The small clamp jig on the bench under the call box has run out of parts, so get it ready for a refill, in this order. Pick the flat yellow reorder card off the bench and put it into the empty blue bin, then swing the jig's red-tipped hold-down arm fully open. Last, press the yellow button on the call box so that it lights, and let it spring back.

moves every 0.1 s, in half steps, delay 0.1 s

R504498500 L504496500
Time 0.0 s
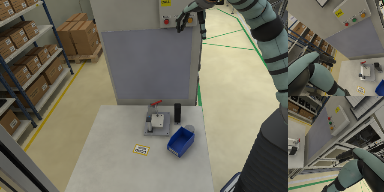C540 R624569451500600500438500579081t513490603i518589604m503589605e698560462 L533569406500600500561500421081t513510603i518411604m503411605e595572407

R503500499 L504500500
R503508499e504508496 L503508499e496514503
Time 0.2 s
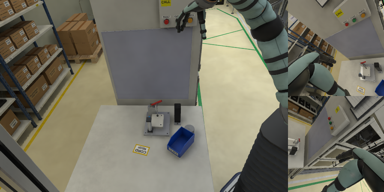C540 R624569451500600500438500579081t513490603i518589604m503589605e698560462 L533569406500600500561500421081t513510603i518411604m503411605e595572407

R504520500e507518490 L503520499e495526502
R504530500e506532492 L503530499e496538500
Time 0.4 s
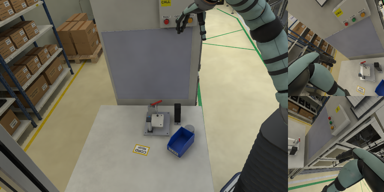C540 R624570451500600500438500579081t513490603i518589604m503589605e698560462 L533570406500600500561500421081t513510603i518411604m503411605e595573408

R503538499e504538496 L503538499e496544503
R502546501e504540500 L503546499e497548510
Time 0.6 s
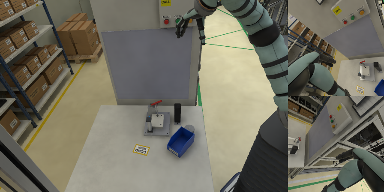C540 R624574451500600500438500579081t513490603i518589604m503589605e699564462 L532574406500600500561500421081t513510603i518411604m503411605e594577408

R503544499e504540500 L504542502e498544508
R504540500e502540501 L504540500e497542505
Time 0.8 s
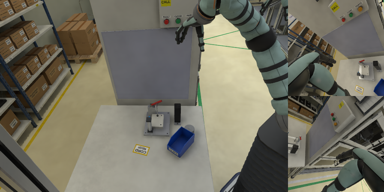C540 R624580451500600500438500579081t513490603i518589604m503589605e700568462 L532580406500600500561500421081t513510603i518411604m503411605e594583410

R504538500e500540500 L505538498e498540504
R504538497e500540500 L503536499e498540504
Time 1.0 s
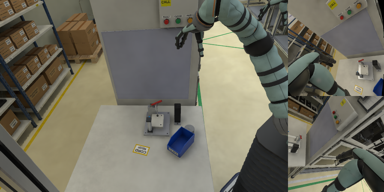C540 R624586452500600500438500579081t513490603i518589604m503589605e700573462 L532587407500600500561500421081t513510603i518411604m503411605e594587410

R504534497e498538499 L503534499e497538501
R503534499e497540501 L503534499e496538503
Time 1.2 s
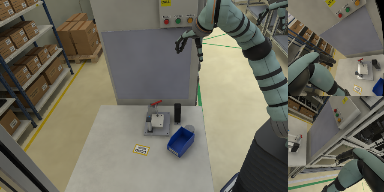C540 R624590452500600500438500579081t513490603i518589604m503589605e700577462 L532590407500600500561500421081t513510603i518411604m503411605e594592411

R503538499e498540504 L503536499e497540505
R503536499e499538502 L503536499e497538505
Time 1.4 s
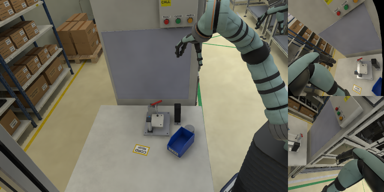C540 R624595452500600500438500579081t513490603i518589604m503589605e700582462 L532595407500600500561500421081t513510603i518411604m503411605e593596411

R504536502498500499500e499538502 L504536500498500499500e497538505
R504538500e498540504 L504536500e497538505
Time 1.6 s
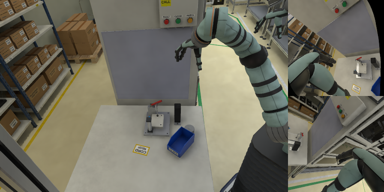C540 R624598452500600500438500579081t513490603i518589604m503589605e700586462 L532599407500600500561500421081t513510603i518411604m503411605e593601412

R504536497e498540504 L503536499e497538505
R503534499e496538503 L503534499e497536505
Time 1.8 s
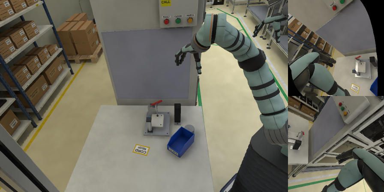C540 R624604452501600499438501579081t513490603i518589604m503589605e699591463 L532605407500600499561499421081t513510603i518411604m503411605e593605412

R503536499e497538505 L504534497e499536506
R505536498e497540505 L505536498e498538508
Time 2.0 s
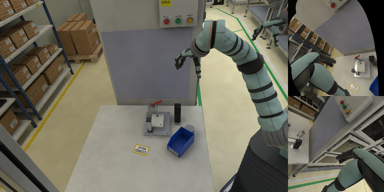C540 R624608452501600499438501579081t513490603i518589604m503589605e699595463 L532609407500600499561499421081t513510603i518411604m503411605e593609413

R505536498e495542509 L505536498e498538508
R505536498e491544513 L505534498e497536505
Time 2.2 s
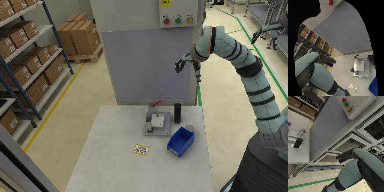C540 R624613452501600499438501579081t513490603i518589604m503589605e699599463 L532613407500600499561499421081t513510603i518411604m503411605e593613414

R504530497e487544512 L504528497e497534501
R504520496502500501500e486540506 L504520496502500501500e498528495
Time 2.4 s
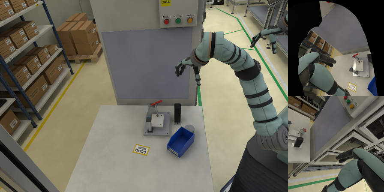C540 R624617452500600499438501579081t513490603i518589604m503589605e698604465 L532617407500600499561499421081t513510603i518411604m503411605e593617414

R505510494e491526504 L506508496e499518497
L507500495e500506500
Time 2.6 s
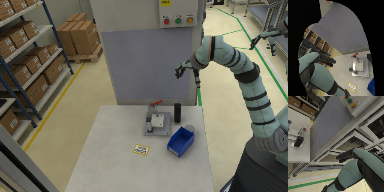C540 R624619451500600500438500579081t513490603i518589604m503589605e697609465 L532619407500600500561500421081t513510603i518411604m503411605e593620414

R506498496
hold
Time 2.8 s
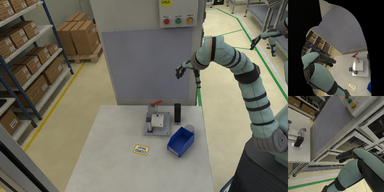C540 R624619451500600500439500579081t513490603i518589604m503589605e696610465 L533619406500600500561500421081t513510603i518411604m503411605e593621413

hold
hold
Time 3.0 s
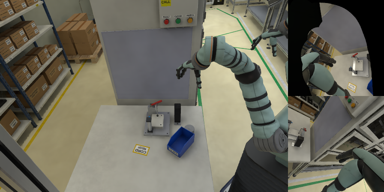C540 R625619451500600500438500579081t513490603i518589604m503589605e697609465 L533619406500600500561500421081t513510603i518411604m503411605e593620413

L499500502
L498506495495496497500
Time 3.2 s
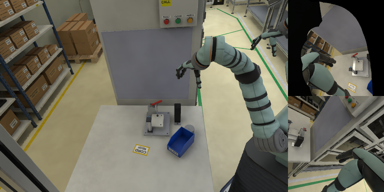C540 R625619451500600500438500579081t513490603i518589604m503589605e697610465 L533619406500600500561500421081t513510603i518411604m503411605e593621413

L497520483485488495500
R504498497 L496536469472480488500
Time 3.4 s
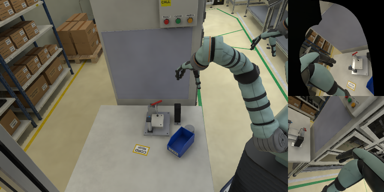C540 R624619451500600500438500579081t513490603i518589604m503589605e697610465 L532621405501600497563497423081t513510603i518411604m503411605e593621414

L497548453460470482500e484522523
L500556437446462477500e482530531
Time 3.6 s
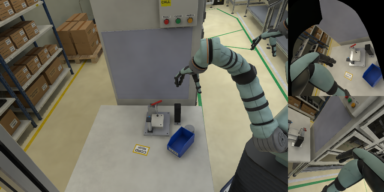C540 R625619451500600500438500579081t513490603i518589604m503589605e697610465 L532624402505599489568488427081t513510603i518411604m503410605e591623416

L508556421433454473500e474542538
L522546408420448471500e469552543
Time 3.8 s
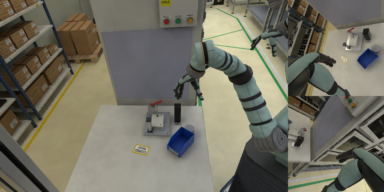C540 R624619451500600500438500579081t513490603i518589604m503589605e696609465 L532631395517594471575469442081t513510603i518411604m503410605e589626419

L537526400407444467500e466562546
L551494403393442464500e463574546
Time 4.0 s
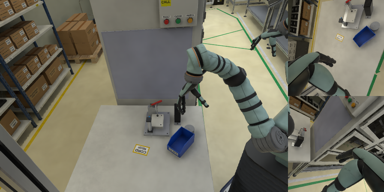C540 R624619451500600500438500579081t513490603i518589604m503589605e696609465 L535637380540574446579443479081t513510603i518411604m503410605e586631423

L563456420380444462500e460586547
L563420451370448457500e461596545
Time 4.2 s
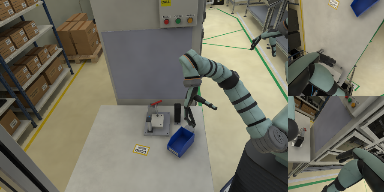C540 R624619451500600500438500579081t513490603i518589604m503589605e697609465 L540635372556551435573433512081t513510603i518411604m503410605e582638428

L548388497361454448500e460608540
L518372554355462436500e464622536
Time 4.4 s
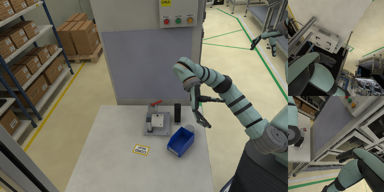C540 R624619451500600500438500579081t513490603i518589604m503589605e697609465 L549622365578495437551445567081t513510603i518411604m503410605e578648433

L474378610355470423500e466636528
L422410655363476408500e471644517
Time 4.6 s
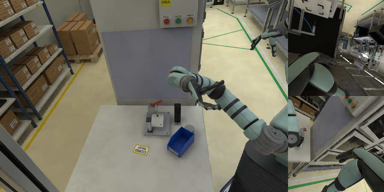C540 R624619451500600500438500579081t513490603i518589604m503589605e697609465 L550606375577447464530480593081t513510603i518411604m503410605e574661437

L368466678375476392500e479650505
L325532665396472378500e488644496
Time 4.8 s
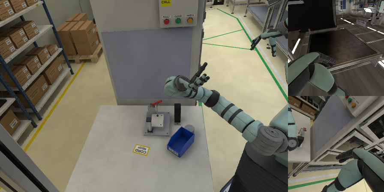C540 R624619451500600500438500579081t513490603i518589604m503589605e697609465 L538597395553416506521520596081t513510603i518411604m503410605e571676439

L306584613429462375500
L311596541467450378500
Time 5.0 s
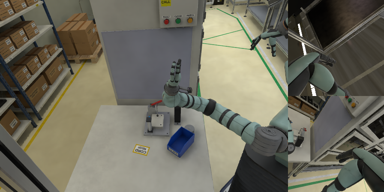C540 R624619451500600500438500579081t513490603i518589604m503589605e697609465 L522600410521409535524540589081t513510603i518411604m503410605e570691438

L335584484497442386500
L363576465507444389500
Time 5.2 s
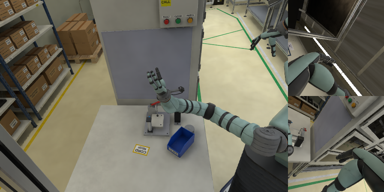C540 R624619451500600500438500579081t513490603i518589604m503589605e697610465 L493614415461419545525538589081t513510603i518411604m503410605e570698438

L392584475506452386500
L421598496501464386500e537416523
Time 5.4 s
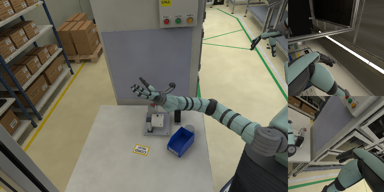C540 R624619451500600500438500579081t513490603i518589604m503589605e697610465 L478623410425442531519526595081t513510603i518411604m503410605e573693440

L448608519494478387500e538412517
L469620534487492388500e529424508
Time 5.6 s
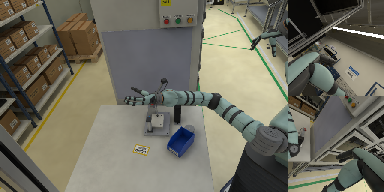C540 R624619451500600500438500579081t513490603i518589604m503589605e697610465 L469636411405478521517519597081t513510603i518411604m503410605e576684443

L484636532485500392500
L491648522484502398500
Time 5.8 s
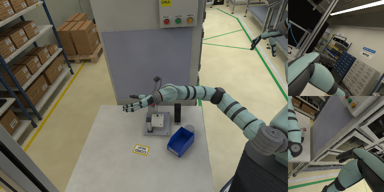C540 R624619451500600500438500579081t513490603i518589604m503589605e697609465 L466648414402509520521517596081t513510603i518411604m503410605e580676444

L495652509485500405500
L504648496486498412500
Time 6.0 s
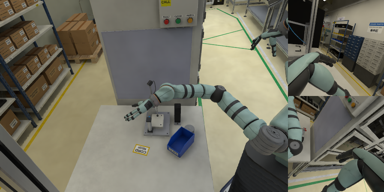C540 R625619451500600500438500579081t513490603i518589604m503589605e697610465 L465666416413547518527514595081t513510603i518411604m503410605e579672443

L518630487487498419500
L530606484487500428500
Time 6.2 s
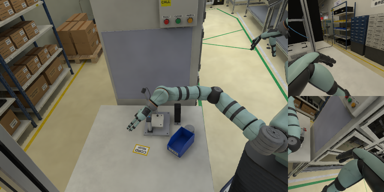C540 R624619451500600500438500579081t513490603i518589604m503589605e697610465 L466684416433573514530510595081t513510603i518411604m503410605e575672440

L535584484489500436500
L536564487489500445500
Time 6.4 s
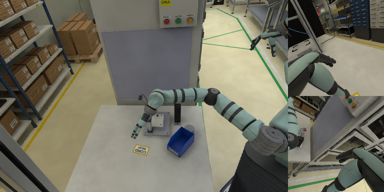C540 R624619451500600500438500579081t513490603i518589604m503589605e697610465 L471700414461592508533505594081t513510603i518411604m503410605e571671438

L533546488491502455500
L529530488494502463500
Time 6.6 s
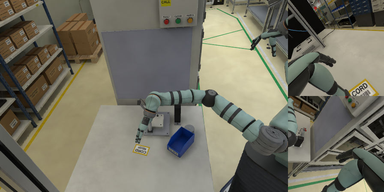C540 R624619451500600500438500579081t513490603i518589604m503589605e697609465 L475707413480598504534503594081t513510603i518411604m503410605e567672435

L523520489494500472500
L517512493496500482500
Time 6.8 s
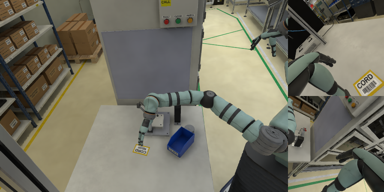C540 R624619451500600500438500579081t513490603i518589604m503589605e697609465 L478711411493600502534501594081t513510603i518411604m503410605e565672434

L513506497499500488500
hold
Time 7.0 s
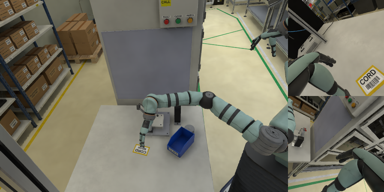C540 R624619451500600500438500579081t513490603i518589604m503589605e697610465 L479712411499600500534500594081t513510603i518411604m503410605e564672433

hold
L504496497
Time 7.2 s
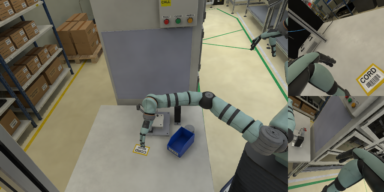C540 R624619451500600500438500579081t513490603i518589604m503589605e697609465 L480712411500600500534500594081t513510603i518411604m503410605e563672432

hold
L499504502t500495501i500505501m500505500
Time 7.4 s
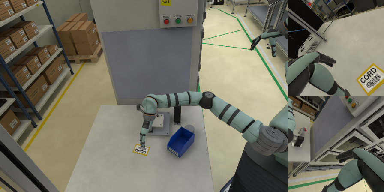C540 R624619451500600500438500579081t513490603i518589604m503589605e697609465 L480712410500600501534499594081t513510603i518411604m503410605e563672432

L487522507
L477540511497500501500t500496501i500505501m500505500
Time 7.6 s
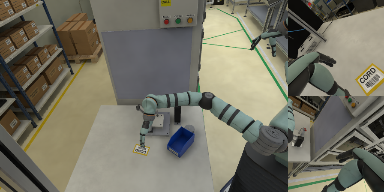C540 R624619451500600500438500579081t513490603i518589604m503589605e697609465 L479714411500600501534499594081t513508604i518414605m503413605e563672432

L466554514t500496500i500504500m500505500
L466556514t500492501i500505501m500502500
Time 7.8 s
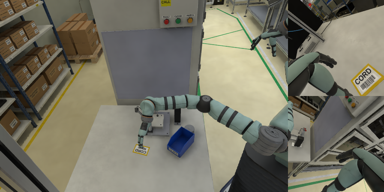C540 R624619451500600500438500579081t513490603i518589604m503589605e697610465 L476719412500600499534501594077t513506604i518416605m504415605e560676430

L474542512t500498500i500501500
L486524506t500494501i500504500m500503500
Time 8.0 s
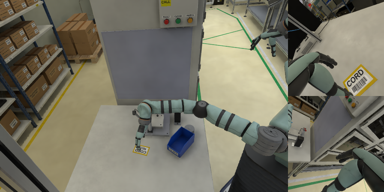C540 R624619451500600500438500579081t513490603i518589604m503589605e697610465 L471726414500600499534501594071t513502605i518419606m504417605e555680425

Lt500502499i500499499m500501500
L504498500t500501500m500501500
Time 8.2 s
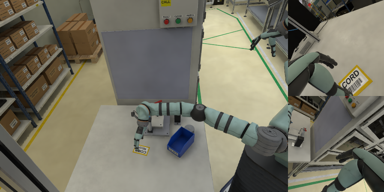C540 R624619451500600500438500579081t513490603i518589604m503589605e697610465 L470728415500600499534501594068t513500605i518421606m504418605e552683422

L504496500
Li500499500
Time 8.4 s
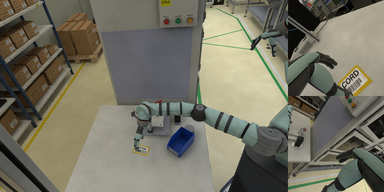C540 R624619451500600500438500579081t513490603i518589604m503589605e697609465 L470728415500600499534501594070t513502605i518419605m504419605e552683422

hold
hold
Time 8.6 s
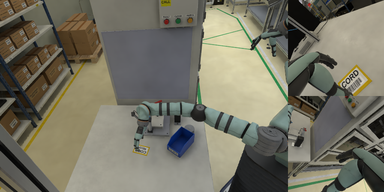C540 R624619451500600500438500579081t513490603i518589604m503589605e697609465 L470728415500600499534501594071t513502605i518419605m504419605e552683422

hold
L507492499
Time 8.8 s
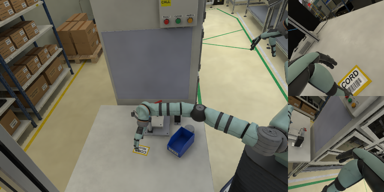C540 R624619451500600500438500579081t513490603i518589604m503589605e697610465 L470729415500600499534501594071t513502605i518419605m504419605e552683422

hold
L507494499
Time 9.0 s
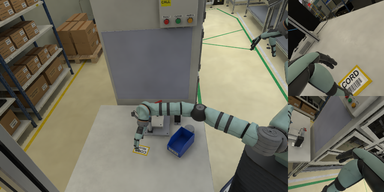C540 R624619451500600500438500579081t513490603i518589604m503589605e697610465 L470728415500600499534501594071t513502605i518419605m504419605e553683422

hold
hold
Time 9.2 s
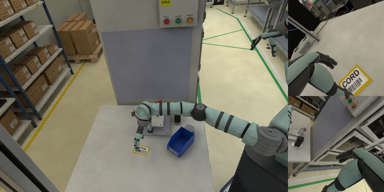C540 R624619451500600500438500579081t513490603i518589604m503589605e697609465 L470728415500600499534501594071t513502605i518419605m504419605e553683423

L503498499
L504508497
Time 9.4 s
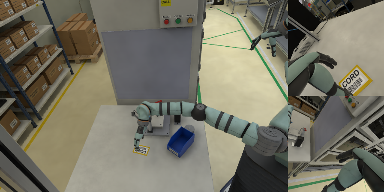C540 R624619451500600500438500579081t513490603i518589604m503589605e697609465 L470728415500600499534501594071t513502605i518419605m504419605e553683423

L505520498
L505532498
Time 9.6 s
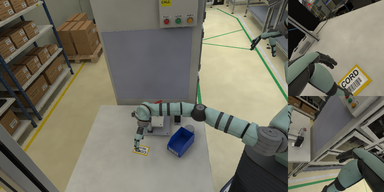C540 R624619451500600500438500579081t513490603i518589604m503589605e697609465 L470730415500600499534501594071t513502605i518419605m504419605e553683423

L505538498
L503536499502500501500
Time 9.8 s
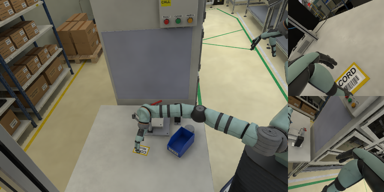C540 R624619451500600500438500579081t513490603i518589604m503589605e697610465 L470734415500600499534501594071t513502605i518419605m504419605e553686423

L503530499
L505520498
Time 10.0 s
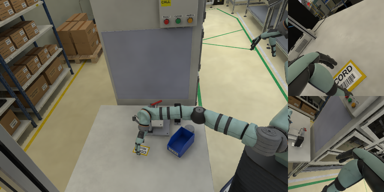C540 R624619451500600500438500579081t513490603i518589604m503589605e697610465 L470739415500600500534500594071t513502605i518419605m504419605e553688423

L505512498
L504506500500500500500
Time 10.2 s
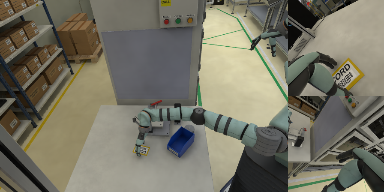C540 R624619451500600500438500579081t513490603i518589604m503589605e697610465 L470741414500600500534500594071t513502605i518419605m504419605e553690423

L504504500
hold
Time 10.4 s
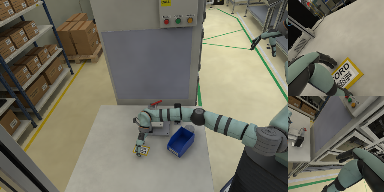C540 R624619451500600500438500579081t513490603i518589604m503589605e697609465 L470742415500600500534500594071t513502605i518419605m504418605e553691422

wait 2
Lt500496499i500506500m499506500
L503498499
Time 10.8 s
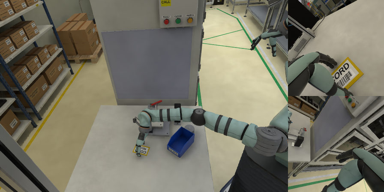C540 R625619451500600500438500579081t513490603i518589604m503589605e697610465 L470742415500600499534501594071t513502605i518419605m504418605e552691422

Lt500496500
Lt500494500i500506500m500506501
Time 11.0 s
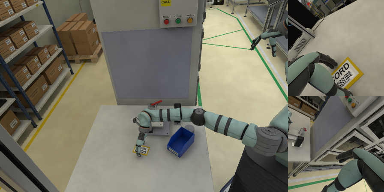C540 R625619451500600500438500579081t513490603i518589604m503589605e697610465 L470742415500600500534501594069t513501604i518421605m504419605e552691422

Lt500493500i500506500
Lt500494500i500506500m500505500
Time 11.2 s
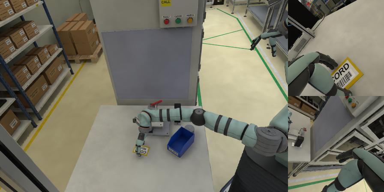C540 R624619451500600500438500579081t513490603i518589604m503589605e697610465 L470742414500600500534500594063t513499604i518425605m503422605e552691422

Lt500494500i500506500m500505500
L504498500t499494500i500505500m500505500
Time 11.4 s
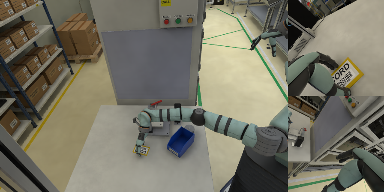C540 R624619451500600500438500579081t513490603i518589604m503589605e697610465 L470742414500600500534500594055t513494604i518429605m503423605e552691422

Li500505500m500505500
Lt500495500i500505500m500505500
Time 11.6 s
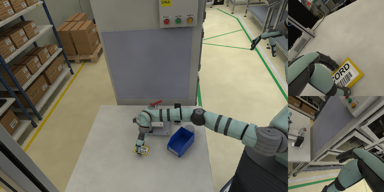C540 R624619451500600500438500579081t513490603i518589604m503589605e697610465 L470742415500600500534500594052t513493604i518431605m503426605e552691422

Lt500495500i500505500m500505500
Lt500501500i500500501m500505500
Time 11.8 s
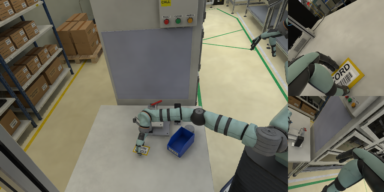C540 R624619451500600500438500579081t513490603i518589604m503589605e697610465 L470742415500600500534500594046t512490604i518433605m503430605e553691422

Lm500505500
Lt500497500i500502500m500501500
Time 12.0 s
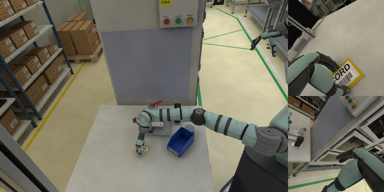C540 R624619451500600500438500579081t513490603i518589604m503589605e697610465 L470741415500600500534500594045t512490604i518434605m503431605e553691422

Lt500492500i500504499m500501500
Lt501488499i500507498m500502499
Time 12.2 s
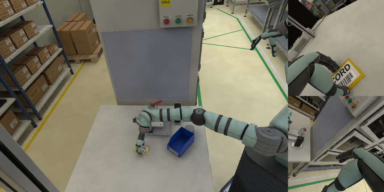C540 R624619451500600500438500579081t513490603i518589604m503589605e697610465 L470741415500600500534500594045t513491604i518434606m503433605e553691422

Lt501487499i500507499
L504494497
L504486497
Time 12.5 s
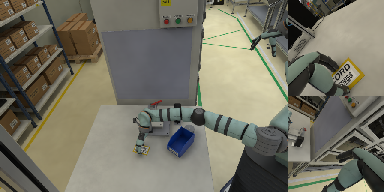C540 R624619451500600500438500579081t513490603i518589604m503589605e697610465 L470741415500600500534500594045t512490604i518434605m503432605e553691422

L503474499
L504464500
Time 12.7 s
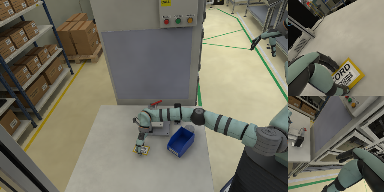C540 R624619451500600500438500579081t513490603i518589604m503589605e697610465 L470741414500600500534500594045t512490605i518434605m503431605e553690422

L505456498
L505456498
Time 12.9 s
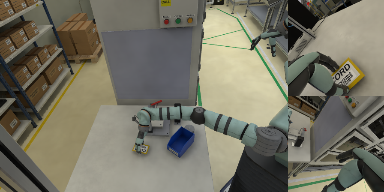C540 R624619451500600500438500579081t513490603i518589604m503589605e697610465 L470737415500600500534500594045t512490605i518434605m503431605e553688423

L505472498
hold
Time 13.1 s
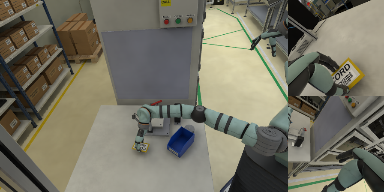C540 R624619451500600500438500579081t513490603i518589604m503589605e697609465 L470733415500600500534500594045t512490605i518434605m503431605e553686423

L503496499
hold
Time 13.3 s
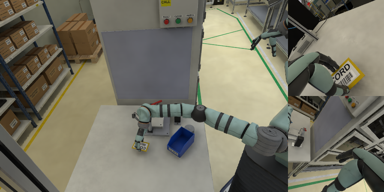C540 R624619451500600500438500579081t513490603i518589604m503589605e697609465 L470732414500600500534500594045t512490605i518434605m503431605e553685423

hold
L507492499500506500500
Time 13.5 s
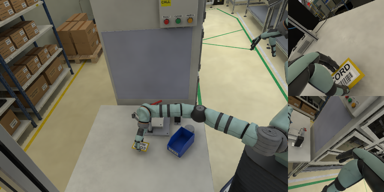C540 R624619451500600500438500579081t513490603i518589604m503589605e697610465 L470732414500600500534500594045t512490605i518434605m503431605e553685423

L507490499500512500500e511492514
L507488499500516500500
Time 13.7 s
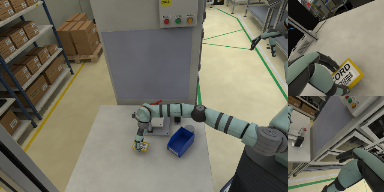C540 R624619451500600500438500579081t513490603i518589604m503589605e697610465 L470732414500600500536500593045t512490605i518434605m503431605e554685424

L507486499500520500500
L507486499499522502500
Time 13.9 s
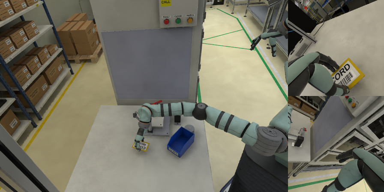C540 R624619451500600500438500579081t513490603i518589604m503589605e697610465 L471731414500600500540500592045t512490605i518434605m503431605e556684426

L507486499499522502500
L509488500500520500500
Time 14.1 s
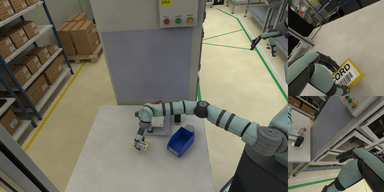C540 R624619451500600500438500579081t513490603i518589604m503589605e697610465 L471730414500600500547500588045t512490605i518434605m503431605e558683429

L508488502500520500500
L507486499500522500500
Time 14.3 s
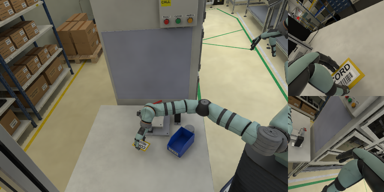C540 R624619451500600500438500579081t513490603i518589604m503589605e697610465 L472729414500600500556500583045t512490605i518434605m503431605e560683431

L507486499498522499500
L507486499498522499500
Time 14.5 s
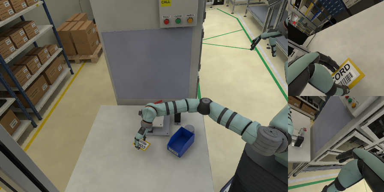C540 R624619451500600500438500579081t513490603i518589604m503589605e697610465 L472728415500600500563500578045t512490605i518434605m503431605e562682433

L506486501500522500500
L507486499500520500500e514484507
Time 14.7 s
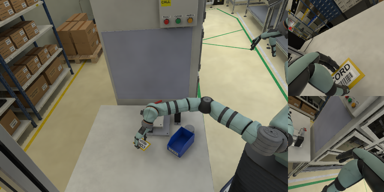C540 R624619451500600500438500579081t513490603i518589604m503589605e697610465 L472727415500600500569500572045t512490605i518434605m503431605e564681434

L507486499500520500500
L509486500500522500500
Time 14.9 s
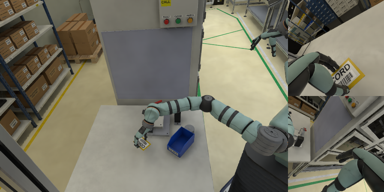C540 R624619451500600500438500579081t513490603i518589604m503589605e697609465 L473725415500600500575500566045t512490605i518434605m503431605e565679435

L509484500500522500500
L509484500500520500500
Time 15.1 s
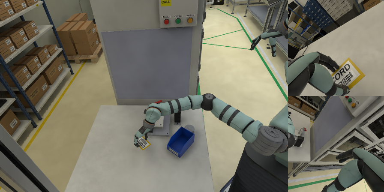C540 R624619451500600500438500579081t513490603i518589604m503589605e697609465 L473724415500600500579500561045t512490605i518434605m503431605e566678436

L507486499500520500500
L505490498
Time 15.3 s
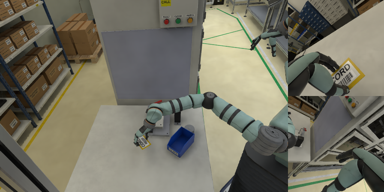C540 R624619451500600500438500579081t513490603i518589604m503589605e697609465 L474723415500600500585500553045t512490605i518434605m503431605e568676436

hold
L503496499500500500500
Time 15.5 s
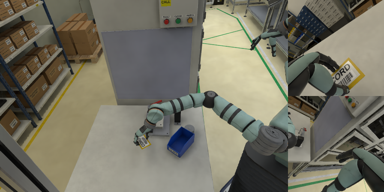C540 R624619451500600500438500579081t513490603i518589604m503589605e697609465 L474722415500600500588500548045t512490605i518434605m503431605e568675437

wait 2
Le500484496
Le501474494
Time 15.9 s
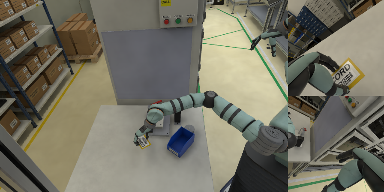C540 R624619451500600500438500579081t513490603i518589604m503589605e697609465 L474722415500600500588500548045t512490605i518434605m503431605e568675436

L504494500502504501500
L506490501500512500500e502480496
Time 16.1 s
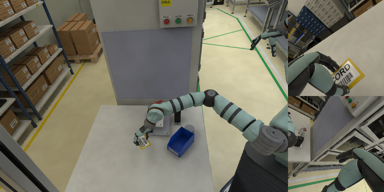C540 R624619451500600500438500579081t513490603i518589604m503589605e697609465 L474722415500600500588500548045t512490605i518434605m503431605e568671436

L509486500500518500500
L510486498500522500500
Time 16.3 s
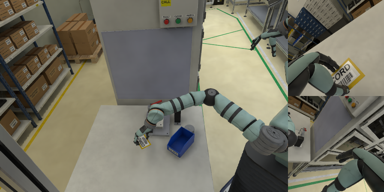C540 R624619451500600500438500579081t513490603i518589604m503589605e697609465 L474722415500600500589500546045t512490605i518434605m503431605e568669435

L509486500500522500500
L509486500500522500500
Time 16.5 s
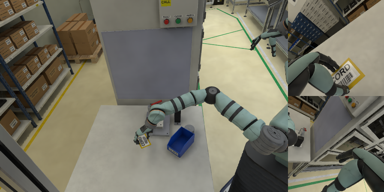C540 R624619451500600500438500579081t513490603i518589604m503589605e697609465 L475720415500600500593500536045t512490605i518434605m503431605e569666435

L509486500500522500500
L509486500500520500500
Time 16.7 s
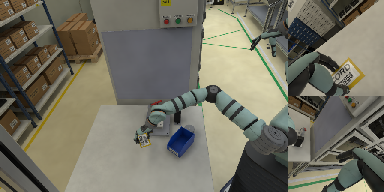C540 R624619451500600500438500579081t513490603i518589604m503589605e697609465 L476719415500600500596500528045t512490605i518434605m503431605e570663435

L512488499500522500500
L512488499500522500500
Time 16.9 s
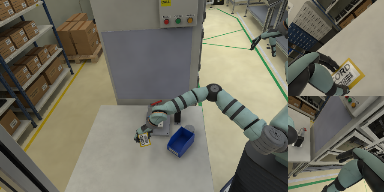C540 R624619451500600500438500579081t513490603i518589604m503589605e697609465 L477718415500600500598500521045t512490605i518434605m503431605e570661434

L510486498500520500500
L509488500500522500500e497472483
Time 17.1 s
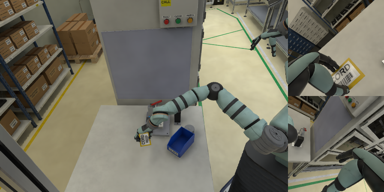C540 R624619451500600500438500579081t513490603i518589604m503589605e697609465 L478717415500600500599500512045t512490605i518434605m503431605e570658433

L511490501501522498500
L512488499501522498500
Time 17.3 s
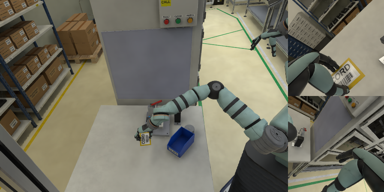C540 R624619451500600500438500579081t513490603i518589604m503589605e697609465 L478716415500600500600500506045t512490605i518434605m503431605e570654431

L512488499500522500500
L512488499500520500500
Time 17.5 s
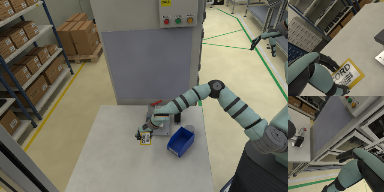C540 R624619451500600500438500579081t513490603i518589604m503589605e697610465 L479716415500600500600500495045t512490605i518434605m503431605e570651429

L512490499500520500500
L511490501502522501500
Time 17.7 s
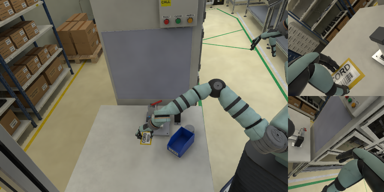C540 R624619451500600500438500579081t513490603i518589604m503589605e697610465 L480715415500600500599500489045t512490605i518434605m503431605e570649428

L511490501500522500500
L512490499500522500500
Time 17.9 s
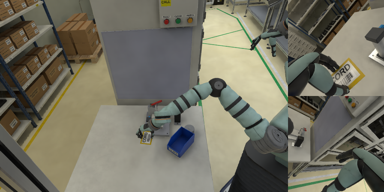C540 R624619451500600500438500579081t513490603i518589604m503589605e697610465 L481714415500600500598500478045t512490605i518434605m503431605e570647426

L512492499501522498500
L513492500501522498500
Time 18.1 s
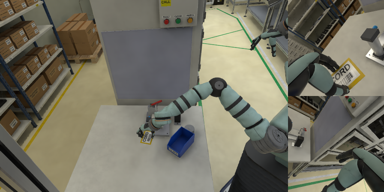C540 R624619451500600500438500579081t513490603i518589604m503589605e696610465 L482713415500600500595500470045t512490605i518434605m503431605e570645424

L513490500500520500500
L513492500500520500500
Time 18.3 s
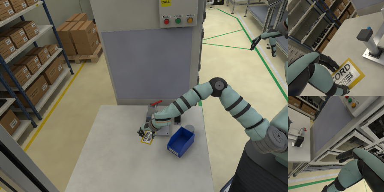C540 R624619451500600500438500579081t513490603i518589604m503589605e697610465 L483713415500600500593500464045t512490605i518434605m503431605e569644423

L513492500500522500500
L512492499500522500500
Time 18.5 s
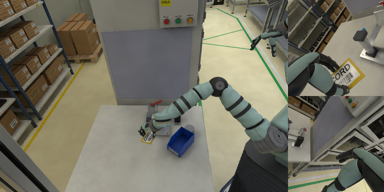C540 R624619451500600500438500579081t513490603i518589604m503589605e697610465 L484712415500600500590500457045t512490605i518434605m503431605e569642421

L513492500500520500500
L521492502502518501500
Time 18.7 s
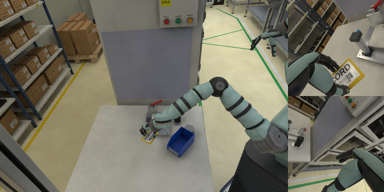C540 R624619451500600500438500579081t513490603i518589604m503589605e697610465 L485712415500600500585500447045t512490605i518434605m503431605e569641419

L535492502502516501500e513478491
L561494504e534470504
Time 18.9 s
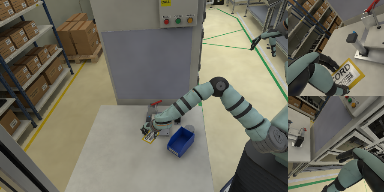C540 R624619451500600500438500579081t513490603i518589604m503589605e697610465 L487711416500600500581500441045t512490605i518434605m503431605e569639418

L582500506499502497500e552470517
L589506505
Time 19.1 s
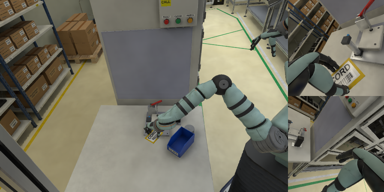C540 R624619451500600500438500579081t513490603i518589604m503589605e697609465 L493711416499600500579501438045t512490605i518434605m503431605e573636418

L589510505
L589510507
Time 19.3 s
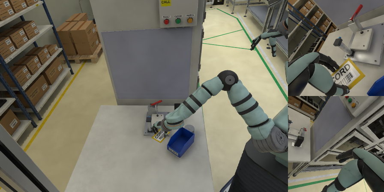C540 R625619451500600500438500579081t513490603i518589604m503589605e697609466 L503712416500600500579500438045t512490605i518434605m503431605e579633420

L585512505e558502536
L581512503e557514542
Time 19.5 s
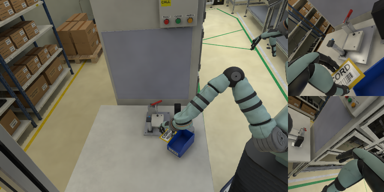C540 R624619451500600500438500579081t513490603i518589604m503589605e696609465 L512714417500600500579500438045t512490605i518434605m503431605e586631423

L572510505e551510532
L556506504e539500515
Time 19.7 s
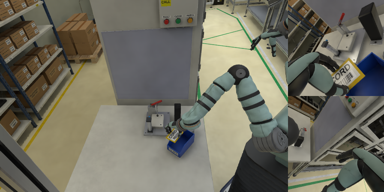C540 R624619451500600500438500579081t513490603i518589604m503589605e696610465 L521715418500600500579500438045t512490605i518434605m503431605e593632427

L542504501e525490499
Le511492496
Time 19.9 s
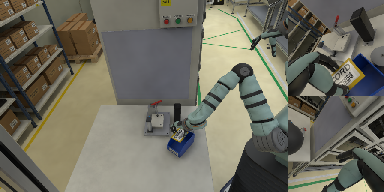C540 R625619451500600500438500579081t513490603i518589604m503589605e696609465 L527716418500600500579500438045t512490605i518434605m503431605e597632429

L505498498
hold
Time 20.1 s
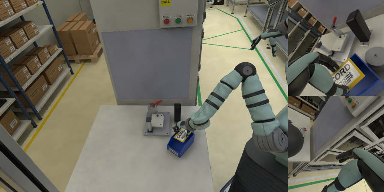C540 R625619451500600500438500579081t513490603i518589604m503589605e696609465 L530717418500600500579500438045t512490605i518434605m503431605e599631429

hold
hold
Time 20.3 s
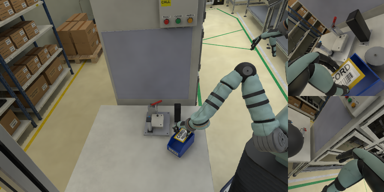C540 R624619451500600500438500579081t513490603i518589604m503589605e696610465 L530717418500600500579500438045t512490605i518434605m503431605e599631429

L503506499
L501518498
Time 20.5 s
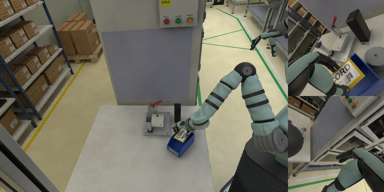C540 R624619451500600500438500579081t513490603i518589604m503589605e696610465 L530717418501600500579499438045t512490605i518434605m503431605e599631428

L499528497
L498532499t500492499i500506499m500505500
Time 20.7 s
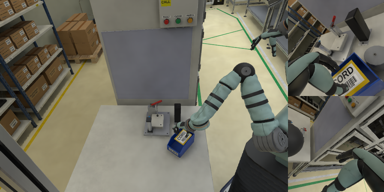C540 R625619451500600500438500579081t513490603i518589604m503589605e696610465 L530719418501600500579499438034t513483604i518439605m503433604e597632429

L498526499t500494499i500506499m500506500
L500516500t499500501i500502501m500503501
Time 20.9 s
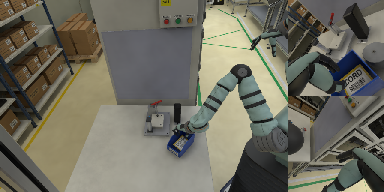C540 R624619451500600500438500579081t513490603i518589604m503589605e696610466 L529723418501600500579499438027t513478604i518442605m503435604e595634430

L503506499t499500501i500502501m500504501
Lt499500501i500502501m500504501
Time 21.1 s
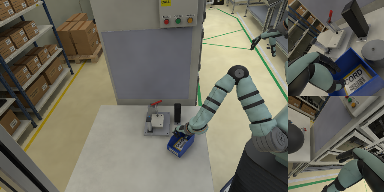C540 R624619451500600500438500579081t513490603i518589604m503589605e696610465 L529725418501600500579499438021t513475603i518445604m503438604e593636431

Lt500497500i500504500m500505500
Lt500497500i500505500m500505500
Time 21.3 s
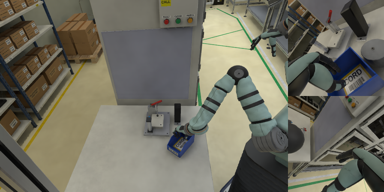C540 R624619451500600500438500579081t513490603i518589604m503589605e697610465 L529726418501600500579499438021t513477604i518445605m503440605e593636431

Lt500497500i500505500m500505500
Lt500497500i500505500m500505500
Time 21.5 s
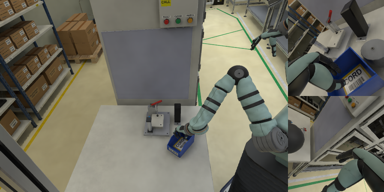C540 R625619451500600500438500579081t513490603i518589604m503589605e697610465 L529726418501600500579499438018t513475604i518447605m503443605e593636431

L500498500t500497500i500505500m500505500
L500498500t500497500i500505500m500506500
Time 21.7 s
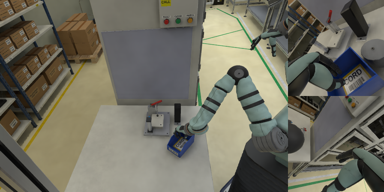C540 R624619451500600500438500579081t513490603i518589604m503589605e696610465 L529726418501600500579499438012t513473604i518451605m503446605e593636431

Lt500497500i500505500m500505500
Lt500497501i500505500m500506500
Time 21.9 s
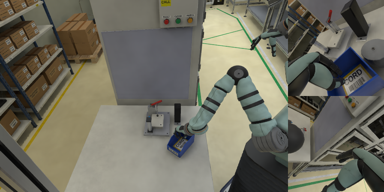C540 R624619451500600500438500579081t513490603i518589604m503589605e696610465 L529726418501600500579499438007t513471604i518453606m503449606e593636431

Lt500496501m500506500
Lt500496500m500506500
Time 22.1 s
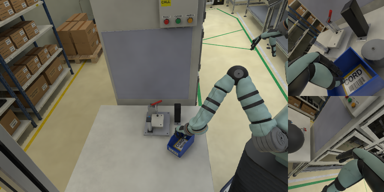C540 R624619451500600500438500579081t513490603i518589604m503589605e696610465 L529726418501600500579499438004t513470604i518455606m503452606e593636431

L503482499501504503500t500505500i500490500m500493500
L503456499501508507500t500511499i500485500m500488499
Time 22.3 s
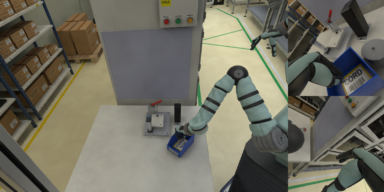C540 R624619451500600500438500579081t513490603i518589604m503589605e696610465 L529726418501600500579499438000t513468605i518458606m503456606e593636431

L502432510500512509500t500517500i500481500m500483500e536468482
L496418530499516511500t500516500i500482500m500483500e547468483
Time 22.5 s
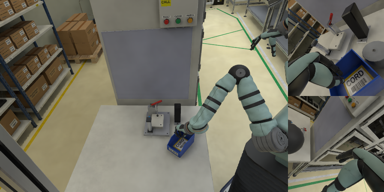C540 R624619451500600500438500579081t513490603i518589604m503589605e696610465 L529722418498600500577502436008t513472605i518452606m503451605e595634430

L490428546499524515500e541472485
L487454561497534523500e522484487
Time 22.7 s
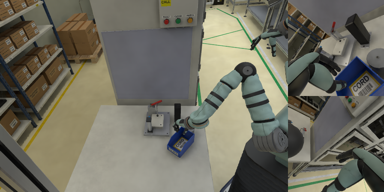C540 R624619451500600500438500579081t513490603i518589604m503589605e697609465 L528713421494600500573504431029t513482605i518440606m503441605e601630428

L483474574495540527500e511494496
L480482588495540527500e503502504
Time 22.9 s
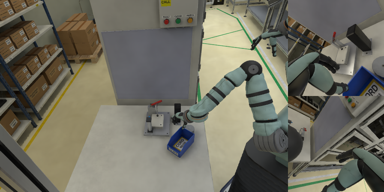C540 R625619451500600500438500579081t513490603i518589604m503589605e696610465 L526708428486599500563509423040t513487605i518434606m503434605e603628427

L478484597495540527500e495506506
L479486590494536526500e491510509
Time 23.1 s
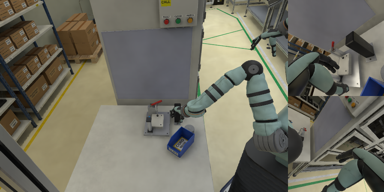C540 R624619451500600500438500579081t513490603i518589604m503589605e696610465 L524706438476597501549513414041t513487605i518434606m503434605e604628427

L489490553496520516500
L499494515
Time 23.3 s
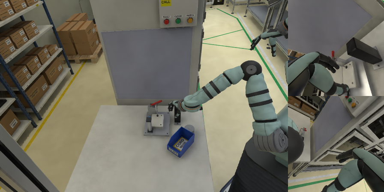C540 R624619451500600500438500579081t513490603i518589604m503589605e696609465 L521704449467594502535514407041t513488605i518434606m503434605e604629428

L503496499502502501500
L502498496
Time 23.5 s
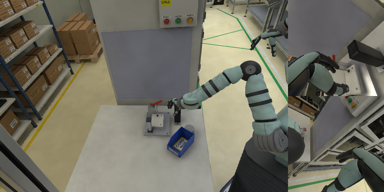C540 R624619451500600500438500579081t513490603i518589604m503589605e697609465 L520704451465593502532515406041t513488605i518434606m503434605e604629428

hold
L496492512498506499500
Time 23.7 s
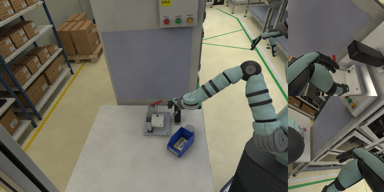C540 R625619451500600500438500579081t513490603i518589604m503589605e697609465 L520704451464593503531515406041t513488605i518434606m503434605e603629428

L488480532496516500500
L479472554490526502500
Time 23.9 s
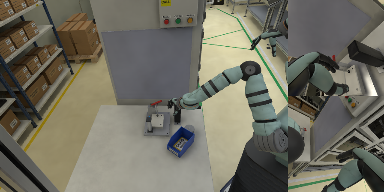C540 R625619451500600500438500579081t513490603i518589604m503589605e697609465 L520704451465593503531515406041t513488605i518434606m503434605e603629428

L471468575487536500500e462530517
L467474584487540500500e452544525
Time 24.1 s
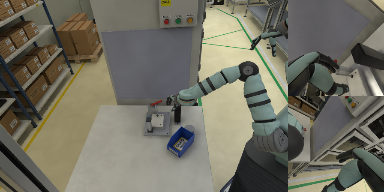C540 R625619451500600500438500579081t513490603i518589604m503589605e697609466 L518702456465594504523512403041t513488605i518434606m503434605e600631429

L466488581488538501500e449558530
L472498569492532503500e452562529
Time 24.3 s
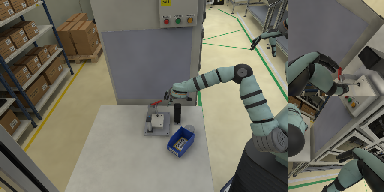C540 R625619451500600500438500579081t513490603i518589604m503589605e696610466 L514698468466594503505505400041t513488605i518434606m503434605e595635431

L480502553495524502500e458554521
L490500533497516501500e471538512
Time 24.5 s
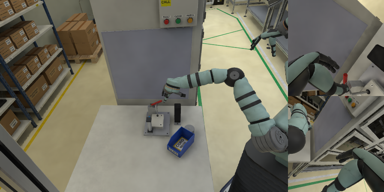C540 R624619451500600500438500579081t513490603i518589604m503589605e697610465 L510698476466594503492500400041t513488605i518434606m503434605e590642435

L498498513
hold
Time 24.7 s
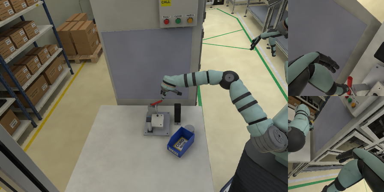C540 R624619451500600500438500579081t513490603i518589604m503589605e697609465 L508699480466594504486499401041t513488605i518434606m503434605e587646436

hold
L503498499500500500500
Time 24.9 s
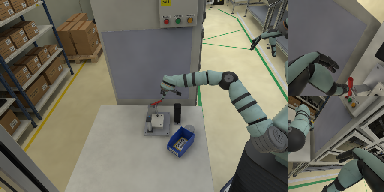C540 R624619451500600500438500579081t513490603i518589604m503589605e697609465 L508699480466594504485499401041t513488605i518434606m503434605e586647436

hold
hold
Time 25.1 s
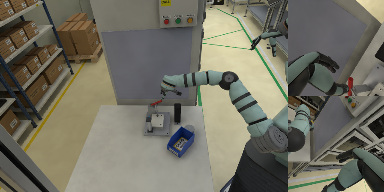C540 R625619451500600500438500579081t513490603i518589604m503589605e697609465 L509699480466594504485499401041t513488605i518434606m503434605e586647436

L496510498t500497500i500502500m500501500
L492524498t500490499i500506499m500503499e489530512
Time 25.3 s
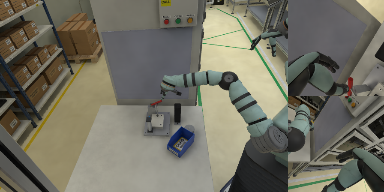C540 R624619451500600500438500579081t513490603i518589604m503589605e697609465 L508699480466594504485499401041t513488605i518434606m503434605e586647436

L487534498t500497500i500503500m500501500
L485542499t500490498i500507499m500504499
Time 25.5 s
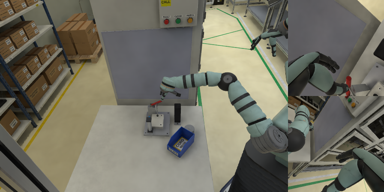C540 R625619451500600500438500579081t513490603i518589604m503589605e697609465 L507702480466594504485499401037t513485605i518435606m503435605e585649437

L487536500t500503500i500499500m500501500
L492524498
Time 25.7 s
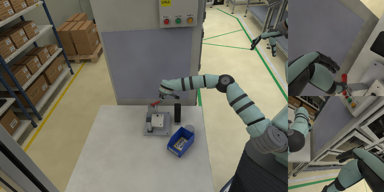C540 R624619451500600500438500579081t513490603i518589604m503589605e697609465 L505707480466594504485499401032t513482604i518438605m503436605e583653438

L497510496
L501500498
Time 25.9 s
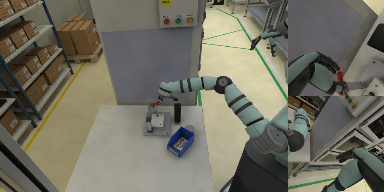C540 R624619451500600500438500579081t513490603i518589604m503589605e697609465 L504710480466594504485499401032t513482604i518438605m503437605e582655439

hold
hold
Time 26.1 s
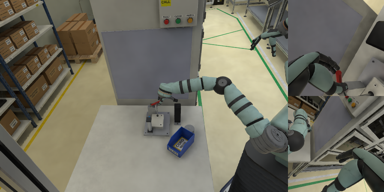C540 R624619451500600500438500579081t513490603i518589604m503589605e697609465 L504711480466594504485499401035t513484604i518437605m503437605e582655439

Lt500497500i500503500m500502500
Lt500495500i500505500m500504500
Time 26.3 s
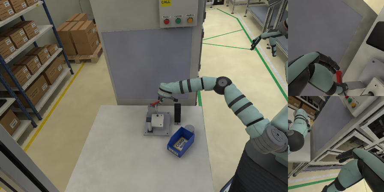C540 R625619451500600500438500579081t513490603i518589604m503589605e697609465 L504711480466594504485499401035t513484604i518437605m503437605e582655439

hold
Lt500496500i500505500m500504500
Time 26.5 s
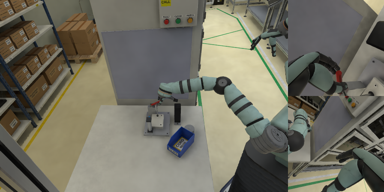C540 R624619451500600500438500579081t513490603i518589604m503589605e697609465 L504711480466594504485499401029t513481604i518440605m503439605e582655439

Lt500496500i500505500m500504500
Lt500496500i500505500m500504500
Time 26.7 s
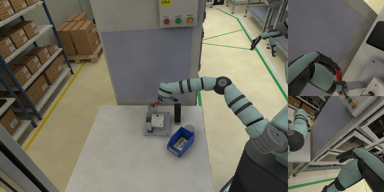C540 R624619451500600500438500579081t513490603i518589604m503589605e697609465 L504711480466594504485499401025t513479604i518443605m503441605e582655439

Lt500496500i500505500m500504500
Lt500496500i500505500m500504500
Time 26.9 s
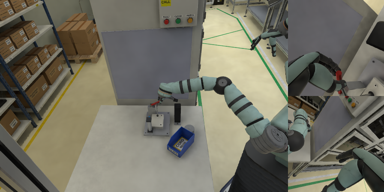C540 R624619451500600500438500579081t513490603i518589604m503589605e697609465 L504711480466594504485499401020t513477605i518446605m503444605e582655439

Lt500496500i500505500m500504500
Lt500496500i500505500m500504500
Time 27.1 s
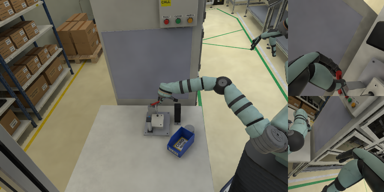C540 R624619451500600500438500579081t513490603i518589604m503589605e697609465 L504711480466594504485499401015t513475605i518448605m503446605e582655439

Lt500495500i500505500m500504500
Lt499500500i500505500m500504500
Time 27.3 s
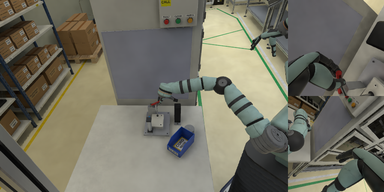C540 R624619451500600500438500579081t513490603i518589604m503589605e697609465 L504711480466594504485499401011t513474605i518451606m503448605e582655439

Lt500501500i500501500m500504501
Lm500505500
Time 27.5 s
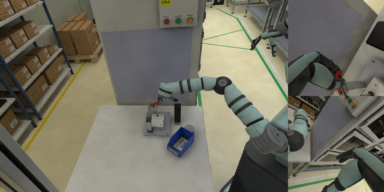C540 R624619451500600500438500579081t513490603i518589604m503589605e697609465 L504711480466594504485499401010t513474605i518452606m503450605e582655439

Lt500493498i500505498m500500499
Lt501486496i499509497m500501498
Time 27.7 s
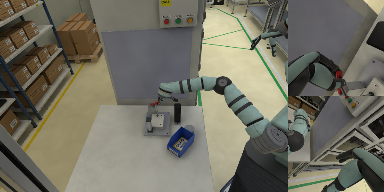C540 R625619451500600500438500579081t513490603i518589604m503589605e697609465 L504711481466594504485499401010t513475605i518452606m503452606e582655439

L502496496t501484496i499509497
L499490497t501486496m500503499
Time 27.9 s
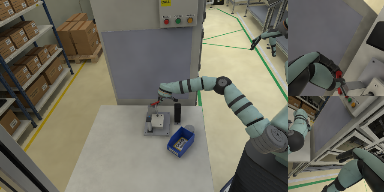C540 R624619451500600500438500579081t513490603i518589604m503589605e697609465 L504711481466594504485499401008t513473605i518453606m503451605e582655439

L494482499i499509497
L487476503500500504500t501487496i499511496e490514502
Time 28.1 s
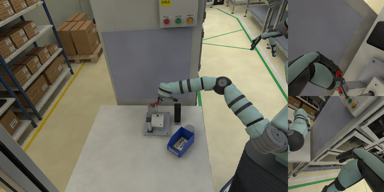C540 R624619451500600500438500579081t513490603i518589604m503589605e697609465 L503710480466594504485499401007t513471605i518452606m503451605e582655438

L481472502t501485495i499512495m501504498e487522503
L474472503502500505500t501484494i499513494e476522499
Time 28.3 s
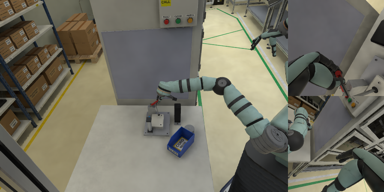C540 R625619451500600500438500579081t513490603i518589604m503589605e697609465 L502708480465594504485498401007t513472605i518453606m503452605e581656439

L470474503502500505500e471522495
L465478503502500505500e463526488
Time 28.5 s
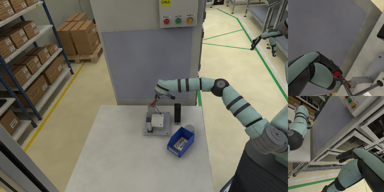C540 R625619451500600500438500579081t513490603i518589604m503589605e697609465 L499705481463593504485498401006t513472605i518453606m504453604e579658438

L462482503502500505500t500483494i499512495
L462488503502500505500
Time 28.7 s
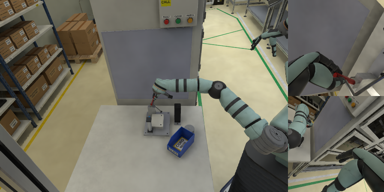C540 R625619451500600500438500579081t513490603i518589604m503589605e696610465 L495703481462592504485498401006t513472605i518453605m504453604e575660437

L462492503502500505500
L465496503
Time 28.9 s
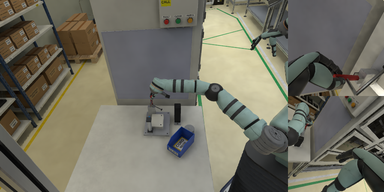C540 R625619451500600500438500579081t513490603i518589604m503589605e696610465 L491702482461592504485498401006t513472605i518453605m504452604e571662435

L472500502500500504500
L479502501
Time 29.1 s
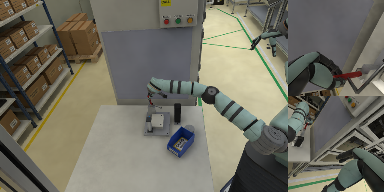C540 R625619451500600500438500579081t513490603i518589604m503589605e696610465 L487702483460592504485498401007t513472605i518453605m504452605e567664433

L485500499503500504500
L487500498
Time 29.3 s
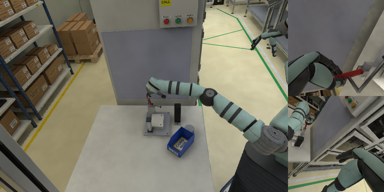C540 R625619451500600500438500579081t513490603i518589604m503589605e696610465 L486702483459591504485498401007t514472605i518453605m504452604e564666431

L489502499
hold
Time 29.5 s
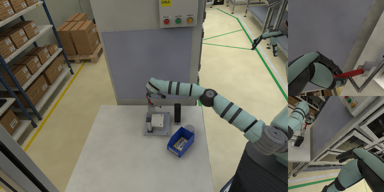C540 R626619451500600500438500579081t513490603i518589604m503589605e696610465 L485702483459591505485499401007t515472605i518453606m504453604e563666430

hold
L495502497t498486496i499510497m500501500
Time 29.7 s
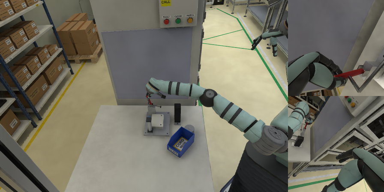C540 R625619451500600500438500579081t513490603i518589604m503589605e696610465 L485702483458591505485499401007t515472605i518452606m504453604e563666430

L499496497t499495499i500504499m500499500
L513472497t500501500i500501499
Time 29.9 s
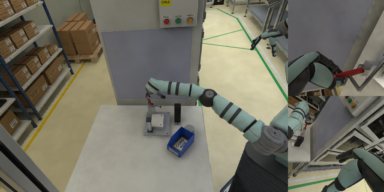C540 R625619451500600500438500579081t513490603i518589604m503589605e696610465 L485702483458591505485499401007t515472605i518452606m504454604e563666430

L525444495t500502500i500500499m500498500
L537426494509504500500t500502500i500499499m500498500
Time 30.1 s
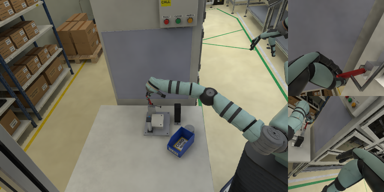C540 R624619451500600500438500579081t513490603i518589604m503589605e696610465 L486699483458591505485499401009t515474605i518452606m504452604e565665431

L547420492519510498500t500504499i500493500m500495500
L554412491529516497500t499508500i500489500m500489501
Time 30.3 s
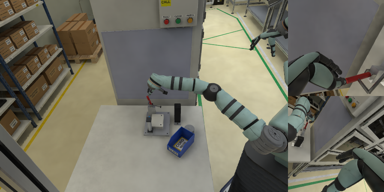C540 R624619451500600500438500579081t513490603i518589604m503589605e696610465 L490691482459590511483504402011t515474605i518451605m504451604e569659432

L557404493538518497500t498510499i500487500m500487501
R500498500 L559400494540520496500t498508500
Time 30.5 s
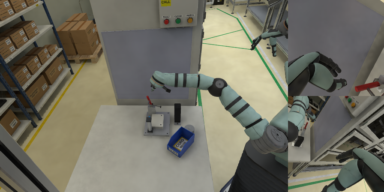C540 R625619451500600500438500579081t513490603i518589604m503589605e697610465 L496680482461589525476517404021t515478605i518444605m504445604e573652432

L559400494540522496500e530448481
L559398494540522496500e525456481
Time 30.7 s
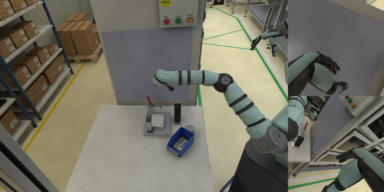C540 R624619451500600500438500579081t513490603i518589604m503589605e697610465 L502669482464584541470532410033t513483604i518438605m504438605e578644430

L561398495540522496500e522458478
L561400495540522496500e521462477
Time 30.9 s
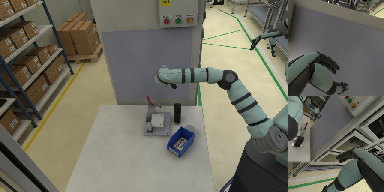C540 R624619451500600500438500579081t513490603i518589604m503589605e697609465 L507661482468579553465542416034t513484605i518437605m504438605e581639428

L561400495542522497500m500499500e518472482
L560400497543522495500e518478487
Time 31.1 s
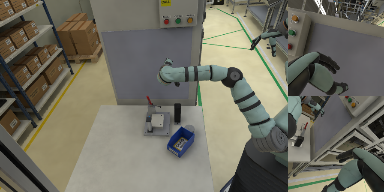C540 R624619451500600500438500579081t513490603i518589604m503589605e697609465 L515647481475567570458558430035t513485605i518437605m504437605e584634425

L560400497541522494500e515484492
L560400497542522497500e515488496
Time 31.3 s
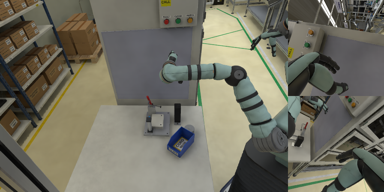C540 R624619451500600500438500579081t513490603i518589604m503589605e696610465 L520638481480558579455566440035t513485605i518437605m504437605e587631424

L560400497542522497500e515490496
L559400498542522497500e515494501
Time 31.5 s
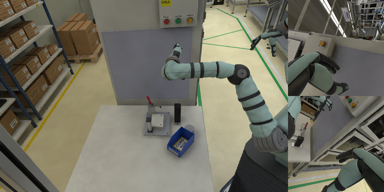C540 R624619451500600500438500579081t513490603i518589604m503589605e696610465 L529624481490542590451577459035t513485605i518437605m504436605e590629423

L559402498542522497500e513500509
L556408499540522496500e513506513
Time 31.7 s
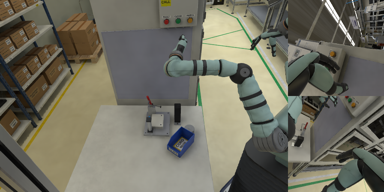C540 R624619451500600500438500579081t513490603i518589604m503589605e697610465 L535613481497527596449583475035t513485605i518437605m504436605e592628423

L552416499538520497500e511510514
L540432500530516497500e509508509
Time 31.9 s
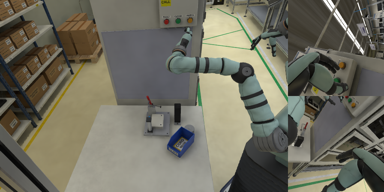C540 R624619451500600500438500579081t513490603i518589604m503589605e697609465 L541603481505513599449586491035t513485605i518437605m504436605e594628424

L530450499521512497500e505506507
L519472498513506497500
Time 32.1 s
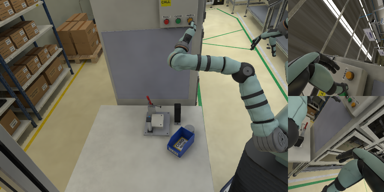C540 R624619451500600500438500579081t513490603i518589604m503589605e696610465 L545596481510504599450587502035t513485605i518437605m504436605e595629425

hold
hold
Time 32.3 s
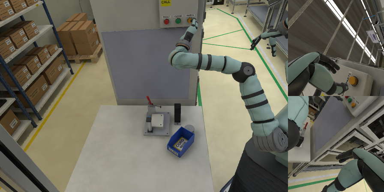C540 R624619451500600500438500579081t513490603i518589604m503589605e697609465 L546594481512500599451587506035t513485605i518437605m504436605e596629426

hold
L504496515t500494500i500505500m500505500
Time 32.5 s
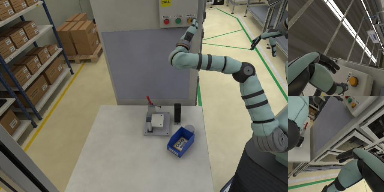C540 R624619451500600500438500579081t513490603i518589604m503589605e697609466 L547594481512500599451587506035t513485605i518437605m504436605e596629426

L507496530
L510498538499502502500i500505500
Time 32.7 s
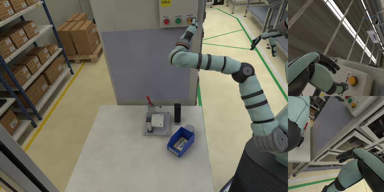C540 R624619451500600500438500579081t513490603i518589604m503589605e697609466 L547594483512500599451587506034t513484605i518437605m504437605e596630426

L511498541t500495500i500505500m500505500
L509498536502500501500t500496500i500505500m500505500
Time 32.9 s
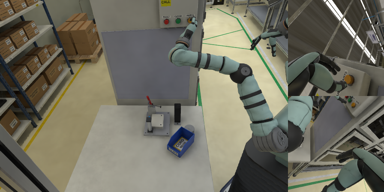C540 R624619451500600500438500579081t513490603i518589604m503589605e697609466 L548594488513501599450586506025t513479605i518442605m504441605e595632428

L509496527t500496500i500505500
L508496520t500496500i500505500m500505500
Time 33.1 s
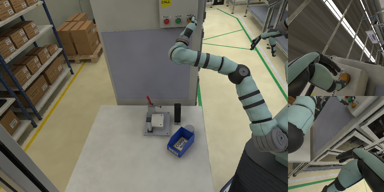C540 R624619451500600500438500579081t513490603i518589604m503589605e697609466 L548594492513500599450586506019t513477605i518445605m504444605e594634430

L506496514t500495500i500505500m500505500e493504501
L504498513t500495500i500505500m500502500
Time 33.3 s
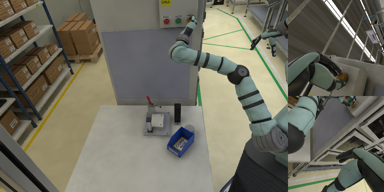C540 R624619451500600500438500579081t513490603i518589604m503589605e697609465 L549594494513500599450586507016t513475605i518447605m504446605e594635431

L504498513t499495500i500505500m500499500
Lt499495500i500506500
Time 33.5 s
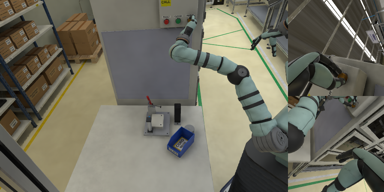C540 R625619451500600500438500579081t513490603i518589604m503589605e697609465 L549593496513499599450586507011t513472605i518450606m504448605e593635431

Lt500494500i500506500
Lt500494499i500508499
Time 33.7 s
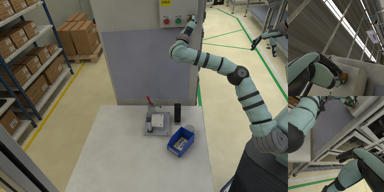C540 R624619450500600500438500579081t513490603i518589604m503589605e696610465 L549593495513499599450586507010t513471605i518451606m504446605e593636431

Lt500495500i499504499m500501500
L504502509t501494497i499507497m500503499
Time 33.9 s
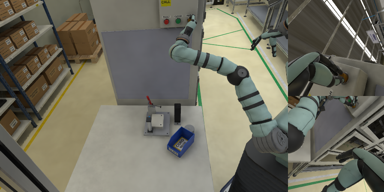C540 R624619450500600500438500579081t513490603i518589604m503589605e696610466 L549593495513499599450586507007t513468605i519452607m504446606e593636431

L502502492t500505500i499496500m500494501
L498500472t500527501i501476501m499477502
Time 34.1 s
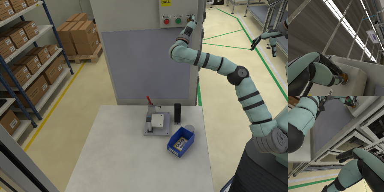C540 R624619451500600500438500579081t513490603i518589604m503589605e696610466 L549594495513499599450586507006t512467605i518450607m504447605e593636431

L497498449t500542499i500466499m500470501
L496494428t500538498i500465497m500471499
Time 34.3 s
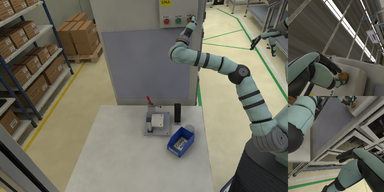C540 R624619451500600500439500579081t513490603i518589604m503589605e696610466 L548594493513500599450586507017t513473605i518446607m504440607e594634430

L496494424m500482498e505478480
L497494431m500491498
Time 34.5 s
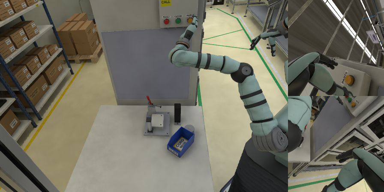C540 R624619451500600500438500579081t513490603i518589604m503589605e696610465 L547594484512499599450587507076t513505605i518416606m504416607e596631427

L497496449
L497498465
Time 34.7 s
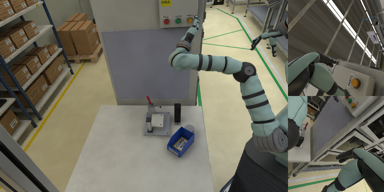C540 R625619450500600500438500579081t513490603i518589604m503589605e697609465 L547594477512499599450586507081t513510603i518412604m504411606e596628425

L499500484
L503498495
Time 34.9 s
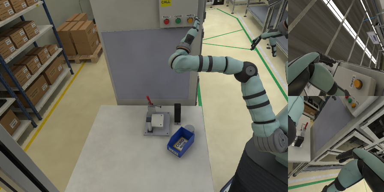C540 R624619451500600500438500579081t513490603i518589604m503589605e696610465 L546594474512499599450586507081t513510603i518411604m504411605e596626423

L504496497
hold
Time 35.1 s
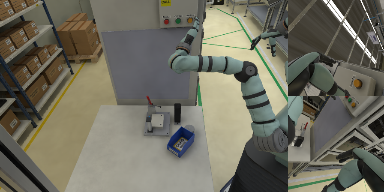C540 R624619451500600500438500579081t513490603i518589604m503589605e696610465 L546594474512500599450586507081t513510603i518411604m504411605e596626422

hold
hold
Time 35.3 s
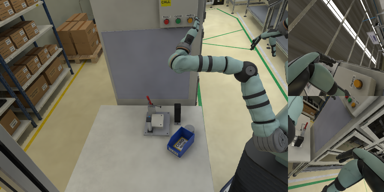C540 R624619451500600500438500579081t513490603i518589604m503589605e696610465 L546594474513500599450586507081t513510603i518411604m504411605e596626422

hold
L505498498
hold
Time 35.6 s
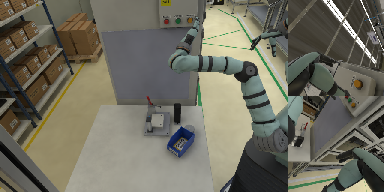C540 R624619451500600500438500579081t513490603i518589604m503589605e696610465 L546594474513500599450586507081t513510603i518411604m504411605e596626422

L504496497
hold
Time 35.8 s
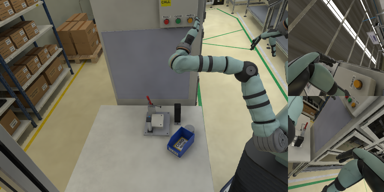C540 R624619451500600500438500579081t513490603i518589604m503589605e696610465 L546594474513500599450586507081t513510603i518411604m504411605e597626422

hold
hold
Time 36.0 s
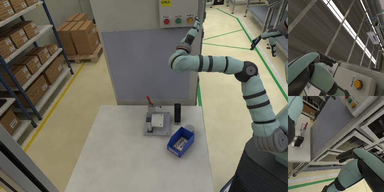C540 R624619451500600500438500579081t513490603i518589604m503589605e697610465 L546594473513500599450586507081t513510603i518411604m504411605e596626422

hold
hold
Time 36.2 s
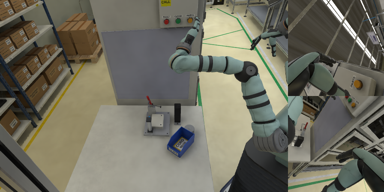C540 R624619451500600500438500579081t513490603i518589604m503589605e697610465 L546594473513500599450586507081t513510603i518411604m504411605e596626422

hold
hold
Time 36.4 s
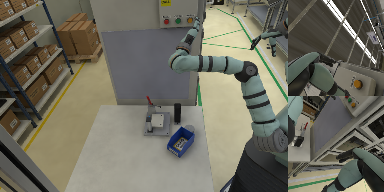C540 R624619451500600500438500579081t513490603i518589604m503589605e696610465 L546594473513500599450586507081t513510603i518411604m504411605e596626422

done
